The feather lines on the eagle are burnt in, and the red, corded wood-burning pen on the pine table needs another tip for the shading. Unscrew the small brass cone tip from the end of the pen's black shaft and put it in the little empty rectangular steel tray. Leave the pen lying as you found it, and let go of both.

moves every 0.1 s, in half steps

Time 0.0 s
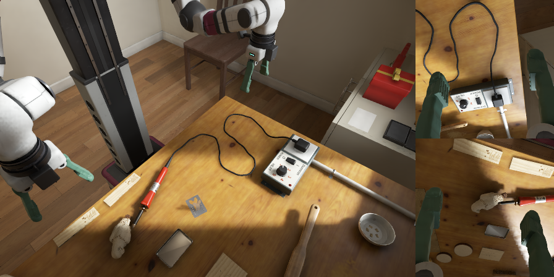C549 R422614311500600500564500577100e380577352 L535614409500600500564500577100e487577442

R500500500500500500460
R505504504501506498460
R513512511503516499460
R521520518505526498500
R530524524508532496460
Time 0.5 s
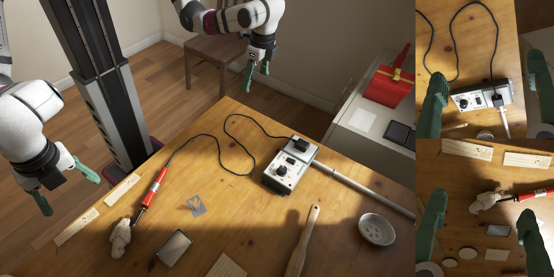C549 R425617314502600503575497567085e382578354 L535614409500600500564500577100e487577442

R538528531508538496460
R545532538510546497500
R551534547513552499500
R555536553515554501500
R557534558514554503500
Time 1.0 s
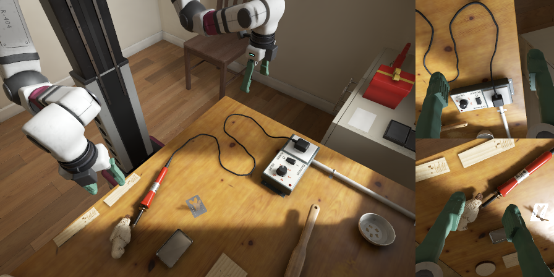C549 R439626326506599513597491525050e395584363 L535614409500600500564500577100e487577442

R560532563516554504500
R559530565516552504500
R557526564515548506500
R553524563513542505500
R550524561512538507500
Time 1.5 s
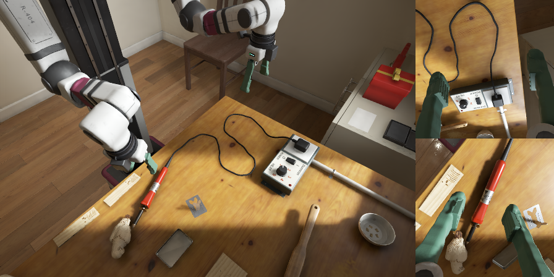C549 R455634344509597523597496478050e408586376 L535614409500600500564500577100e487577442

R542526552511528506500
R532530540507518503500
R522530527502510501500
R514528520
R507520511
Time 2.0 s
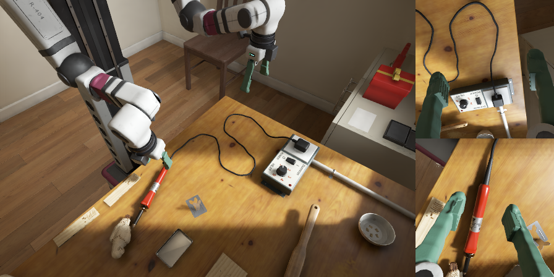C549 R462642353509596526594500466050e415585383 L535614409500600500564500577100e487577442

hold
hold
R500502500
R500512500
R500522500
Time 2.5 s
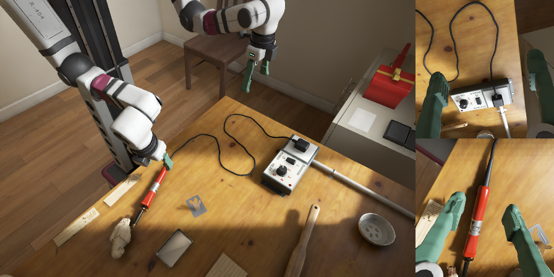C549 R462645353509596526594500466050e415585383 L535614409500600500564500577100e487577442

R498532499500498500500
R500540500
R500544500
R500542500
R500536500
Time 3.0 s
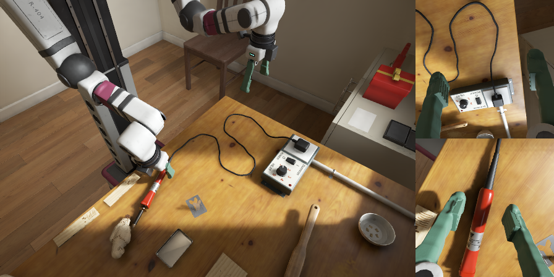C549 R462655353509596526594500467050e416584381 L535614409500600500564500577100e487577442

R500530500
R500524500
R500518500
hold
R500504500500500500490
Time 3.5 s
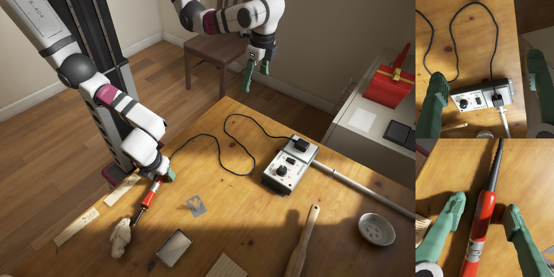C549 R462660353509596526594500467050e418583379 L535613409500600500564500577100e487577442

R500504500500500500460
R500504500500500500490
R500504500500500500490
R500504500500500500490
R500504500500500500460
hold
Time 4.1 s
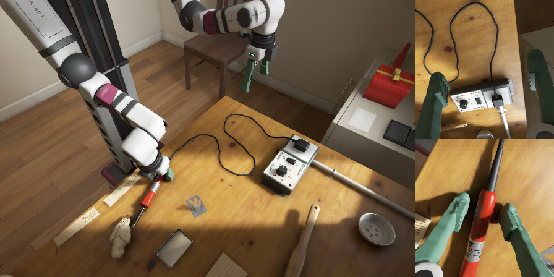C549 R462660353509596526594500467040e418583379 L535614409500600500564500577100e487577442

hold
hold
hold
hold
hold
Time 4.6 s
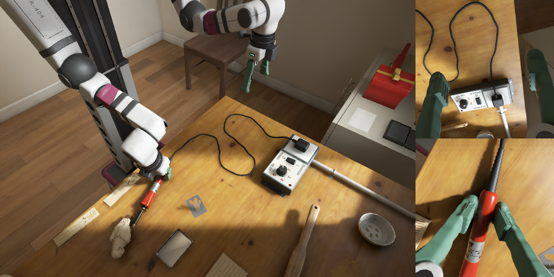C549 R462660353509596526594500467020e418583379 L535614409500600500564500577100e487577442

hold
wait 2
L500500500
hold
hold
R502488501 L493510489496508505460
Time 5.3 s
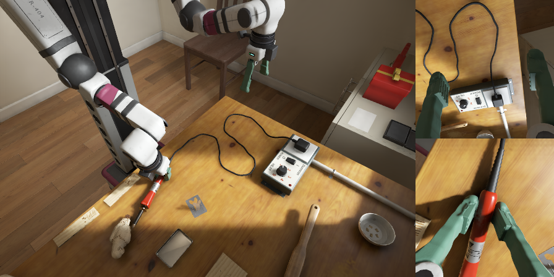C549 R462660353509596526594500467019e418583379 L535613409500600500564500577100e487577442

R506474502 L486520475491516512460
R508458501500498500500 L478524466487522517460
R508444501501496498500 L470528459482526521460
R508430501502490494500 L461530451476530525461
R510424497503482491500 L454530446470534529500
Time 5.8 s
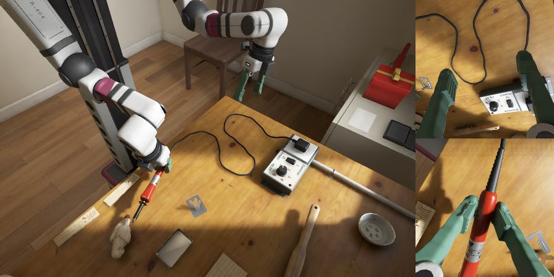C549 R464650353510596526595498469019e416584382 L529620401484598490576519562078e489576442

R515432495504468484500 L447526442467532532500
R520446492502458477500 L441520440464528534500
R524460492502454473500 L438510438458524533500
R526468493500452472500 L437502440456520533500
R528472493499450470500 L441492442453514534500
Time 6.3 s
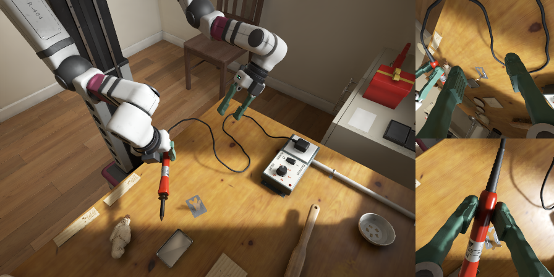C549 R469634351518593533598479503019e416583377 L514626384450581468577558527052e493573440

R528474493497450469500 L447482442453506534500
R526476495497452469500 L457474443451498533500
R527476495497454467500 L464466442452492531500
R527476495496454464500 L475460446455486530500
R529474496494454464500 L488458451458482527500
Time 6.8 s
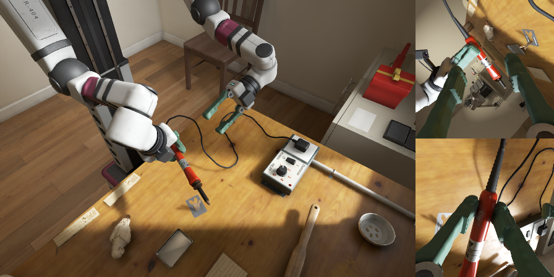C549 R477627350530586542571451550019e417581370 L500618367431537438553584491052e497570438

R529472498492456463500 L503460458464478521500
R529470502492458463500 L511466466470476519500
R531470507492460465500 L514472473477478515500
R533472514491462467500 L517476478483480511500
R539472527493470472500 L516482485486482510500
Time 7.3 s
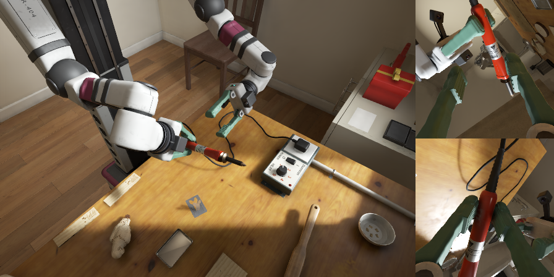C549 R486619351539577550526439575019e420579366 L503609358442508419542588478052e499567438

R540476541496478477500 L512486490489486507500
R538484548497488486500 L508492495494492504500
R531490550
R523492541
R517494530
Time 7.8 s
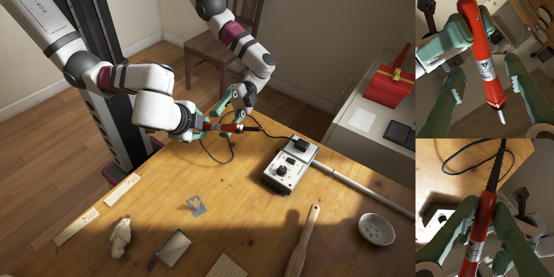C549 R495615362541574553511438578019e426579374 L505608356447502415540588477052e500567437

R510496514
hold
hold
hold
L500500500500500500460
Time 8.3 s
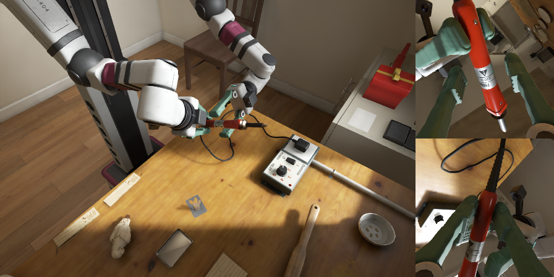C549 R497615364541574553511438578019e427578376 L505608356447502415541588477052e500567437

L500500500500500500460
L500500500500500500460
Le493510508
Le493510508
R499498502 L497498501500500500460
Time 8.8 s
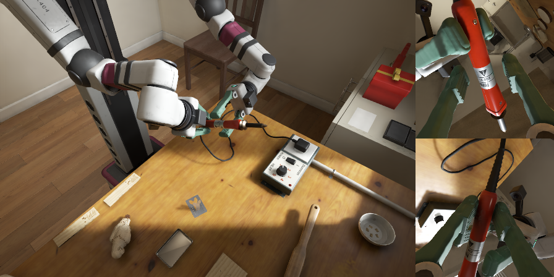C549 R497615364541574553511438578019e427579375 L505608356447502415541588477041e500567437

L499498502500500500460e499500502
L499500502
hold
hold
hold
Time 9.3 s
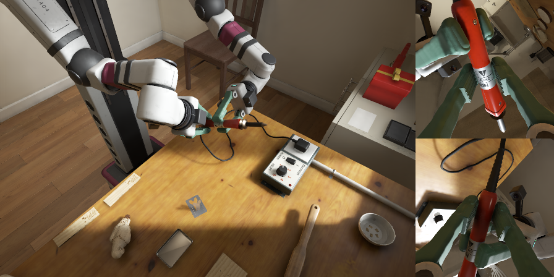C549 R497615365542574553511439578019e427578376 L505608356447502415541589477019e500567438

hold
hold
hold
R500500500500500500521
hold
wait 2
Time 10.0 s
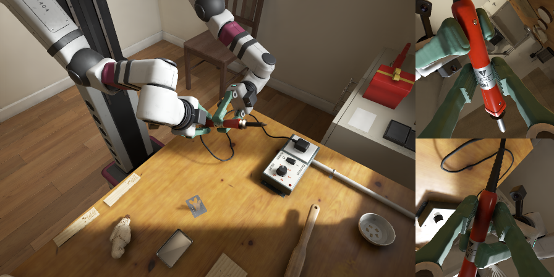C549 R497615365542574552511439578022e427579376 L505608356447502415541588477018e500567438

hold
hold
hold
hold
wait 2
R496494494
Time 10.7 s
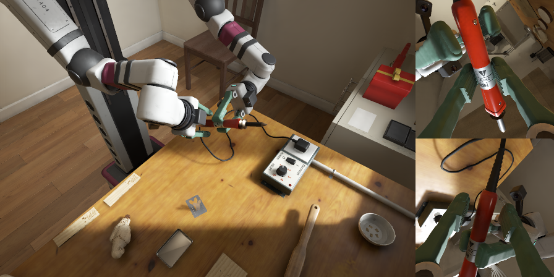C549 R497615365542574553511439578040e427578376 L505608356447502415541588477018e500567438

R490484486
R488472476
R484460468502500501500
R491454460500504506500 L500502496498500495500
R510452450495508513500 L501506492494498487500
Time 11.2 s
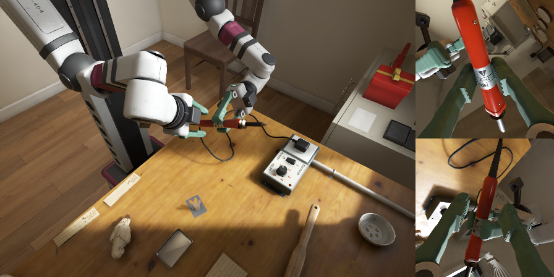C549 R494606357541575552514439578040e425577368 L505608356448502415542588476018e500566437

R530448443493512519500 L502508488493496478500
R546446440491518524500 L506514485492494471500
R550440440488522526500 L504516482489492466500
R549436443488526526500 L505516481487492461500
R543436452486528527500 L507516477487492455500
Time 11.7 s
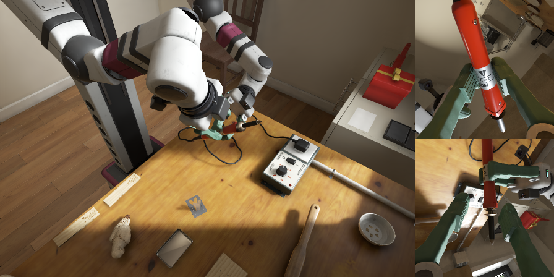C549 R505590341531587538540451578040e441559356 L506611352454508412566569472018e498567436

R532444465486526527500 L507516475487492450500
R523456479488524526500 L508516478486492452500
R514472490491522524500 L509512482489492455500
R506486500491518524500 L508510484492492459500
R499494508493514523500 L507508486490494464500
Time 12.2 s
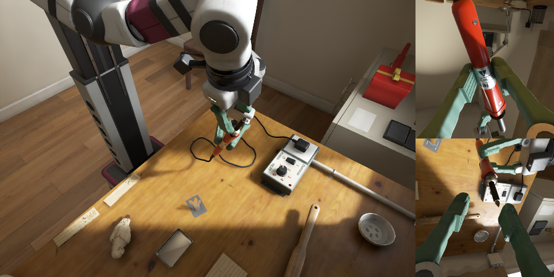C549 R511580335516595525564470571040e454540356 L508615346464515408589534471018e494570435

R494496511495512519500 L507506488492496469500
R495500507494510515500 L506506489495496473500
R495500507495506513500 L505504491496496477500
R496498505496504511500 L505502493496496483500
R497498503497504507500 L501502496498498489500
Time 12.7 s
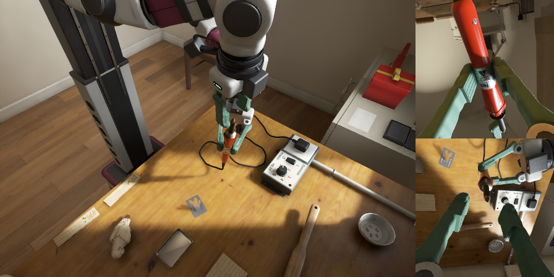C549 R510580337501598519575486565040e458534360 L509616343473518405596506474018e492570434

hold
hold
hold
R499504502500542506473
R501506503501584515500
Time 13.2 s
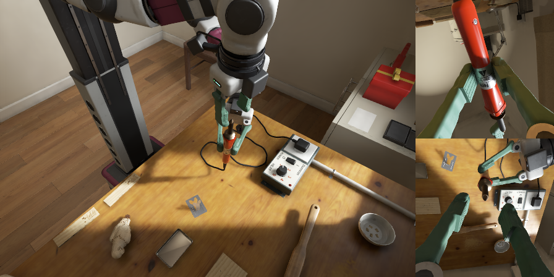C549 R510580337501598519578488561040e458534360 L509617343473518405596504474018e492570434

R501508503500596517500
R499506502500598517500
R499508504502598518500
R499506502502598518500
R499506502502598518500
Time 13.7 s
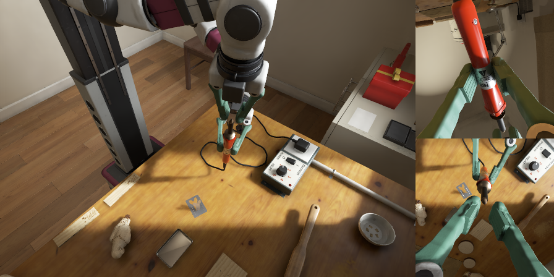C549 R510582338501598519593506464013e458536361 L509617343473518405596504474018e492570434

R499506502502598518500
R501506503501598520500
R501508503501598520500
R501506503500598517500
R499506502500590517500
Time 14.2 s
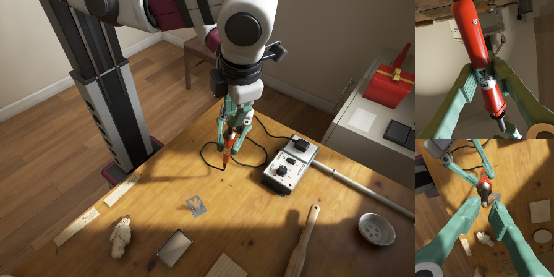C549 R510584339501598519524518405013e458536361 L510617343473518405596504474018e492570434

R498504499500556511500
hold
hold
R500500500500500500500
hold
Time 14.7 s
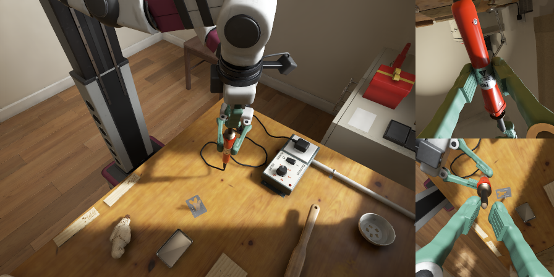C549 R510585339501598519499519402013e458536361 L510617343473518405596504474018e492570434

hold
R499502502500500500495
R499504504
R499506504
R499508502
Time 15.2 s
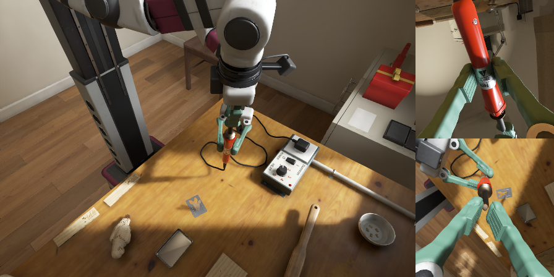C549 R510586339501598519499519402006e458537362 L510617343473518405596504474018e492570434

R499510502
R499512502
R499514502
R499516504499500502494
R500518506
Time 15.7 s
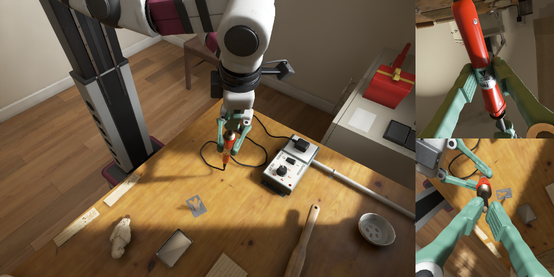C549 R510588339500598518499518402006e458537362 L510618343474519406596505474018e492570434

R500520506
R498520506
R496518505501492498500
R495518507501452492500
R495518507502408484500
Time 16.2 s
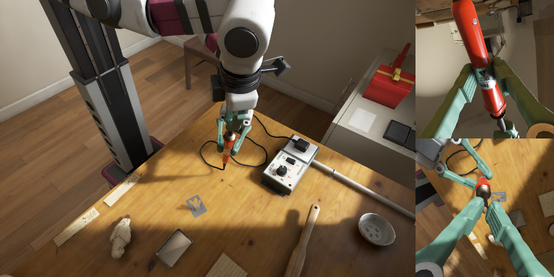C549 R510589339501598518524517404005e458537362 L510618343474520406597505474018e492570434

R497520507501390481500
R497522507501386481500
R497522509501386481500
R495522509501386481500
R495522509501386481500
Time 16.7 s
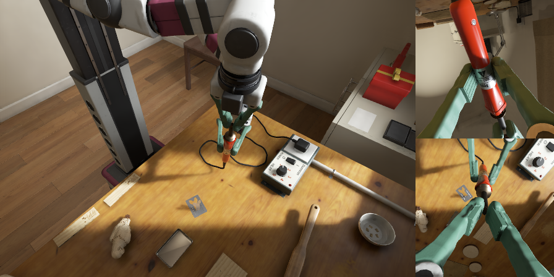C549 R510589339501599517597503477005e458537362 L510618344474520406597505474018e492570434

R495522509503384482500
R497524509503384482500
R497524509501386479500
R496524511501386479500
R494526511503386482500
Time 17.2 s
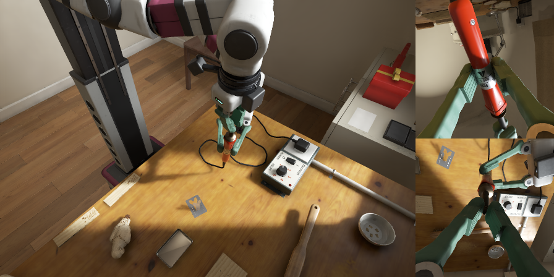C549 R511590339501598517565486575004e458538362 L510619344474520406597505475018e492570435

R494526511503384482500
R496526511501384481500
R496526511501386481500
R496526511501386481500
R494528511501386481500
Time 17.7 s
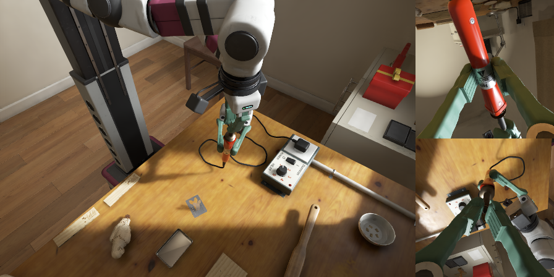C549 R511590339501598517461484591005e458537363 L510619344474520406597505475017e492570435

R494528511501386481500
R495526509501386481500
R497526509503394482500
R497526509502432488500
hold
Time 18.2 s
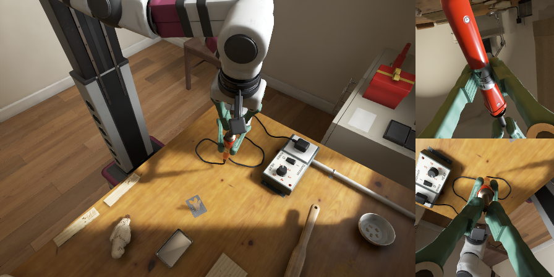C549 R511591339501598517405495532005e458537363 L510619344474520406597505474014e492570435

hold
hold
R494518511502462494500 L500480489493500497500
R494512511502426488500 L498480489491496497500
R495510509503414486500 L498480489491496497500
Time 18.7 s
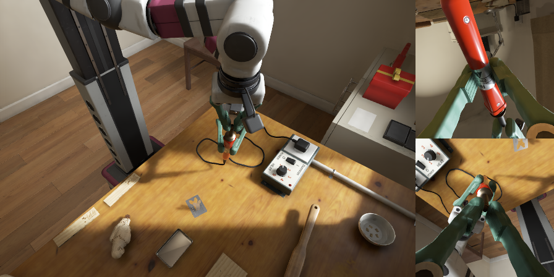C549 R510590339501598518400502497005e458538363 L510618343476518404597504477013e491571435

R495508509502414484500 L500482489491496497500
R495506507502414484500 L499484491491496497500
R497508507502414484500 L499486491493496497500
R498506506502414484500 L498488493493496497500
R497506507502418484500 L498488493493496497500
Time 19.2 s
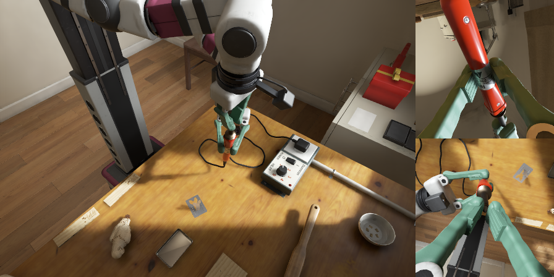C549 R510588339502598519435516426005e457538362 L510616342481512403598502481013e490572436

R496508505502448490500 L500490496495496496500
R496510505
hold
hold
R499502504500500500514
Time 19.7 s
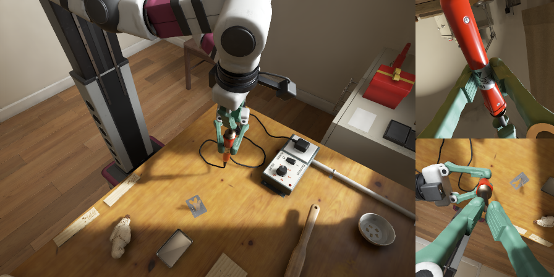C549 R510588340502598520447518417004e457539362 L510616342483512402598501482013e488573436

R497492501501508503507
R497496501503544510500
R497502501503584516500
R499506504503602520500
R499504502502606522500
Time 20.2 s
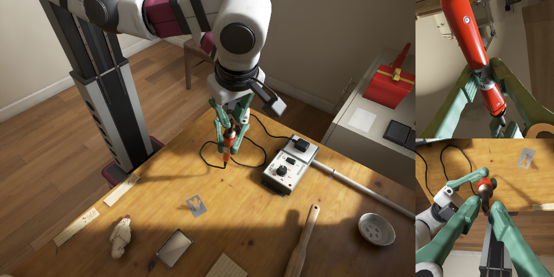C549 R510587340502598520406509466013e457539362 L510615341482511402598500482013e488573436

R500500500502604522500
R500498500503604520500
R500498500503604520500
R499500502502604522500
R500498500502606522500
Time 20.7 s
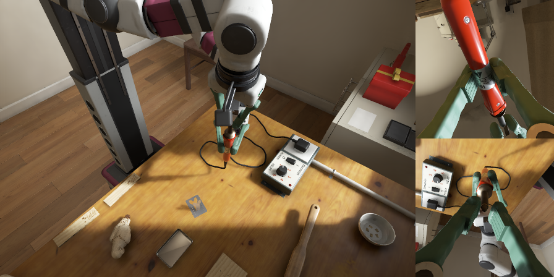C549 R510587340502598520421489561013e457538361 L510615341482511402598500482013e488573436

R500498500503606520500
R498500499501604520500
R497500501502604522500
R499500502502604522500
R500498500502604522500
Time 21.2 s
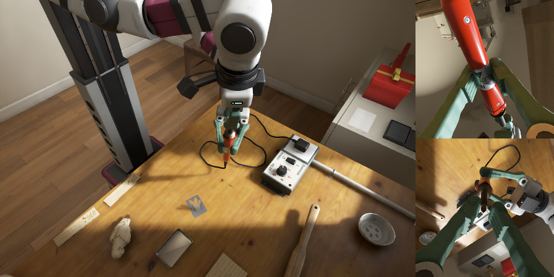C549 R510587340502598520512480597013e457539362 L510615341482511402598500482013e488573436

R500500500503604520500
R500500500503604520500
R497500501502606522500
R500498500502604522500
R500500500503604520500
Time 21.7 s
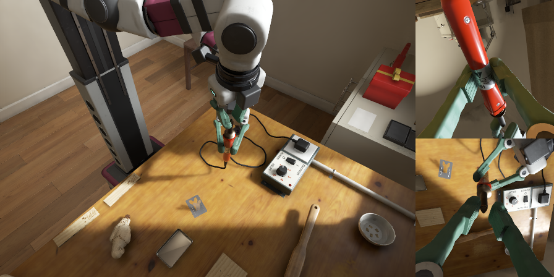C549 R510587339502598520591490540013e457538361 L510615341482511402598500482013e488573436

R500500500501604520500
R499500502502606522500
R499500502502604522500
R498498499503604520500
R500498500503604520500
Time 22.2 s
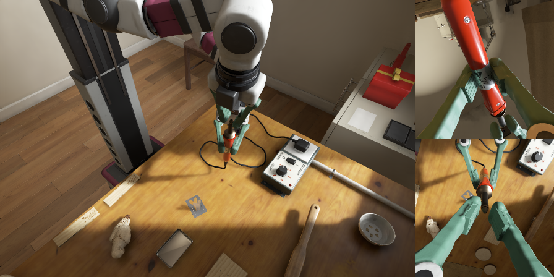C549 R510587340502598520588508453013e457539361 L510615341482511402598500482013e488573436

R500500500502604522500
R499500502501604522500
R499500502501606520500
R500500500502598518500
R498500499502560511500
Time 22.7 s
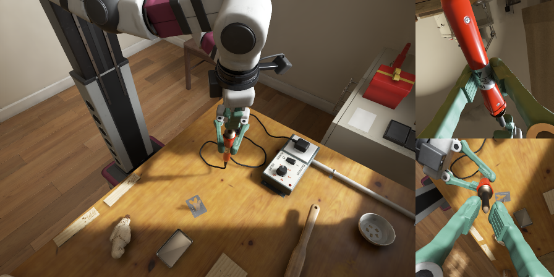C549 R510587340502598520502520402013e457539362 L510615341482511402598500482013e488573436

R498498499500520504500
hold
R500500500500500500500
R499500502
hold
hold
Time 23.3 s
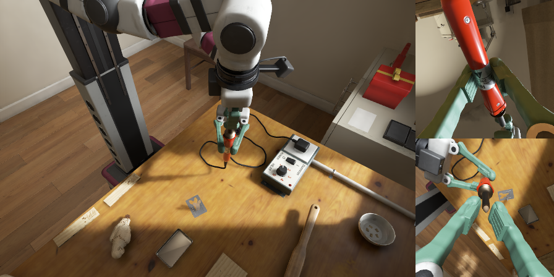C549 R510587340502598520498520402013e457539361 L510615341482511402598500482013e488573436

R501494498500500500495
R502490494
R501496496
R500504500
R499508502
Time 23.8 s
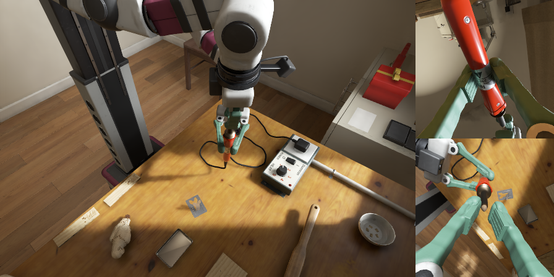C549 R510586339502598520498520402012e457538361 L510615341482511402598500482013e488573436

R500510504
R500514504
R500518504500500500494
R499520504 L499496497
R498522506
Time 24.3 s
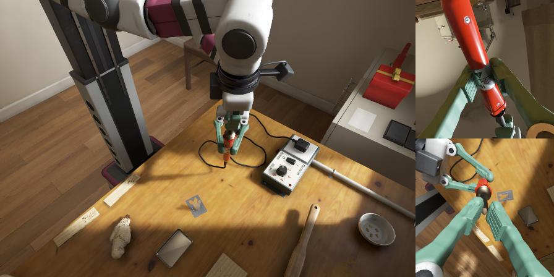C549 R510589339502598520498520402006e457538362 L510616342483512402598501483013e488573436

hold
R498518506501492498500 L500488496496502499500
R498518506499452491500
R498520506498410482500
R495520507499392480500
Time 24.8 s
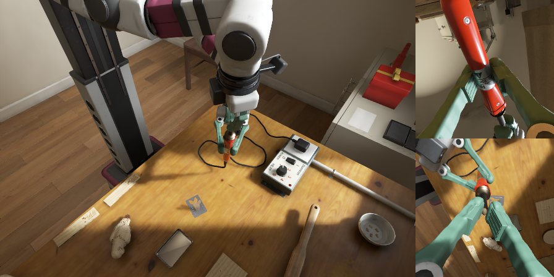C549 R511589339503598520533518407005e457538362 L510617342483512402598501482013e489573436

R495522507499388480500
R495522507498388478500
R497522509498388478500
R497524509499388478500
R497524509501388479500
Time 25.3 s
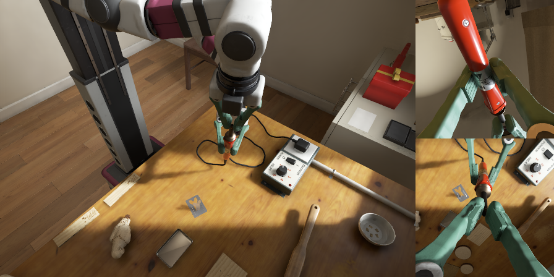C549 R511590339503598519599500484005e457538362 L510617343483512402598501483013e489573436

R497524509499386478500
R496526511499388478500
R496526511499388480500
R496526511501394481500
R495524513502434490500 L495480490
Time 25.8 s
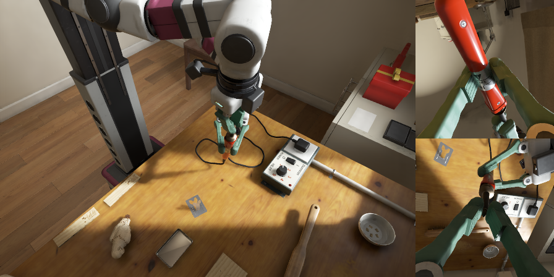C549 R511590339503598519562483577006e457538362 L510618343483512402599502483013e489573436

R495524513501476496500
R497524514502494501500
hold
hold
R495516509
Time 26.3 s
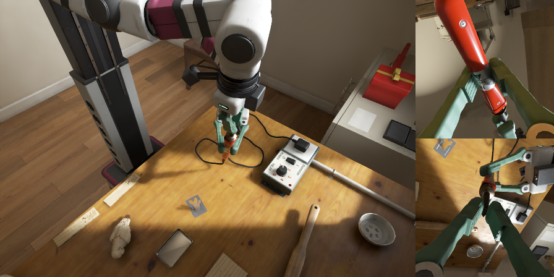C549 R511590339503598519553483583005e457538362 L510618343483512402599502483013e489573437

R492506504504500501514
R491498501504500501508
R492492499
R494488498
R499486497499506502500
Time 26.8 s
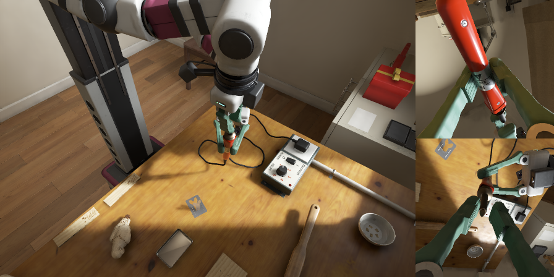C549 R509587338502598520554482582019e457538361 L510615341482511402598500482013e489573436

R502488501503546510500 L500502504498498499500
R500492504506590517500 L500502504498496499500
R500494504505608521500 L501502503498496499500
R500496504504610525500 L501500503497496497500
R501496503504610525500 L501500503497496497500
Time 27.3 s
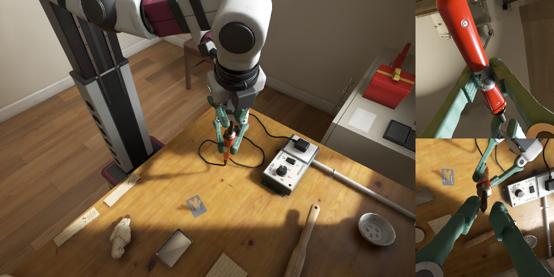C549 R510585339503598521598493520014e457538360 L510615342485509402599498485013e488574437

R501496503504610523500 L501500503496496499500
R501498503504612523500 L501500503496496499500
R499500502504612525500 L502500501496496499500
R499500502504610525500 L500498500
R500500500504610525500
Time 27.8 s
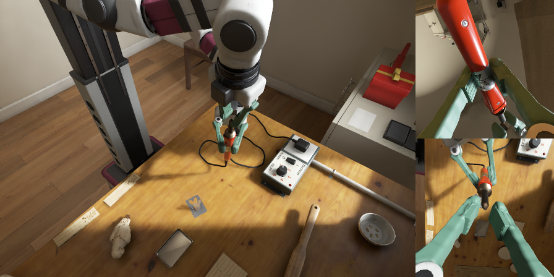C549 R510585339503598522564515425014e457538361 L510615342488506401599497488013e488574437

R500498500502612524500
R500498500502604522500
R500500500501564513500
hold
R500500500500502500500
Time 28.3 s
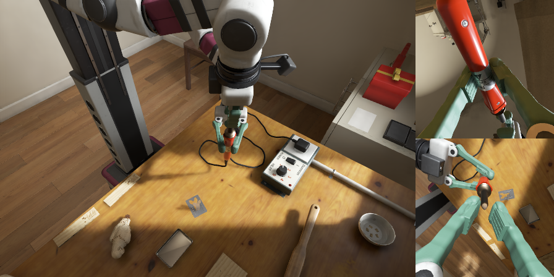C549 R510585339503598521496521402014e457538361 L510615342488506401599497488013e487574437

hold
R499500502501492498500
R499500502500454489500
R498500499496414482500
R498500499496398477500
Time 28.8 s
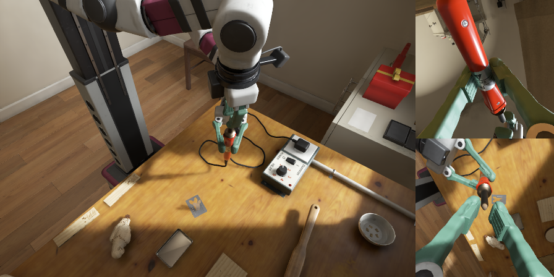C549 R510585339503598522521520404014e457538361 L510615342488506401599497488013e487574437

R499500502498396478500
R500500500498394478500
R500498500498400478500
R500498500497438486500
hold
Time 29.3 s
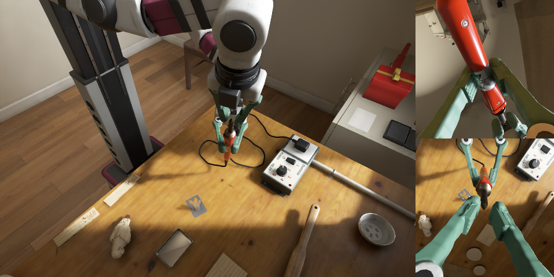C549 R510585339503598521593505465014e457538361 L510615342488506401599497488013e487574437

R499500502500498500500
hold
R500500500500500500493
R498502499502500501500
R497502501503500503500
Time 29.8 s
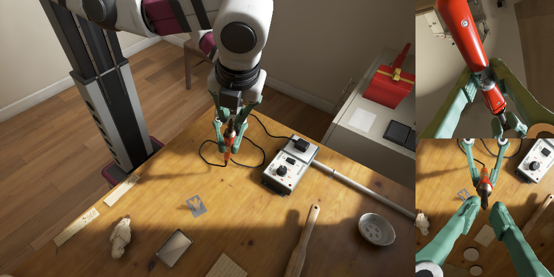C549 R510585339502597522594506466014e457538360 L510615342488506401599497488013e487574437

R499504502
R499506502
R499506502
R499506502
R499508502
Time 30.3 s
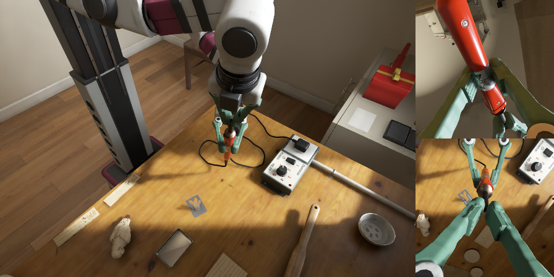C549 R510587339502597523594506466004e457536361 L510615342488506401599497488013e487574437

R499508502
hold
hold
hold
hold
hold
hold
hold
hold
R499506504
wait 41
R499510504
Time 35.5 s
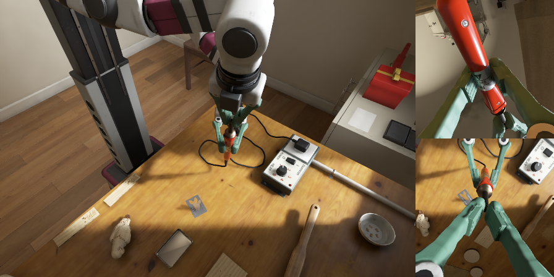C549 R510587340502597522594506466003e457536361 L510615342488506401599497488013e488574437

R499514504
R500524506
R498532510
R498536512
R496540511
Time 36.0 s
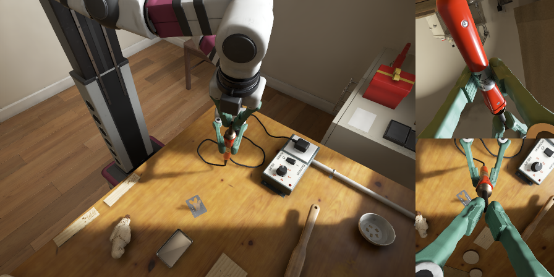C549 R510589340502598522594506466004e458537361 L510617343489508401599498489013e488574438

R496538511 L497480490495502496500
hold
hold
hold
R494530515507500498500 L501474485492502493500
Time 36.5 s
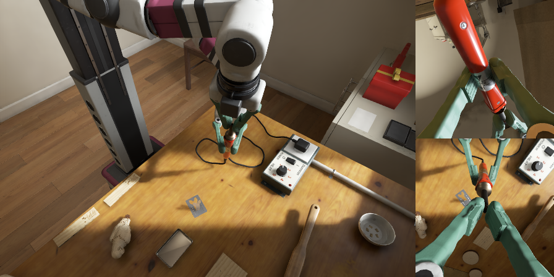C549 R511590340502598522594505466004e458537361 L510618344489508401599498489013e487575438

R494532515513502494500 L503474486493504489500
R495534513513502494500 L504472484494504487500
R494536515513496494500 L504472484494504487500
R500498500499500502500 L498500499499500502500
R500496500494504504500
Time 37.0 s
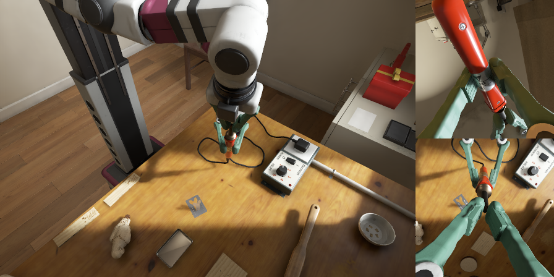C549 R511590339506596526594504465004e456538359 L511618344489508401599495488013e489573437

hold
hold
hold
R499506502503500499500 L501496498501500496500
R498510506505500498500 L503492497500502494500
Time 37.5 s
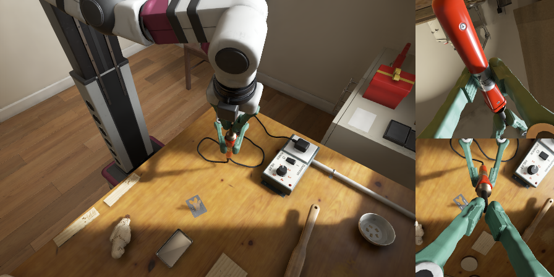C549 R510591340506596527594504465003e456539360 L511618344489510401599494488013e488574438

R497512507507500498500 L502486494496502492500
R497516509507500498500 L501484492496502492500
R498520510 L500480489496502494500
R498522512504500500500 L499478487493502495500
R498524512 L497474486493502495500
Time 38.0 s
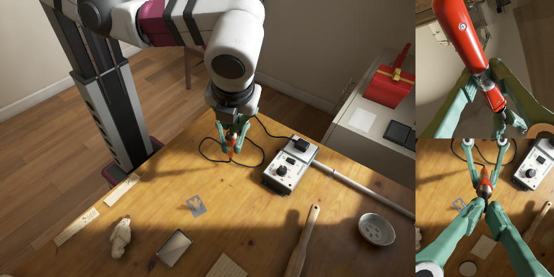C549 R510591340508595530594503465004e455540359 L512618344489510401599490488013e489574438

R498526512504498501500 L496474483
R497526514501484496500
R497526514500466489500
R497526514497448484500
R497524514497434480500
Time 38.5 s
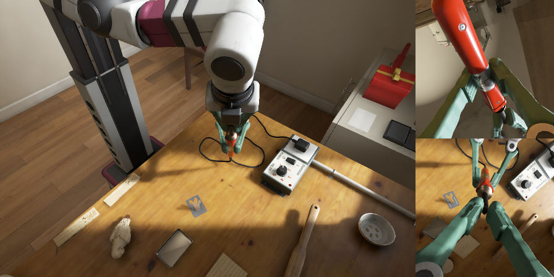C549 R510591340508595530600493495006e455540359 L512618344489510401599490488013e489574438

R497524514496426477500 L497476486
R498524512496426477500
R498524512497434480500
R498524512499448485500
R497524514501470492500
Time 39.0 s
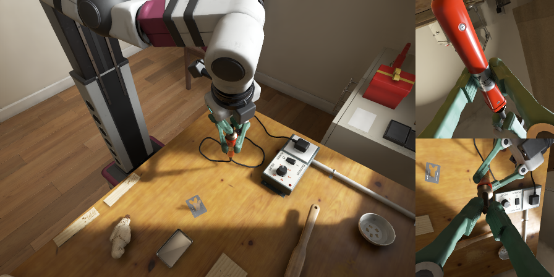C549 R510591340508595531584477550006e455539358 L512618344489510401599490488013e489574438

hold
hold
R498522512500468489500 L497478486
R498520510497434480500 L496480488
R498518510493412472500 L498482489497502497500
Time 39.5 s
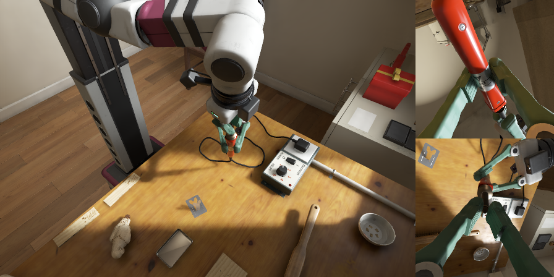C549 R510591340508595531559470575006e455539358 L512618344489509401599489488013e489574438

R499516508493402467500 L497484490
R499514508493396467500 L496488492
R497514507491396467500 L498488493498502499500
R498512506491402467500 L500490494
R498512506493412472500
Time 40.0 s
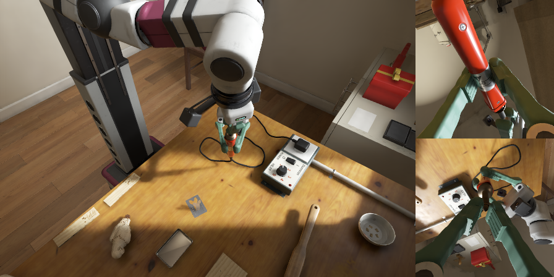C549 R510591340509595531464474590006e455540358 L512618344488510401598488487013e489574438

R498512506496446483500
hold
hold
hold
R499508504500500500505 L499494497500500500500
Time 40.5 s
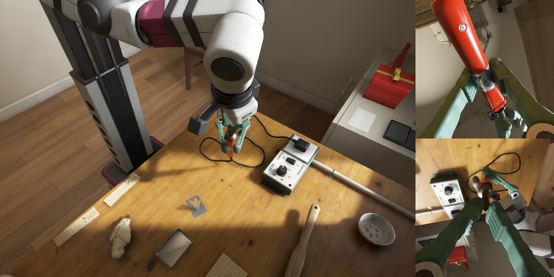C549 R510591340508595531450477584006e455540358 L512618344488510401598489487013e489574438

R499504502 L500498500501500498500
R498500499 L500500500
R498496499501492498500
R498496499497460486500
R497494497493426474500
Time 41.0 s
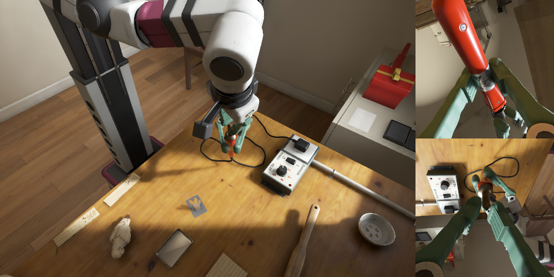C549 R510591340509595531438481576011e455540358 L512618344488510401598488487013e489574438

R495496496492410469500
R495496496494414470500
R496498499496448482500
R500498500498482493500
hold
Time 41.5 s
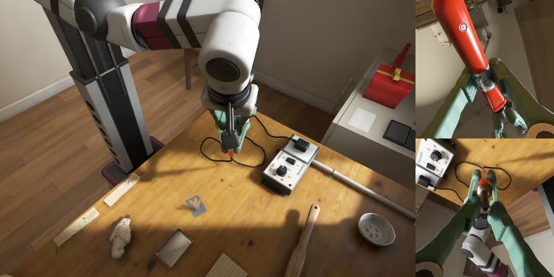C549 R509590339510594532404500529011e454541357 L512618344488510401598488487013e489574438

R500500500
R498500499500500500496
R498498499501500498500
R498496499501502498500
R499500502501502498504
R499504502
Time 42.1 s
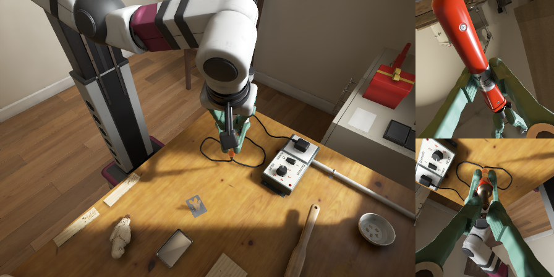C549 R509590339511594532405501530005e453542357 L512618344488510401598488487013e489574438

R501504503
R501504503
R501504503 L498498499
R499506502500500500495 L498496499
hold
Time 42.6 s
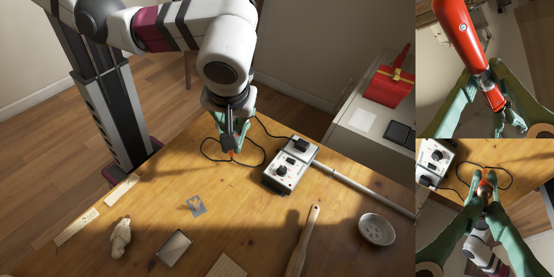C549 R509591339511594532405501530005e453543357 L512618344488511401598488487013e488574438

R499502502
hold
hold
hold
hold
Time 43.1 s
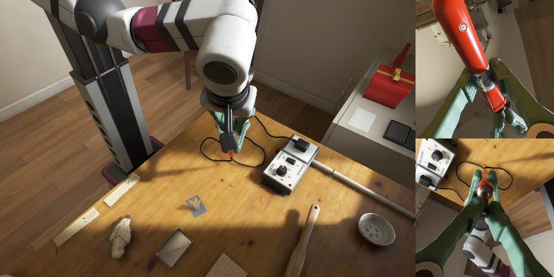C549 R509591339511594532405501530004e453543357 L512618344488511401598488487013e488574438

hold
hold
R500510506 L498488493496502499500
R499516508 L497486490
R498520510502500501500 L495482490496502499500
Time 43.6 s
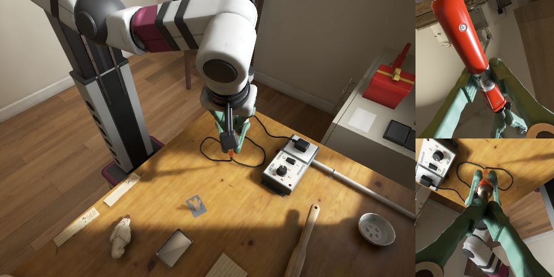C549 R509590339511594532405502530000e453543357 L512619344488511401598489487013e489574438

R498522512 L494478487494502498500
R498524512 L495474485
R499526515 L496472483
R499528515 L494470481493504497500
R498530516504500501500
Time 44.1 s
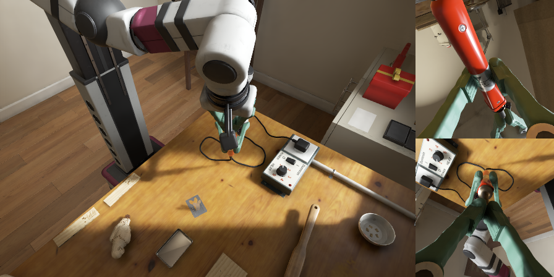C549 R509591339512594532405502530000e453543357 L512619345488511401599489487013e488574438

L495468479
R498530516
hold
R499500502500500500500 L499500502500500500500
hold
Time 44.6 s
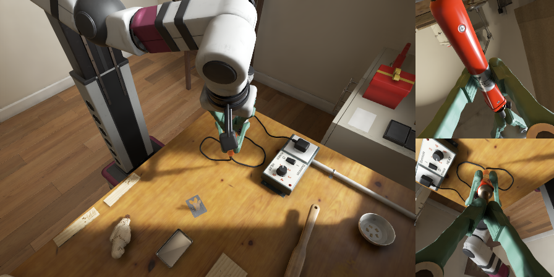C549 R509590339512594532405502530000e453543357 L512618345488510401598489487013e489574438

R500504500
hold
hold
hold
R499500502500500500506
R500498500501506503500
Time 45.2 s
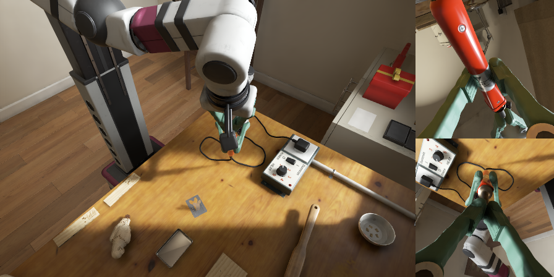C549 R509591339512594532405502530000e453543357 L512619345488511401598489487013e489574438

R499498502507542515500 L500498500
R499498502513578528500
R497498501515594535500 L499500502
R498498499512598536500
R500498500510598536500 L499498502501500498500
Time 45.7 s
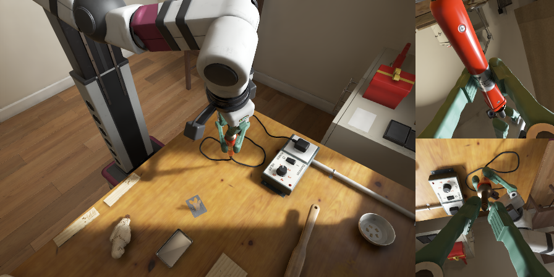C549 R509590339510593534448476582012e453541357 L512618345488511401598489487013e488575439

R499496502511598534500
R499498502511598534500
R497500501512598536500
R497500501512598536500
R500500500512598536500
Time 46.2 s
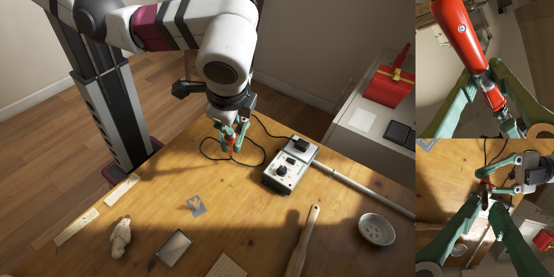C549 R509590339510593534552466578012e453542357 L512618345488511401598488487013e487575439

R499500502512598536500
R499498502511598534500
R500498500511598534500
R498500499512598536500
R498500499512598536500 L500498500
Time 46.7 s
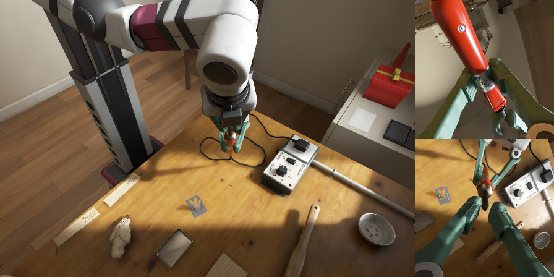C549 R509590339510593534599490497012e453541357 L512618345488511401598488487013e487575439

R500500500510598536500
R499500502510598536500
R499498502511598534500
R500500500511598534500
R500500500513598535500
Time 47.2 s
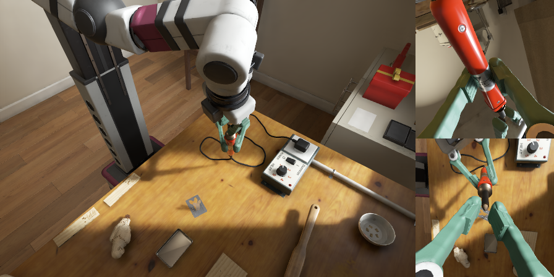C549 R509590339511594534562520424012e453542357 L512618345488511401598488487013e487576439

R500500500512598536500
R500500500511592534500
R499498502506556519500
R499498502502520507500
hold
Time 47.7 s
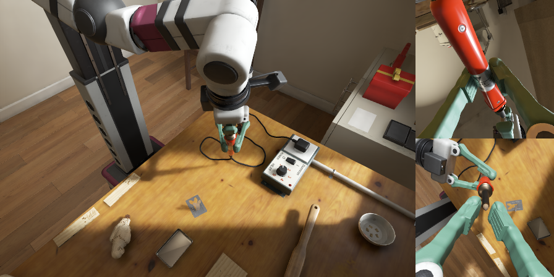C549 R509590339510593534499534406012e453542357 L512618345488511401598488487013e487576439

hold
R501500498500498500496
R501500498502498501500
hold
R502502501
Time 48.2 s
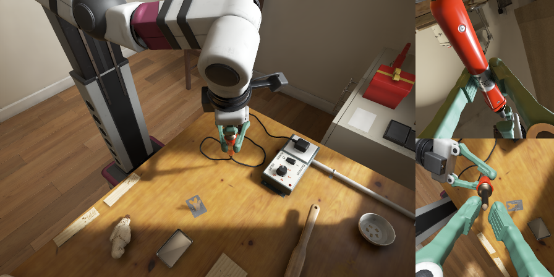C549 R509590339510593535500535406010e454540356 L512618345488511401598488487013e487576439

R501504503
hold
R499504504 L498498499498500499500
R499506504500500500494
L500498500
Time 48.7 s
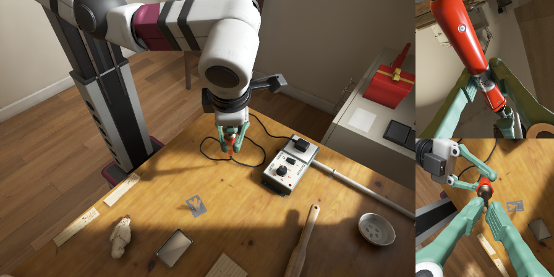C549 R509591340510593535500535406005e454540357 L512618345488511401598488487013e487575439

hold
hold
hold
hold
L499496497
R499506502 L499494497498502499500
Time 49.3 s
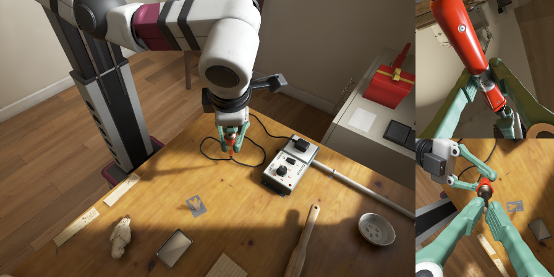C549 R509591340510593535500535406004e454540357 L512618345488511401598488487013e487575439

R498510506 L498490495
R500514506 L496488492
R499516508501492498500 L497484490496502499500
R498516510497454484500
R498516510493414467500
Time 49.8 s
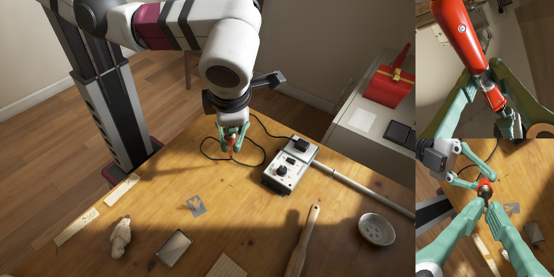C549 R510591340510593535515533407004e454540357 L512618345488511401598488486013e488575439

R497518509491396460500
R497518507489392460500 L495482490
R497516507489392460500
R498516510489392460500
R498518510489392460500
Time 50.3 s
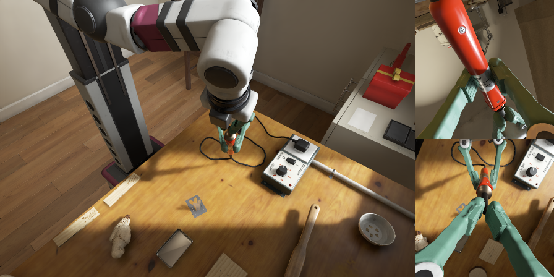C549 R509591339510593535594502466004e454541357 L512618345488511401598488487013e487575439

R500518511489392460500
R500518511489390460500
R498518510491398462500
R498518512496436477500
L494480487
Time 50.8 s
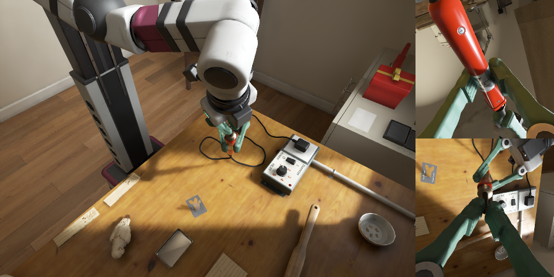C549 R509591339510593535582472550003e454541357 L512618345488511401598488487013e487575439

hold
R500518513502498501500
hold
hold
R500520511503478493500
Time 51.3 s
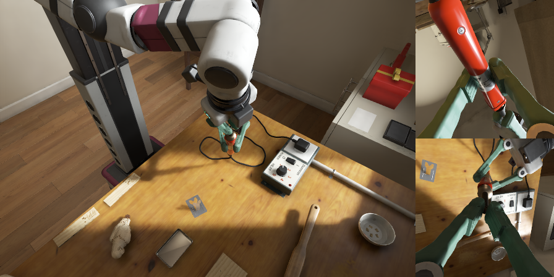C549 R509591339510593535581472552003e454541357 L512618345488511401598489487013e487575439

R500522511502454484500 L495478485
R500522513495428473500 L495476485495504496500
R499522515492404463500 L493476485
R499524515492394459500
R499524515490392458500
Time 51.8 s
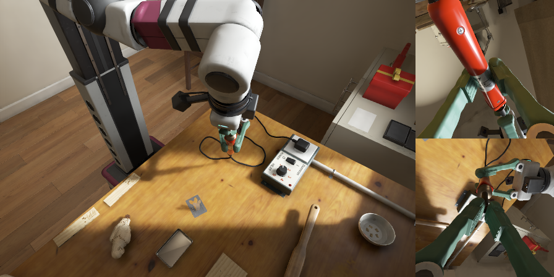C549 R510591339510592537516462591003e455537356 L512618345488511401598489487013e487575439

R499524515490394458500
R498524516490392458500 L494474483
R498524516490392458500
R498524516490392458500
R498526516492392459500
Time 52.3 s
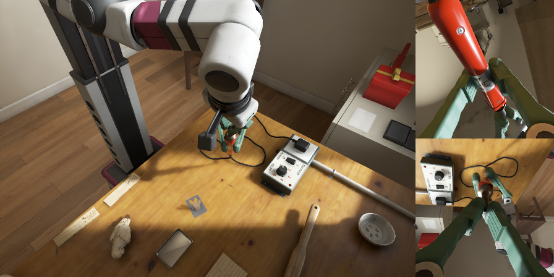C549 R510591339510593537427482566003e455538356 L512618345488511401598488486013e487575439

R499526515493400461500
R499526515496438475500
R499524515499478491500
hold
hold
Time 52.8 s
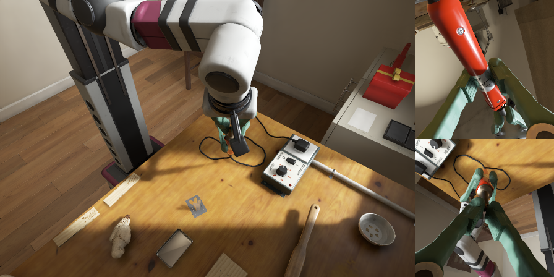C549 R510591339510592537401505514003e455537356 L512618345488511401598488487013e487575439

R500518513 L496480488494502498500
R499514508502500501514 L496486492496502499500
R499510504500500500506 L500492496499502497500
R499504502 L499496497500500500500
R499500502 L498498499
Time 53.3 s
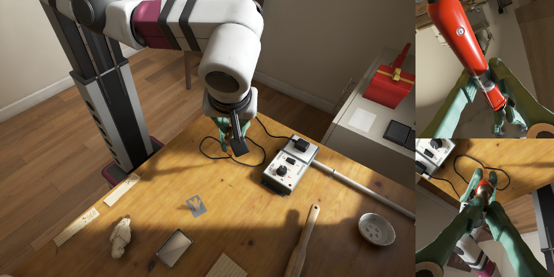C549 R510591339510592537401505514008e455537356 L512618345488511401598488486013e487575439

R500496500501506503500
R498494499505544515500
R498496499508584529500 L501502503501500498500
R496498499512600536500
R497498501513602539500 L497500501499502497500
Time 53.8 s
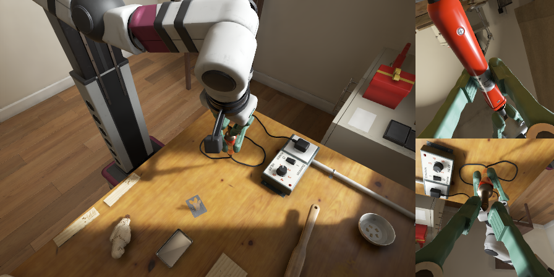C549 R509591339512592537423485562012e453541356 L512618345488511401598488486013e487575439

R497498501512602541500
R497498501512602541500
R499498502512602541500
R499498502513602539500
R498498499513602539500
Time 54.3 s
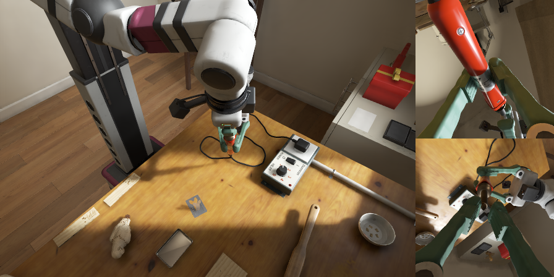C549 R509590339512593536517462591012e453542356 L512618345487511401598487486013e488575439

R498500499515600540500
R500500500515602540500
R500500500512602541500
R499500502512602541500
R499498502513602539500
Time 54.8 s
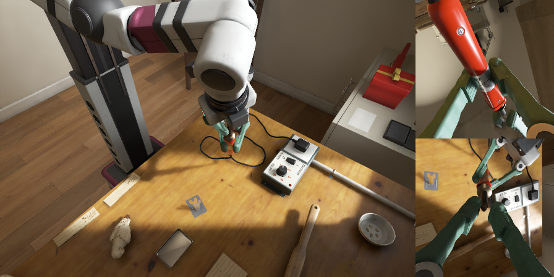C549 R509590339511592536593477528012e453541356 L512618345487511401598487486013e488575439

R499500502513602539500
R498500499512602541500
R500500500512602541500
R500500500513602539500
R500500500513600539500
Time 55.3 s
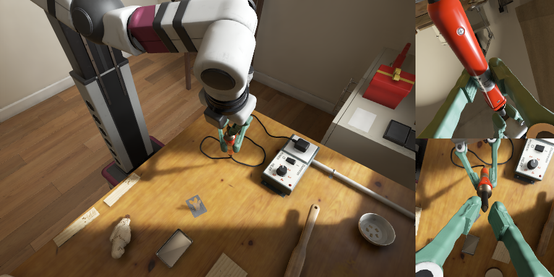C549 R509590339512592536575516436012e453541356 L512618345487511401598487486013e488575439

R500498500513600539500
R500498500513602539500
R499500502512596536500
R499500502506558524500
R499500502504520508500
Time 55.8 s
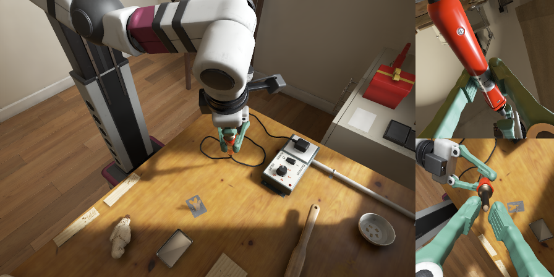C549 R509590339511592536496537407012e453541356 L512618345487511401598487486013e488575439

hold
hold
R499500497500498500496
hold
R501500498
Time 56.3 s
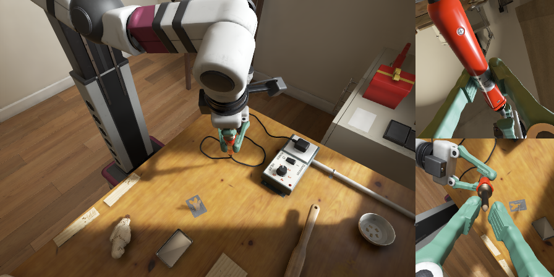C549 R509590339512592537495538408012e453541355 L512618345487511401598487486013e488575439

R500502500500500500504
R499502502
R499502502
R499504502 L500498500
R500506504500500500490 L498496499
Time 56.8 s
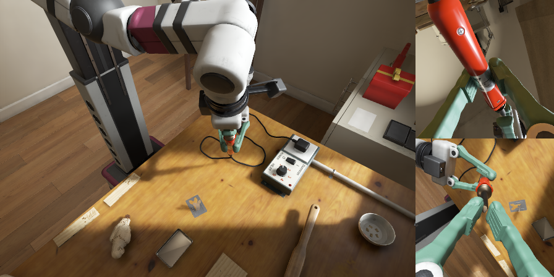C549 R509591339512592537495538408007e453541355 L512618345487511401598487486013e488575439

L498496499498500499500
hold
hold
hold
hold
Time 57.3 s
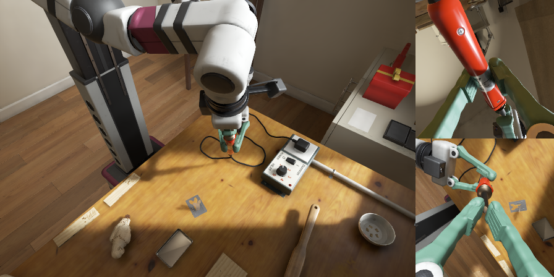C549 R509591339512592537495538408004e453541356 L512618345487510401598487486013e488575439

L499494497
R499508504 L498492495498502499500
R499512508 L498488495
R498516510502500501500 L496486492497502497500
R498518512501492498500 L495482490494502498500
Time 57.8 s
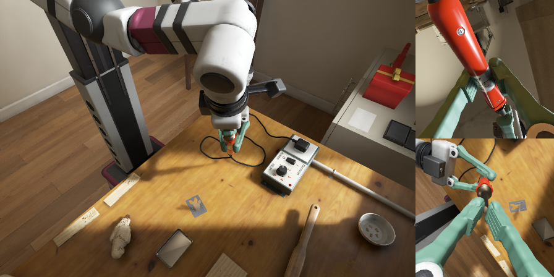C549 R509591339512592537495538407004e453541356 L512618345487511401598487486013e488575439

R500520511496454482500
R500520513491414467500 L496480488
R498520512489398460500
R498520512488394457500
R498520512488392457500
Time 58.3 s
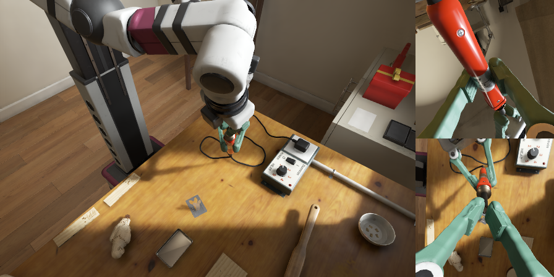C549 R509591339512592537575516436004e453541356 L512618345487510401598487486013e488575439

R498520512488392459500
R500522513488392459500
R499522515488392457500
R499520515490394458500 L494478487
R499520515491400460500
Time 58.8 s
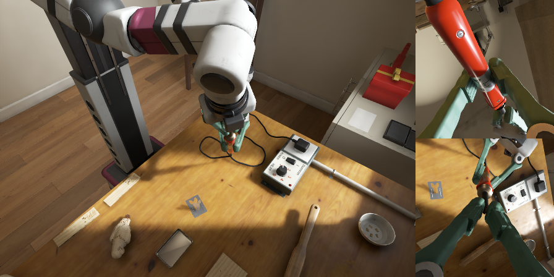C549 R509591339512592537592476530004e453541356 L512618345487510401598487486013e488575439

R499520515494438476500
R499522515499478491500 L495478485
R499522515503494499500
hold
hold
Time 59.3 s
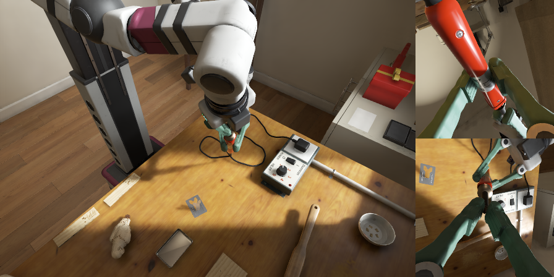C549 R509591339512592537583470547004e453541355 L512618345487510401598487486013e488575439

R499522515502468490500
R499524515500434477500 L494476483495504496500
R499526515495414466500
R499524515490402458500 L494474483
R498524516490394453500
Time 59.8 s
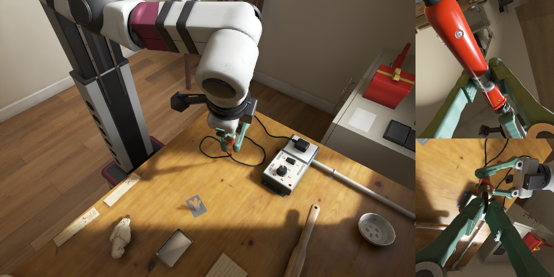C549 R509591338511591539522459589004e454537355 L512618345487511401598487486013e487575439

R497526518491394454500 L494474483
R497526518491394456500
R500526517489394455500
R500526517489394455500 L496474482
R498526516490400458500
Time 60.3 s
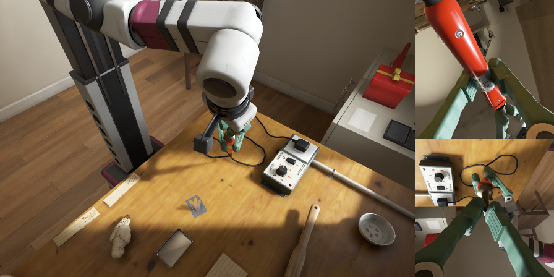C549 R509591339510591539424482562004e455536355 L512618345487511401598487485013e488575439

R498526516495438473500
hold
R496526516503496499500
hold
R498526516
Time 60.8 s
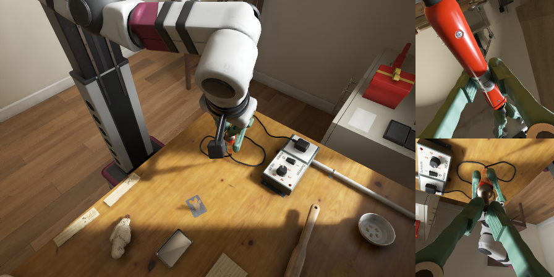C549 R509592339511591539413490548005e454537355 L512618345487511401598487485013e488575439

hold
hold
R498526516500468487500
R498526516495436473500
R498526516492420465500
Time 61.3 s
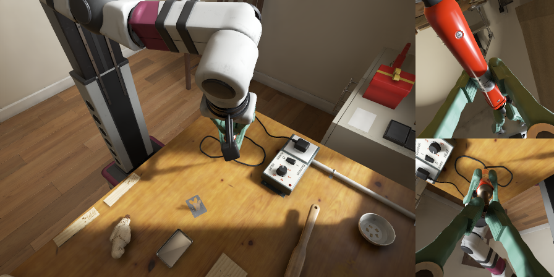C549 R509592339511591539402504519005e454536355 L512618345487511401598487486013e488575439

R498526516492410463500
R497526518491404460500
R497524518492404459500
R497526518493408461500
R498526516494420466500
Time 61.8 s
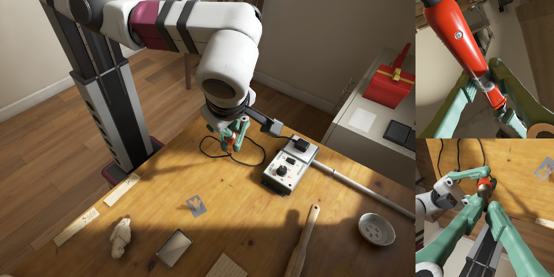C549 R509592339511591540430535438004e455536355 L512618345487510401598487486013e488575439

R498526516497450480500
hold
hold
hold
R500518513502500501500 L494480487494502498500
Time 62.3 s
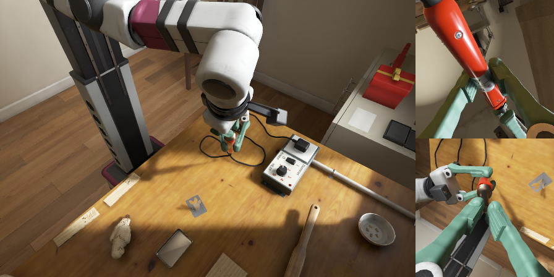C549 R509592339511591540442538428004e455536355 L512618345487510401598487486013e488575439

R499512508502500501514 L495486490496502499500
R498510506500500500506 L498492495499502497500
R499506504 L501498498501500498500
R499502502 L500498500
R500496500501506503500
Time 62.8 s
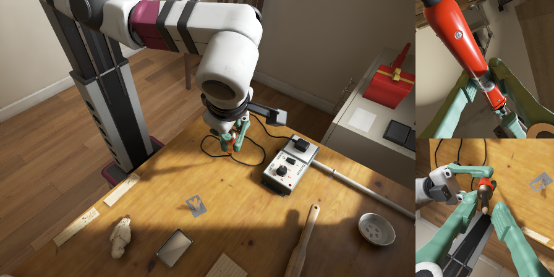C549 R509592339511591540441538428018e455536355 L512617345487510401598487486013e488575439

R499494497505542515500
R498496499510580529500 L499502504500502500500
R496496499512596536500
R496496499512598541500 L499500502499500497500
R497496501514596542500 L499500502499500497500
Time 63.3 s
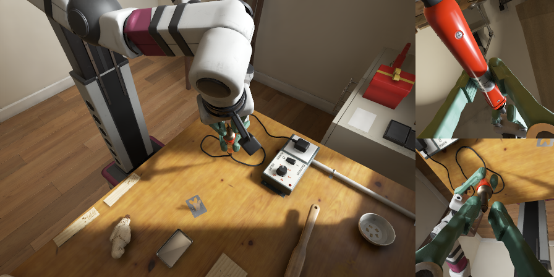C549 R509591338513591539401516497012e452541354 L512617345486509401598486485013e488575439

R497496503514596542500
R497498501514598542500 L500500500500502500500
R500498500514598542500
R500498500516596542500
R500500500516596542500
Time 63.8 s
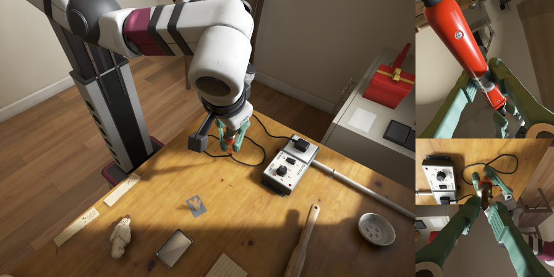C549 R508590338513591540441475576012e452541354 L512617345485509402598486484013e489574439

R499500502514598542500
R499498502512596543500
R497500501514596544500
R500500500514598542500
R500500500514598542500
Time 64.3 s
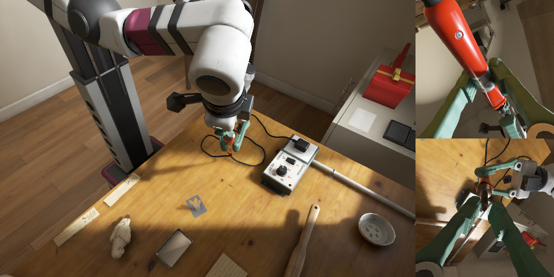C549 R508590338513591539537459583012e452541354 L512617345485509402598486484013e489574439

R500500500514596542500
R500500500514596542500
R499498502514596542500
R499498502514598542500
R500500500514598542500
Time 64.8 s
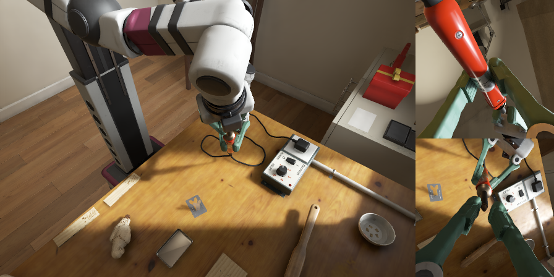C549 R508590338513591540598482509012e452541354 L512617345485509402598486484013e489574439

R498500499514596542500
R498500499514596542500
R500500500514598542500
R499500502514598542500
R499500502514596542500
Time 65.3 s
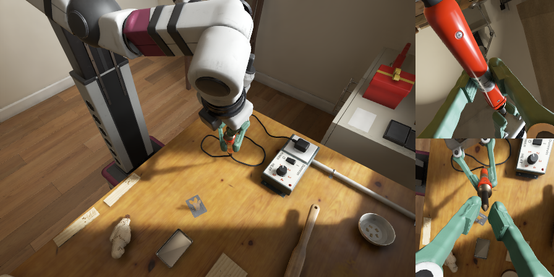C549 R508590338513591540564522427012e452542354 L512617345485509402598486484013e489574439

R499500502514596542500
R500498500514598542500
R500500500513590539500
R500500500508556524500
hold
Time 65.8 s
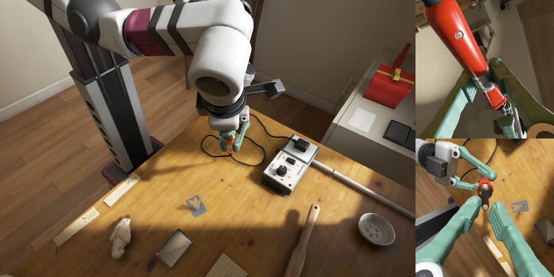C549 R508590338513591540494541409012e452542354 L512617345485509402598486484013e489574439

hold
R497500501500500500500
hold
R500500500
hold
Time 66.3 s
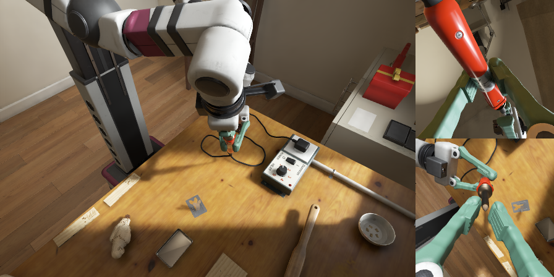C549 R508590338513591540492541409012e452542354 L511617345485509402598486484013e489574439

R500498500
R500498500500500500496
R500500500
R500502500499502502500
R499504502499502502504
R501504503
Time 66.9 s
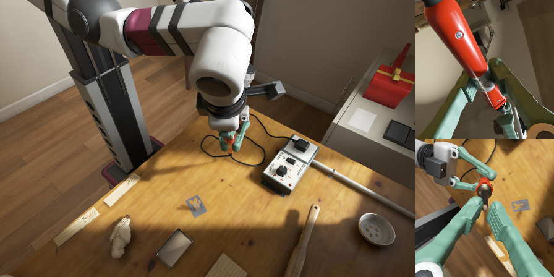C549 R508591338513591539491541409006e452541354 L512617345485509402598486484013e489574439

R500504504 L500498500
R500504504500500500494 L498496499
hold
R499504502 L499494497498500499500
R499504502 L499496497
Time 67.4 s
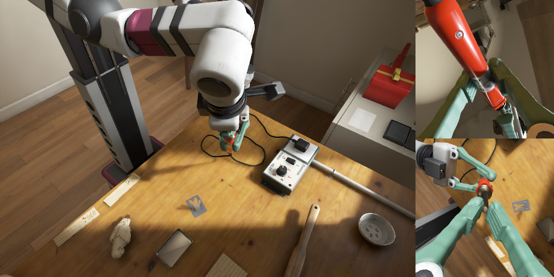C549 R509591339513591539491540409006e452541355 L511617345486509401598486485013e488575439

hold
hold
hold
hold
hold
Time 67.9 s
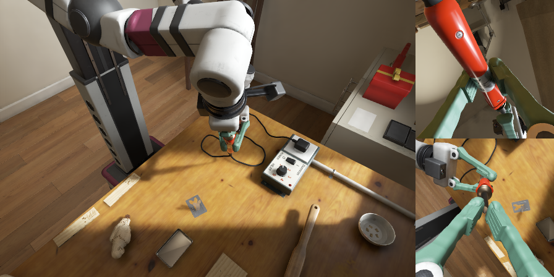C549 R509591339513591539491541409005e452541355 L511617345486509401598486485013e489575439

R499508504502500501500 L497492497499502497500
R500512506 L498488495
R500516511 L497484490496502499500
R500520513501492496500 L495480490494502498500
R500522513496458482500 L494480487
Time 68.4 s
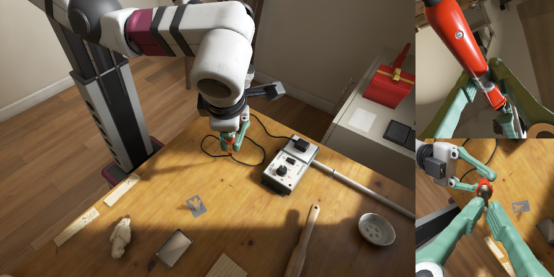C549 R509591339513591540494541409004e452541355 L512617345486510402598486484013e488575439

R498522512489420466500 L493478485
R500520513488402459500
R499522515488400457500
R499522515486400456500
R499522515486398456500
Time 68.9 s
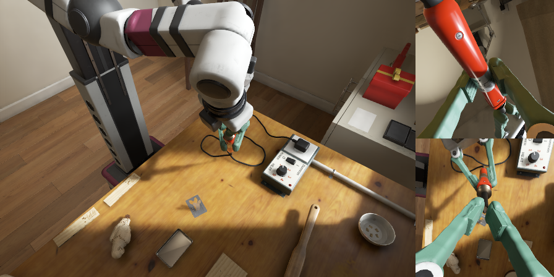C549 R509591339513591539577516438004e452541355 L511617345486510401598486485013e488575439

R500520513488398457500 L494480487
R500520513488400457500
R500520511486400456500 L496482488
R500518511486400456500
R500516511486400456500
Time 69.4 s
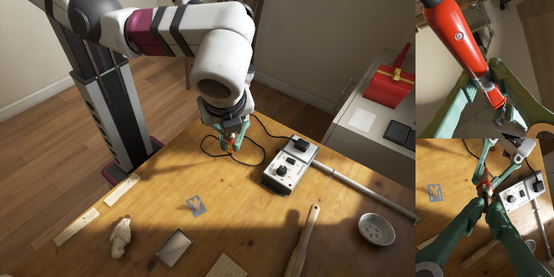C549 R509591339513591540596478519004e452541355 L512617345486509401598486485013e488575439

R498516510486398456500 L495484490
R498516510488398457500 L495486490
R498514510488400457500 L496488492
R501512509486400456500
R499512508486400456500 L496490492498500499500
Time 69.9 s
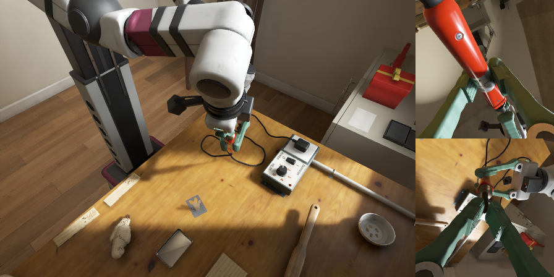C549 R508591339513591540526458587004e452541355 L512617345486509401598486484013e489574439

R499512508486400456500
R499512508486400456500
R500510506486398456500
R500512506486398456500 L498490493499502497500
R500512506486400456500
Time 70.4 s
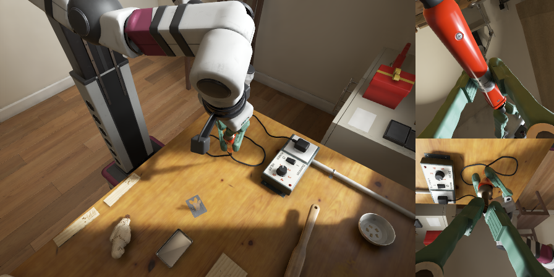C549 R508591338513591540430480568004e452541354 L511617345486509401598486485013e488575439

R499510508486400456500
R499510508486398456500 L496490494
R499510508486398456500
R500510506486400456500
R500510506486400456500
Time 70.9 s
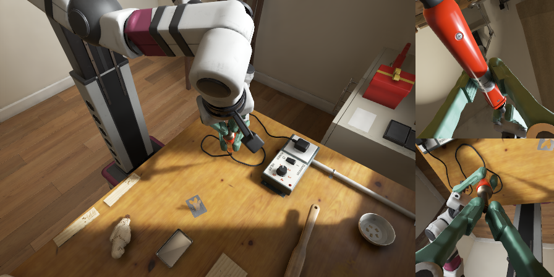C549 R508591339513591539408525472004e452541354 L511617345486509401598486485013e488575439

R500510506486398456500
R500510506488406459500 L498492495
R500510506493442474500
hold
R500510506500496500500
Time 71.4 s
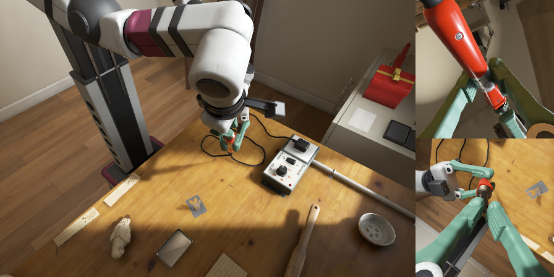C549 R508591339513591540453541422004e452542354 L512617345486509401598486485013e488575439

hold
hold
R500506504501500498514 L499496497500500500500
R499502502503500499506 L498500499
R498500499
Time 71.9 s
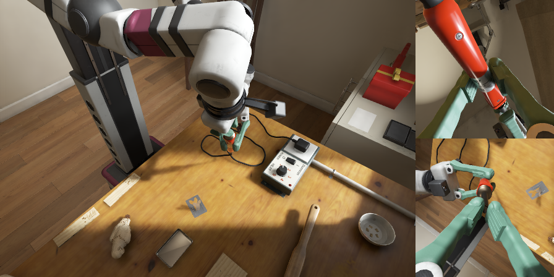C549 R508591338513591540453542422005e452541354 L511617345486509401598486485013e488575439

R498498499501506503500
R500498500506542519500
R500498500510580536500
R500498500514594544500
R499500502514598544500
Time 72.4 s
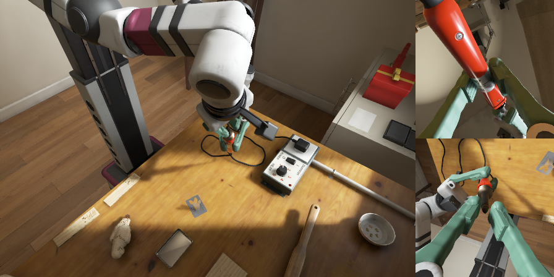C549 R508591338513591541414530459012e453540354 L511617345486509401598486485013e488575439

R500500500514600544500
R500500500516600544500
R500498500514600544500
R500500500514600544500
R499500502516598544500
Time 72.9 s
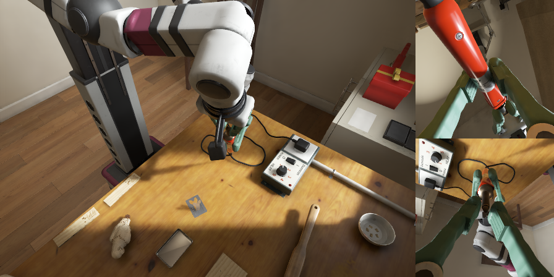C549 R509591338513591540415490551012e452541354 L511617345486509401598486485013e488575439

R498498499516600544500
R498500499514600544500
R499500502514598544500 L500500500
R499500502516598544500
R500500500516600544500
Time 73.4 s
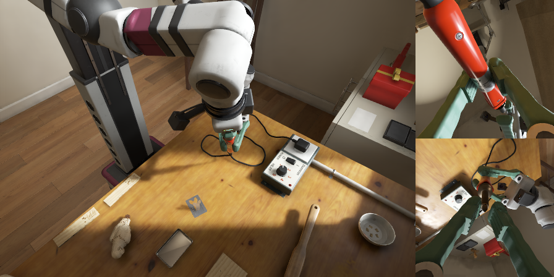C549 R508591338513591540491461592012e452540354 L511617345486509401598486485013e489575439

R500498500514600544500
R499498502514598544500
R499500502516598544500
R500500500516600544500
R498498499514600544500
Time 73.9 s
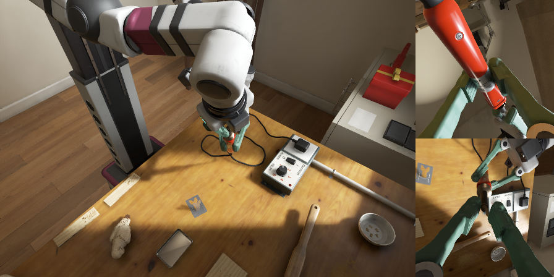C549 R509591338513591540587470540012e452540354 L511617345486509401598486485013e489575439

R498500499514600544500
R499500502516598544500
R499500502516598544497
R500498500514600544506
R500500500514600544500
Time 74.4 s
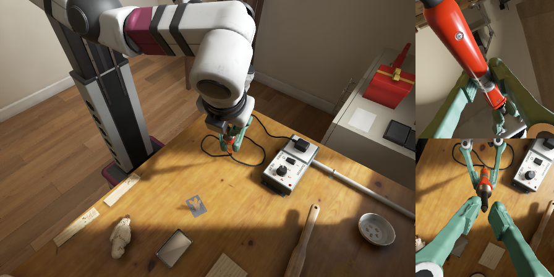C549 R508591338513591540585511448012e452540354 L511617345486509401598486485013e489575439

R500500500514600544500
R500498500514600544500
R499500502516600544500
R499500502515592540500
R500500500508556524500
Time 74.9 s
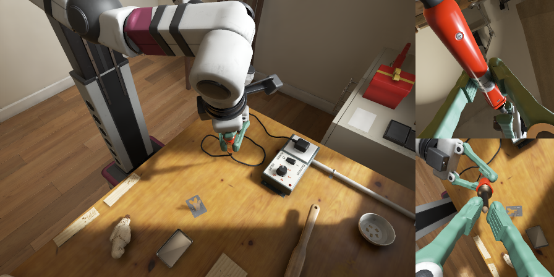C549 R508591338513591541508540409008e452540354 L511617345486509401598486485013e489575439

hold
R500498500500502500500
R500498500500500500500
hold
hold
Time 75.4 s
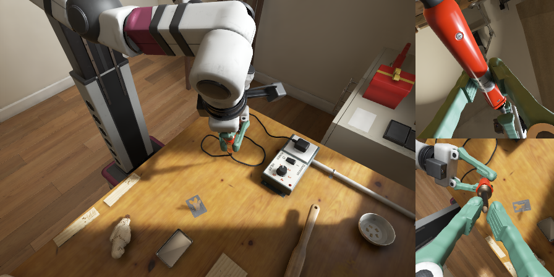C549 R509591338513591540491542410008e453540354 L511617345486509401598486485013e489575439

R499506502
R499510504
R500512506
R502512507500500500492
hold
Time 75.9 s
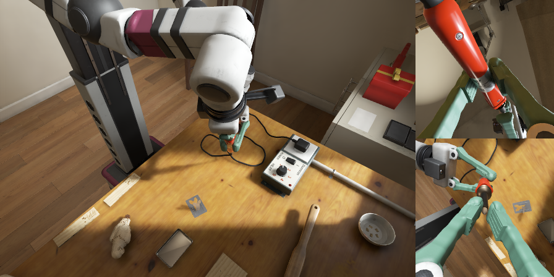C549 R509592339513591540491542410008e453541355 L512618345486510401598486485013e489575439

hold
hold
hold
hold
hold
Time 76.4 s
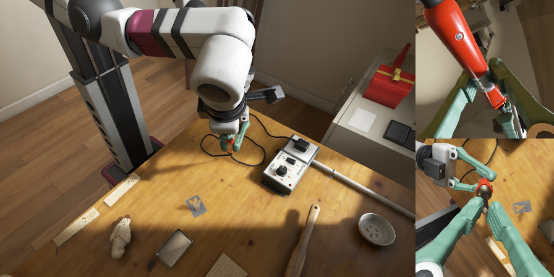C549 R509593339513591540491542410006e453540355 L512618346486510401598486485013e489575439

hold
R499506504499494497500
R499506504494458481500
R499506504488420464500
R499506504486404458500
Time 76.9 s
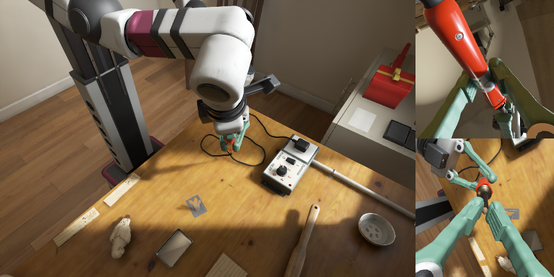C549 R509592339514591540524536410006e452541355 L512618346486510401598486485013e489575439

R499508504486400456500
R500508504486398456500
R500506504484400456500
R500506504484400456500
R499508504484400456500
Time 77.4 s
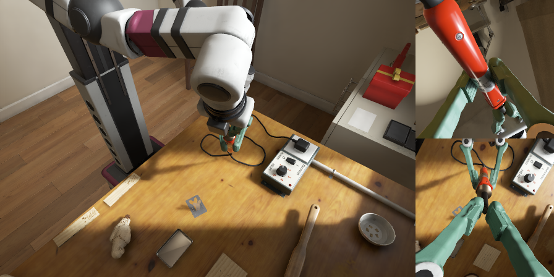C549 R509592339513591540595499470006e453541355 L512618346486510401598486485013e489575439

R499506504486400456500
R499506504486398456500
R499506504484398456500
R500508504484400456500
R500508504486400456500
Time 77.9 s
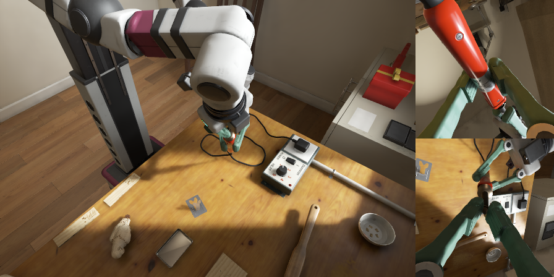C549 R509593339513591540571463561006e452541355 L512618346486510401598486485013e489575439

R499506504486400456500
R499506504484400456500
R499506504484400456500
R500506504486400456500
R500508504486398456500
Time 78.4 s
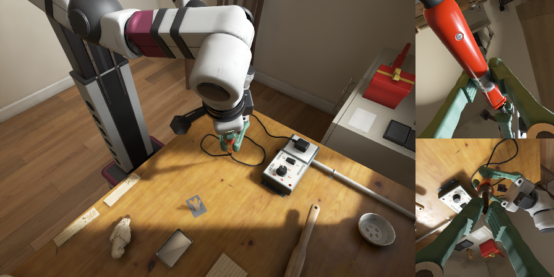C549 R509592339513591540475464590006e452541355 L512618346486510401598486485013e489575439

R500508504484398456500
R499506504484400456500
R499506504486400456500
R499506504486400456500
R500506504487400455500
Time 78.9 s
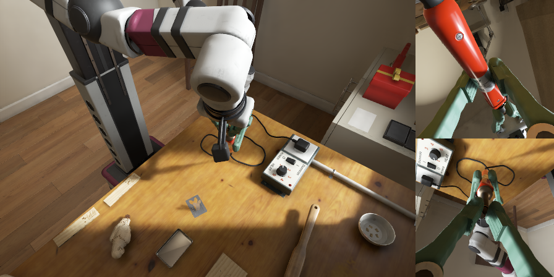C549 R509592339513591540404501529006e453540355 L512618346486510401598486485013e489575439

R500508504487400455500
R500508504484400456500
R499506504484400456500
R498506506484398456500
R499506504488406459500
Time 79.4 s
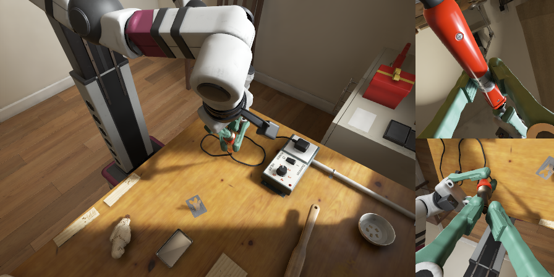C549 R509592339513591540430537439006e452541355 L512618346486510401598486485013e489575439

R500508504493442474500
R500508504497480490500
hold
hold
R497500501500500500514
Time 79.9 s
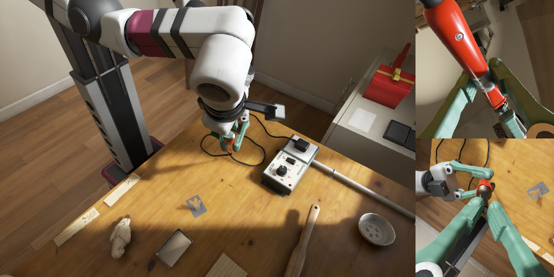C549 R509592339513591540453542422006e452541355 L512618346486510401598486485013e489575439

R496494499500500500506
R497494497
R498496499501506503500
R500496500506542519500
R500498500512580536500
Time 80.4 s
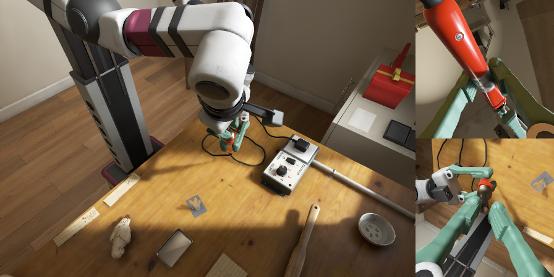C549 R508591338513591540433538437012e452541354 L511617345486509401598486485013e489575439

R500498500514596544500
R500498500514598544500
R499500502514600544500
R499500502516600544500
R500500500516600544500
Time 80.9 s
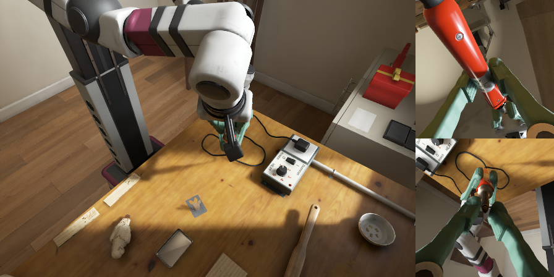C549 R508591338513590541403503525012e452541354 L511617345486509401598486485013e489575439

R500498500514600544500
R500500500514598544500
R499500502516598544500
R498498499516600544500
R498498499514600544500
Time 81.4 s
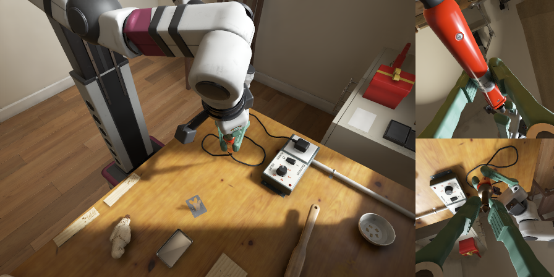C549 R508591338513590540471464589012e452541354 L511617345486509401598486485013e489575439

R499500502514598544500
R499500502516600544500
R500500500516600544500
R500500500516598544500
R500500500514598544500
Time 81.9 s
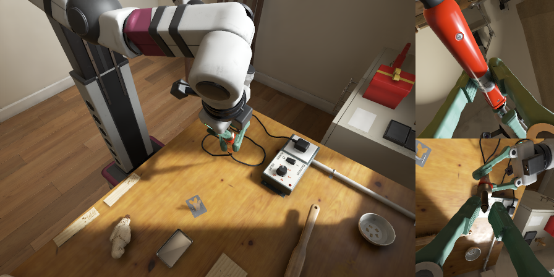C549 R508591338513591540568462563012e452540354 L511617345486509401598486485013e489575439

R500498500514600544500
R499500502516600544500
R497500501516600544500
R498498499516600544500
R500500500516600544500
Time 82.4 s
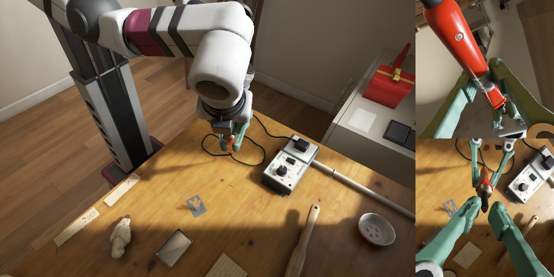C549 R508591338513591540598494482012e452541354 L511617345486509401598486485013e489575439

R500500500514598544500
R499498502514598544497
R499500502516600544500
R499500502516600544507
R500498500514598544500
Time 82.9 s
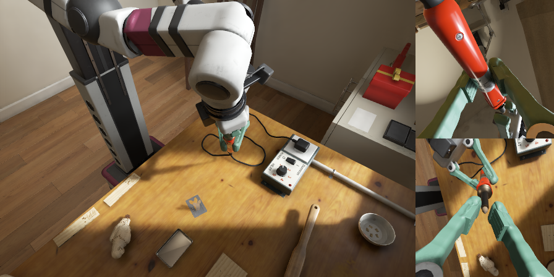C549 R508591338513590541537534413012e452541354 L511617345486509401598486485013e489575439

R500500500512592541500
R500500500508558524500
R500500500504520508500
hold
hold
hold
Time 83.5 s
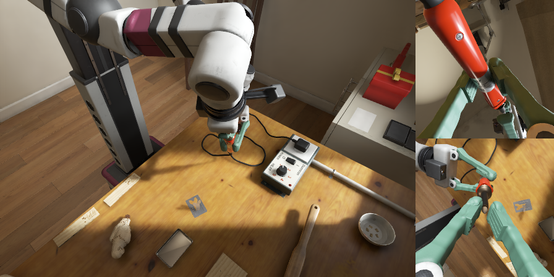C549 R508591338513590541489542410009e452541354 L511617345486509401598486485013e489575439

hold
R499502502
R500506504
R502508505
R502508505500500500491
R500506504
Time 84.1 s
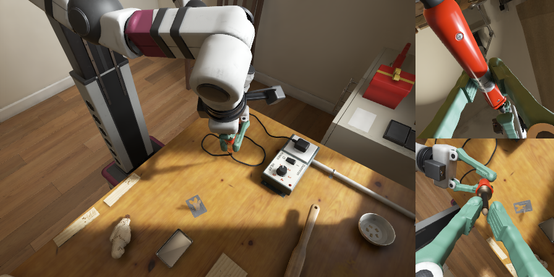C549 R509592339513590541489542410009e452541354 L512618345486509401598486485013e489575439

hold
hold
hold
hold
hold
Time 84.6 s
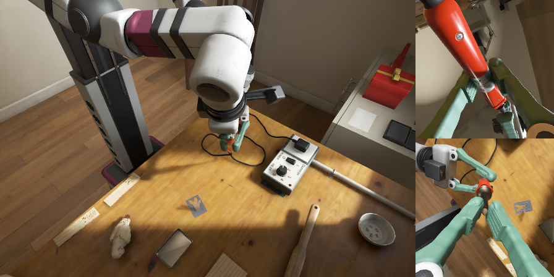C549 R509592339513590541489542410006e452541354 L512618346486509401598486485013e489575439

hold
R499506504499492497500
R499506504492456480500
R501504503488418464500
R499506504486400456500
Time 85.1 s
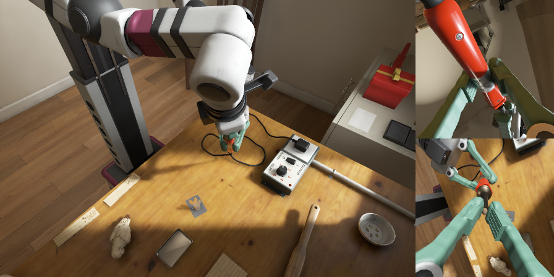C549 R509592339513590540534534413006e452541355 L512618346486509401598486485013e489575439

R499506504485396454500
R499506504483396453500
R499506504485394454500
R499506504485394454500
R499506502485396454500
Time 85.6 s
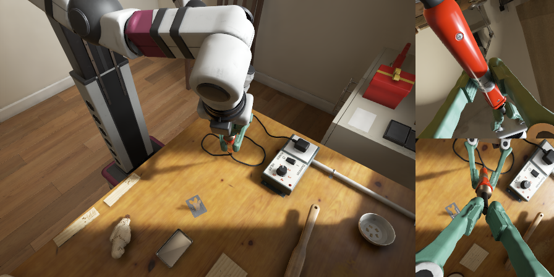C549 R509592339514590540598492484006e452541354 L512618346486510401598486485013e489575439

R499506502484396456500
R499504504484396456500
R500506504485396454500
R500508506485396454500
R500506504485394454500
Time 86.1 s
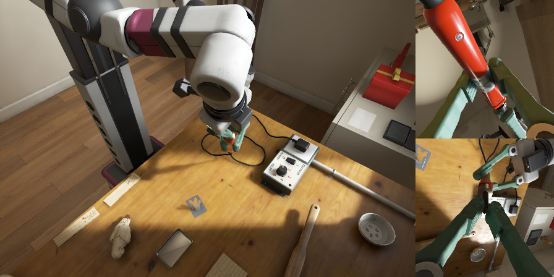C549 R509592339513591540556460573004e453540354 L512618346486510401598486485013e489575439

R500506504485394454500
R500506504485396454500
R500508506485398454500 L498492495499502497500
R500508506485396454500
R500508506485394454500
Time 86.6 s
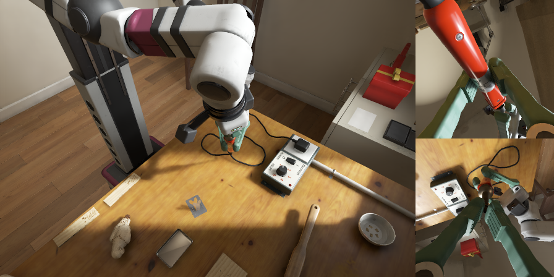C549 R509592338513591540453470583004e452541354 L512618346486510401598486485013e489575439

R500508506485394454500
R500508506485396454500
R500508506485396454500
R500508506485396454500
R500508506485396454500
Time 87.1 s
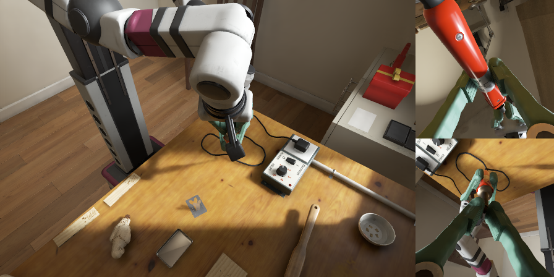C549 R509592339513591540401513504004e452541354 L512618346486510401598486485013e489575439

R500508506486402458514
R499504504493438474506
R499500502499478491500
R498498499 L498494495
R498496499501508503500
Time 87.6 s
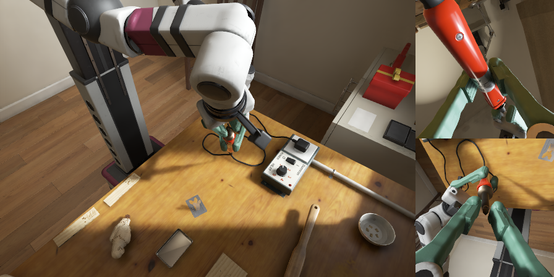C549 R509591338513591540409527468012e453540354 L511617345486509401598486484013e489575439

R499494497506544519500
R498498499512582536500
R500498500514600544500
R499500502515604546500
R499500502515604546500
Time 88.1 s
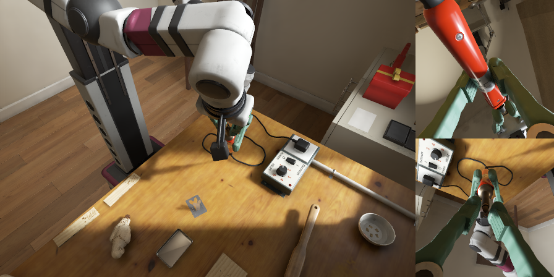C549 R508591338513591540412492547012e452541354 L511617345486509401598486484013e488575439

R500500500515604546497
R500498500515604546506
R500498500514596542500
R499500502510558525500
R499500502503520510500
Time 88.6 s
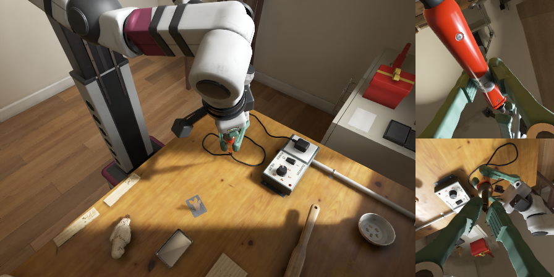C549 R509591338513591540474464590008e452541354 L511617345486509401598486485013e488575439

hold
hold
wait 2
R499504502
R499508502
R499510504
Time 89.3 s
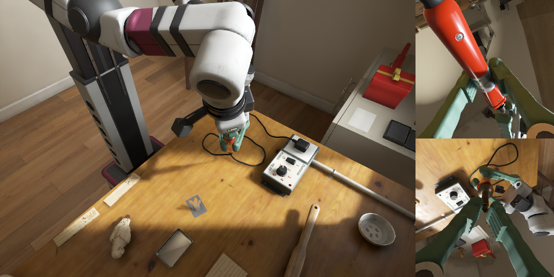C549 R508592338513591540476464590008e452541354 L511617345486509401598486485013e488575439

R500508504500500500492
hold
hold
hold
R499504502
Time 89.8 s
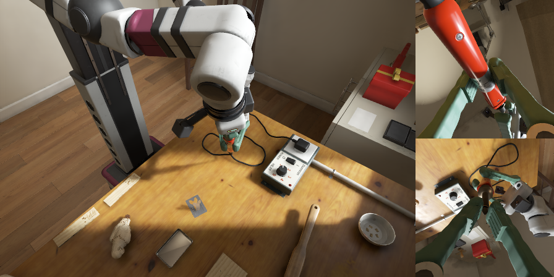C549 R509592339513591540476464590007e453541355 L512618345486509401598486485013e489575439

hold
hold
hold
R499504502500492496500
R499504502494456481500
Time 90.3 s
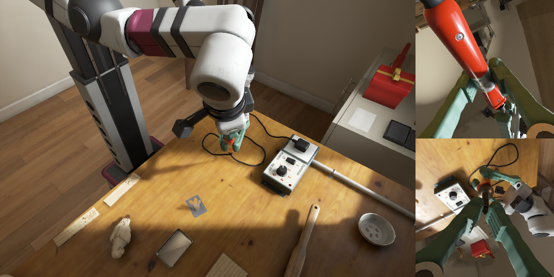C549 R509592339513591540473464589006e452541354 L512618345486510401598486485013e489575439

R499504502488418464500
R501506503485400454500
R499506504485396454500
R499504504485396454500
R501506503485396454500
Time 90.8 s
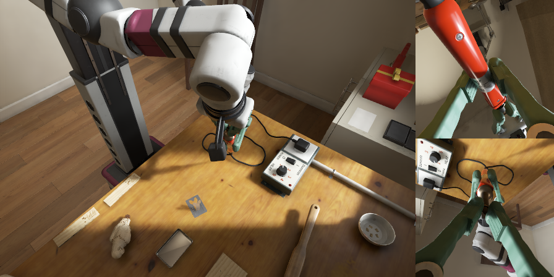C549 R508592339513591540406499533006e452541354 L512618345486509401598486485013e488575439

R501506503483396453500
R499504502484402456500
R499502502491438473500
R499500502
R500496500501496498500
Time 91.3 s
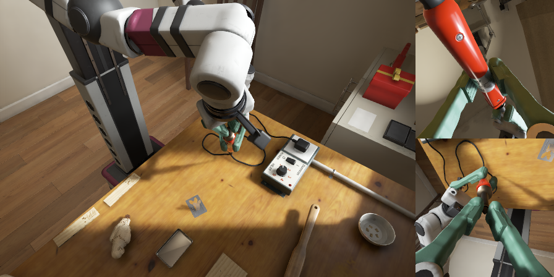C549 R508592338513591540409527467006e452541354 L512617345486509401598486485013e488575439

R499494497
R498490495
R498486495
hold
R500496500
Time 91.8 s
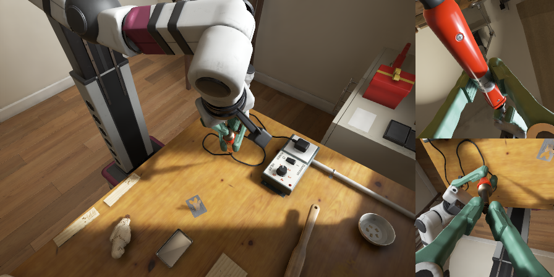C549 R508589337513591540410527467006e452540354 L511617345486509401598486484013e488575439

R500498500
hold
R499498497
R494488487500502500500
R490478475498504499500
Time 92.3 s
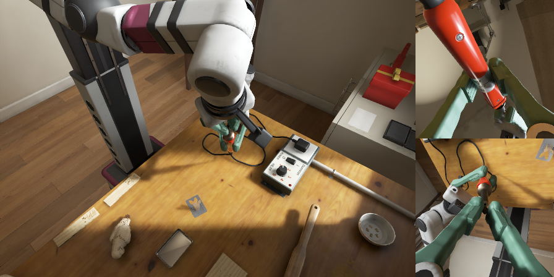C549 R508588336513591540409527467006e452539353 L512617345486509401598486485013e488575439

R486476458494504498500
R481484442489504496500 L498498499
R478506421478504490500 L492496499501502509500
R474532409469504486500 L483494500499506521500
R468550403463502486500 L474488501498510529500
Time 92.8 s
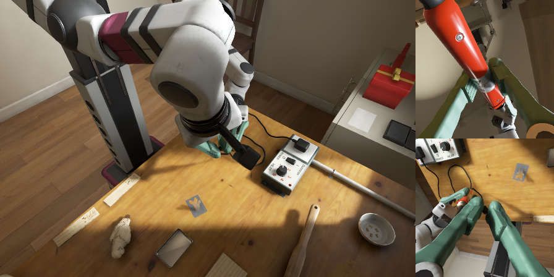C549 R502588318521595525410529466006e446542347 L510617345483508402598493483013e488575439

R462562401456498486500 L470484501500512534500
R454572412453492489500 L461482502501514543500
R446580427452488493500 L458478504501516549500
R443590453452482497500 L455474507502520552500
R442598478455480500500 L454472509504522553500
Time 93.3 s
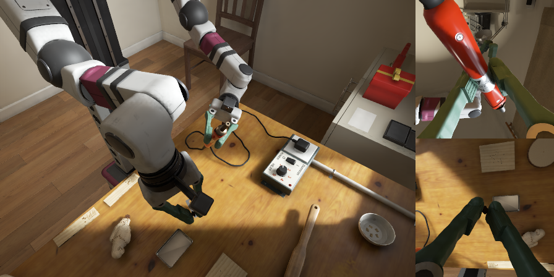C549 R489609297529595487417518448006e432561349 L499612346468498405589534469013e487575438

R446596495461480501500 L455472511506522551500
R453590506467480503500 L456474514506524551500
R465582508476486502500 L461474513508524548500
R478576507485492501500 L465474513509524544500
R489568507493494502500 L467478513509522540500
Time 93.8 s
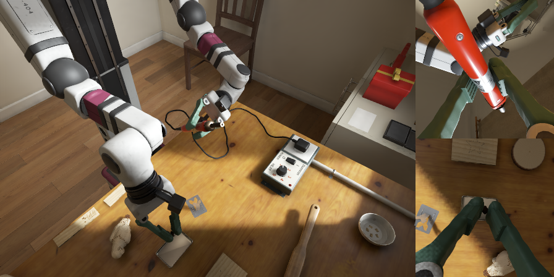C549 R478633296531589467425501433006e422576360 L488604349452486413555572458013e486575438

R496556505 L474480514508520535500
R499544504 L478484513507518528500
R499530504 L481486510506516524500
R497516503 L484488509506512519500
L489490507504510512500
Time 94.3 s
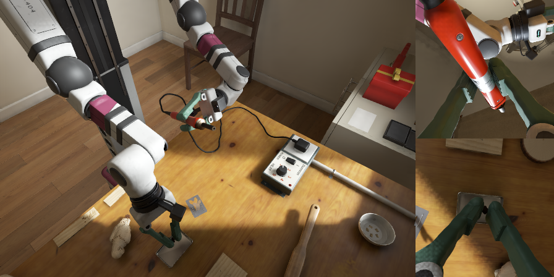C549 R477643297531589466426500432006e424575360 L482600352444478420527586457013e486575438

L494494504
hold
L500500500500500500500
hold
hold
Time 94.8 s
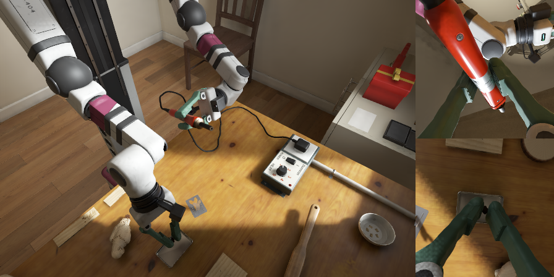C549 R477644297531589467426500432006e424575361 L481600352442477422524587457013e486575437

R500500500 L500500500500500500500
R500510500e500510500 L500510500e500510500
R500526500e500528500 L500526500e497528501
R502538501e499540502 L500538500e500540500
R502542501e500542500 L500542500e501540498
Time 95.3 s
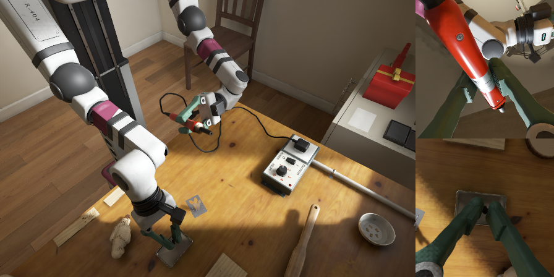C549 R477649297531589467426500432006e424580360 L481605352442477422524587457013e486580437

R500536500e499540502 L500536500e497540501
R500520500e497526501 L500522500e497526501
L500506500
hold
hold
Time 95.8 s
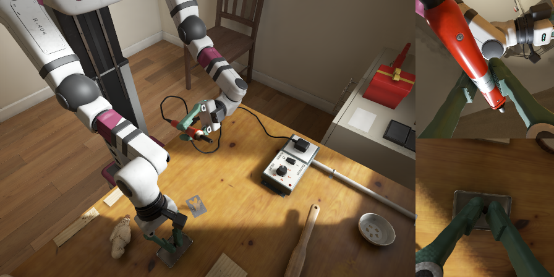C549 R477654297531589467426500432006e424585360 L481610352442477422524587457013e486585437

hold
hold
R500506500
R499512502
R499516502
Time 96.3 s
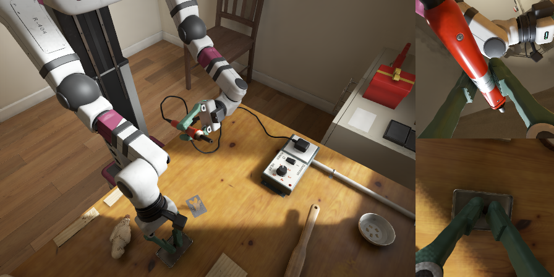C549 R477656297531589467426500432006e424585360 L481610352442477422524587457013e486585437

R500516500
R500516500
R497514501
R499512502
R499508502500502500514
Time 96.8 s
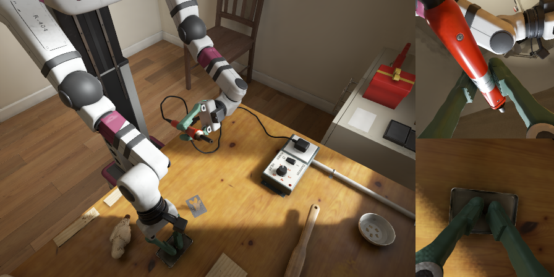C549 R477660297531589467426500433006e427583359 L481610352442477422524587457013e486585437

R500504500500502500508
hold
hold
hold
hold
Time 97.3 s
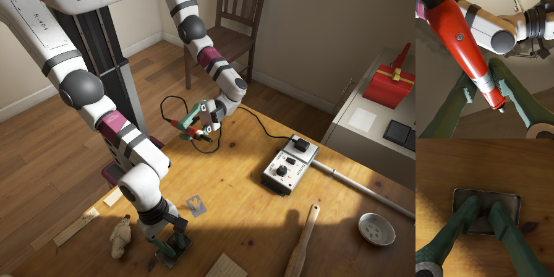C549 R477660297531589466426500433014e428582359 L481610352442477422524587457013e486585437

hold
hold
R500482500
R499458502500502500500
R493436506507516494500
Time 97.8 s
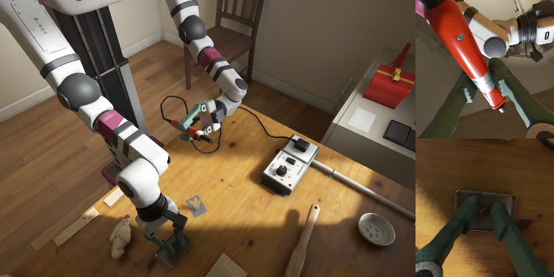C549 R477654298530589466424501435014e424585361 L481610352442477422524587457013e486585437

R486424514513534488500
R479428516520552480500
R478440518528568472530
R481454516536576466500
R483466517541576464500
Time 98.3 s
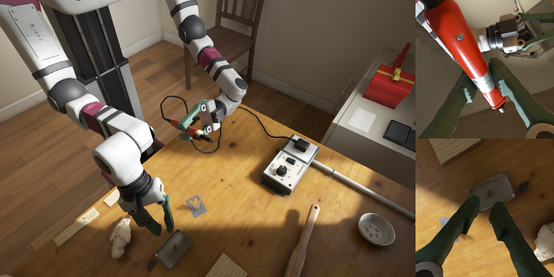C549 R472637302534589470406533490017e414591365 L481610352442477422524587457013e486585437

R487474519546574464500
R492476522550572463500
R493474525554570465500
R493474530557568468500
R494474534560566471500
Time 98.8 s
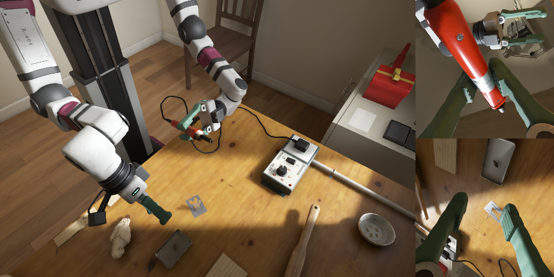C549 R470630309548586486440544567044e404593363 L481610352442477422524587457013e486585437

R497472537563564474500
R496468545568560478500
R495466554573558482500
R494462562577554488500
R491460571579550493500
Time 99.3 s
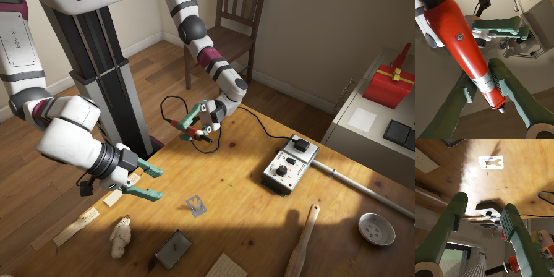C549 R468621324561579511494491599044e393593360 L481610352442477422524587457013e486585437

R490456584581542500500
R488454594581534505500
R489458598572522508500
R493464598561510508500
R507480590549504506500
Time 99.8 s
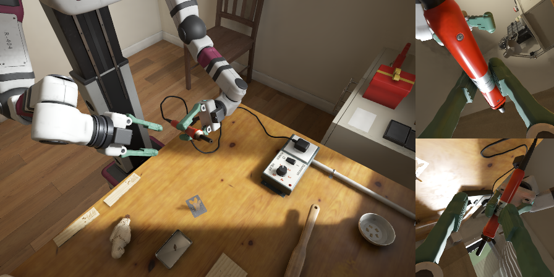C549 R466610349563565543519434572044e385593362 L481610352442477422524587457013e486585437

R519500580537502503500
R532518563521500501500
R536530546508500501500
R532530535504498501500
R527524531501498503500
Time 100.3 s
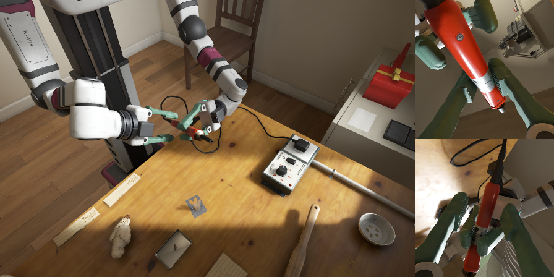C549 R474616364562559552520424562044e395598376 L482610352442477422524587457013e486585437

R521518525
R514514520
R507506511500498500500
R503502503
R500500500
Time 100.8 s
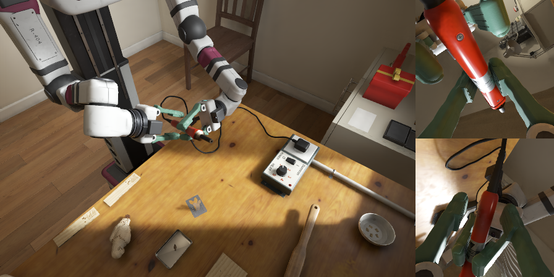C549 R477619367561559553520424562044e401598382 L481610352442477422524587457013e486585437

hold
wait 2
R500500500500500500460
R500500500500500500460
R500500500500500500460
hold
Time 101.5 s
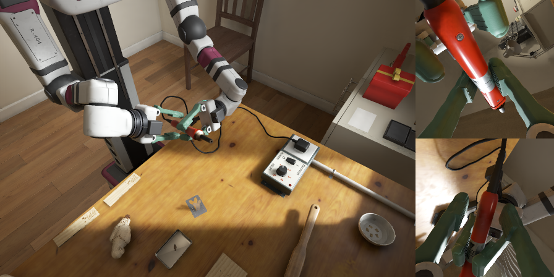C549 R477619367561559553520424562042e401598382 L481610352442477422524587457013e486585437

R500500500500500500460
R500498500500500500465
hold
hold
hold
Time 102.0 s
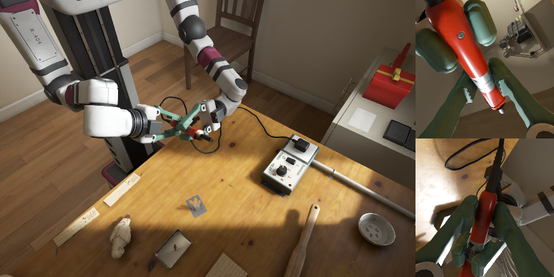C549 R477618367561559553520424562019e401598382 L481610352442477422524587457012e486585437

hold
hold
hold
L500502500500500500538
hold
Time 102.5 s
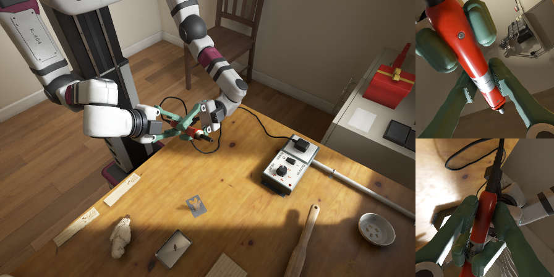C549 R477619367561559553520424562019e401598382 L481610352442476422523587456012e487585437

R500500500
hold
hold
hold
hold
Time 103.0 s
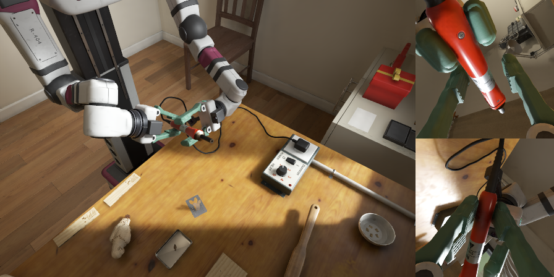C549 R477619367561559553520424562019e401598382 L481610352442477422524587457049e487585437

hold
hold
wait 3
R495498490
R487494472
R483496455502504505500 L505502508
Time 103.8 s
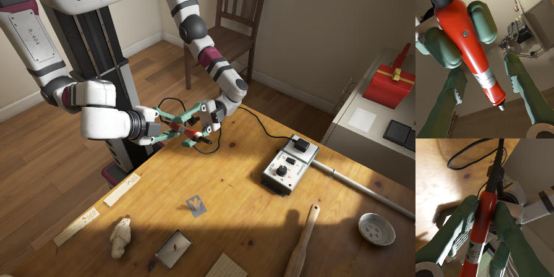C549 R476618364561559553520424562019e399598378 L482610352442477422524587457051e487585437

R486502441506512513500 L516506521
R498514442510520525500 L523514534503502497500
R514526450515528535500 L527520547507506494500
R523534462516534542500 L524530550513514488500
R526536471516536544500 L512538541522520481500
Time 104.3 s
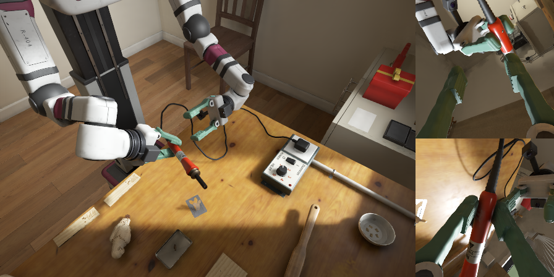C549 R476622351555567549547426548019e402594366 L487614361439482423525588460051e490586442

R522536481513536545500 L505542532529522474500
R519534488512536547500 L507544526533520470500
R517530494510536548500 L517542523535518468500
R513528500507536550500 L526540521535512468500
R507526505505536549500 L537536520535506468500
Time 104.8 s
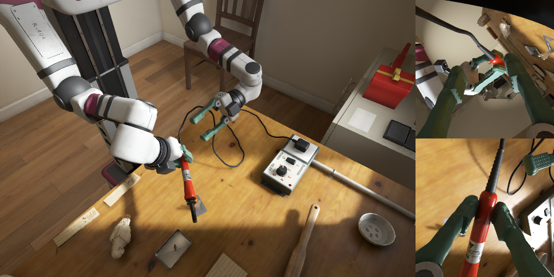C549 R482633347534584542590458512019e419590367 L491627369427526437546587483051e491586443

R499524508502536548500 L542530520535502468500
R486526510497538544500 L544524519531500469500
R471528508492540540500 L541518515527498474500
R453534510490536533500 L539510515524494477500
R440544512490530522500 L536506513518494479500
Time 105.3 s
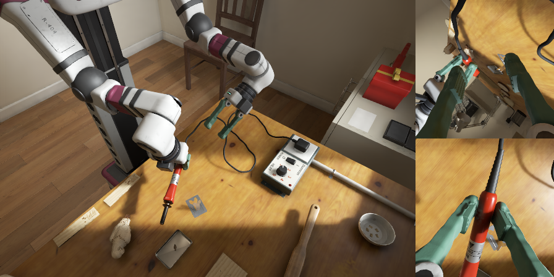C549 R476641349512594531597495477019e425590374 L504633374439561449567574507051e491585442

R443548511491522512500 L528504510514494484500
R453544512496512505500 L523500507511496489500
R466538511 L516500504507496492500
R476530508499500502500
R483518504 L500500500500500500500
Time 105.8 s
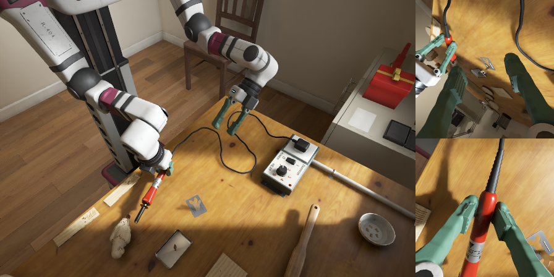C549 R464652352509596526594500467019e417594382 L509634376447571452574566516051e491585441

R492508504
hold
hold
hold
R500504500
R497512501497500501500
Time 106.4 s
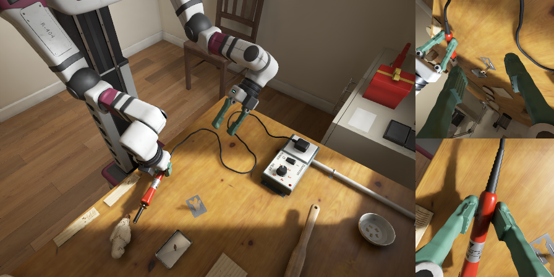C549 R463654352509596526594500467019e416595382 L509634376447570452574566516051e491585441

R496518500
R495520502
R495518502498502499500
R497516501
R497512501497500501500
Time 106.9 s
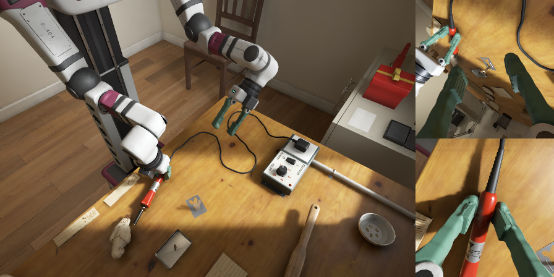C549 R462659353509596525594500466019e416595383 L509634376447570452574566516051e491585441

R497510501497500501515
R499506502500500500506
hold
hold
hold
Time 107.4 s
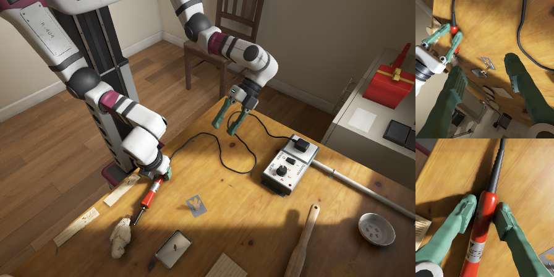C549 R462660353508597524594500466024e416595383 L509634376447570452574566516051e491585441

hold
hold
hold
R500484496500500500515
R497464490
R495448485498500499500
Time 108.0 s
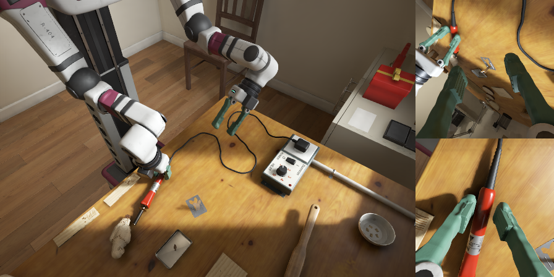C549 R462657352509597524594500466025e415595383 L509634376447570452573566516051e491585441

R496436482496500499500
R498432476493502497500
R502434473491502497500
R503442475489502496500
R504452478489502496500
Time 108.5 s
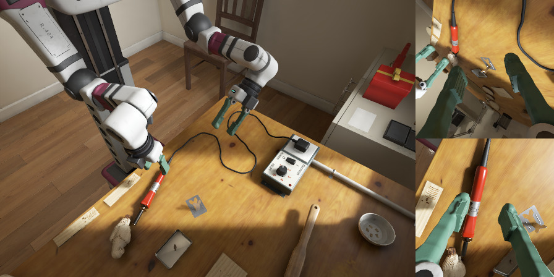C549 R462639346512598516594494465039e415595382 L509634376447570452574566516051e491585441

R504464482493502497500
R503474486494502498500
R500486494
hold
hold
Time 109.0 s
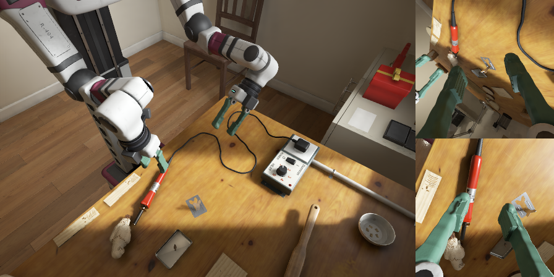C549 R462633343515598512593490464039e416595381 L509634376447570452574566516051e491585441

hold
hold
hold
hold
hold
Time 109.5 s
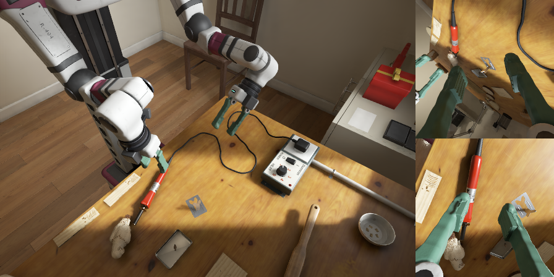C549 R462633343514598512593491464039e416595381 L509634376447570452574566516051e491585441

hold
hold
hold
hold
hold
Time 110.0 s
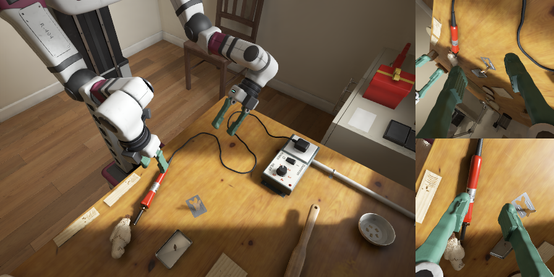C549 R462633343514598512593491464039e416595381 L509634376447570452574566516051e491585441

done
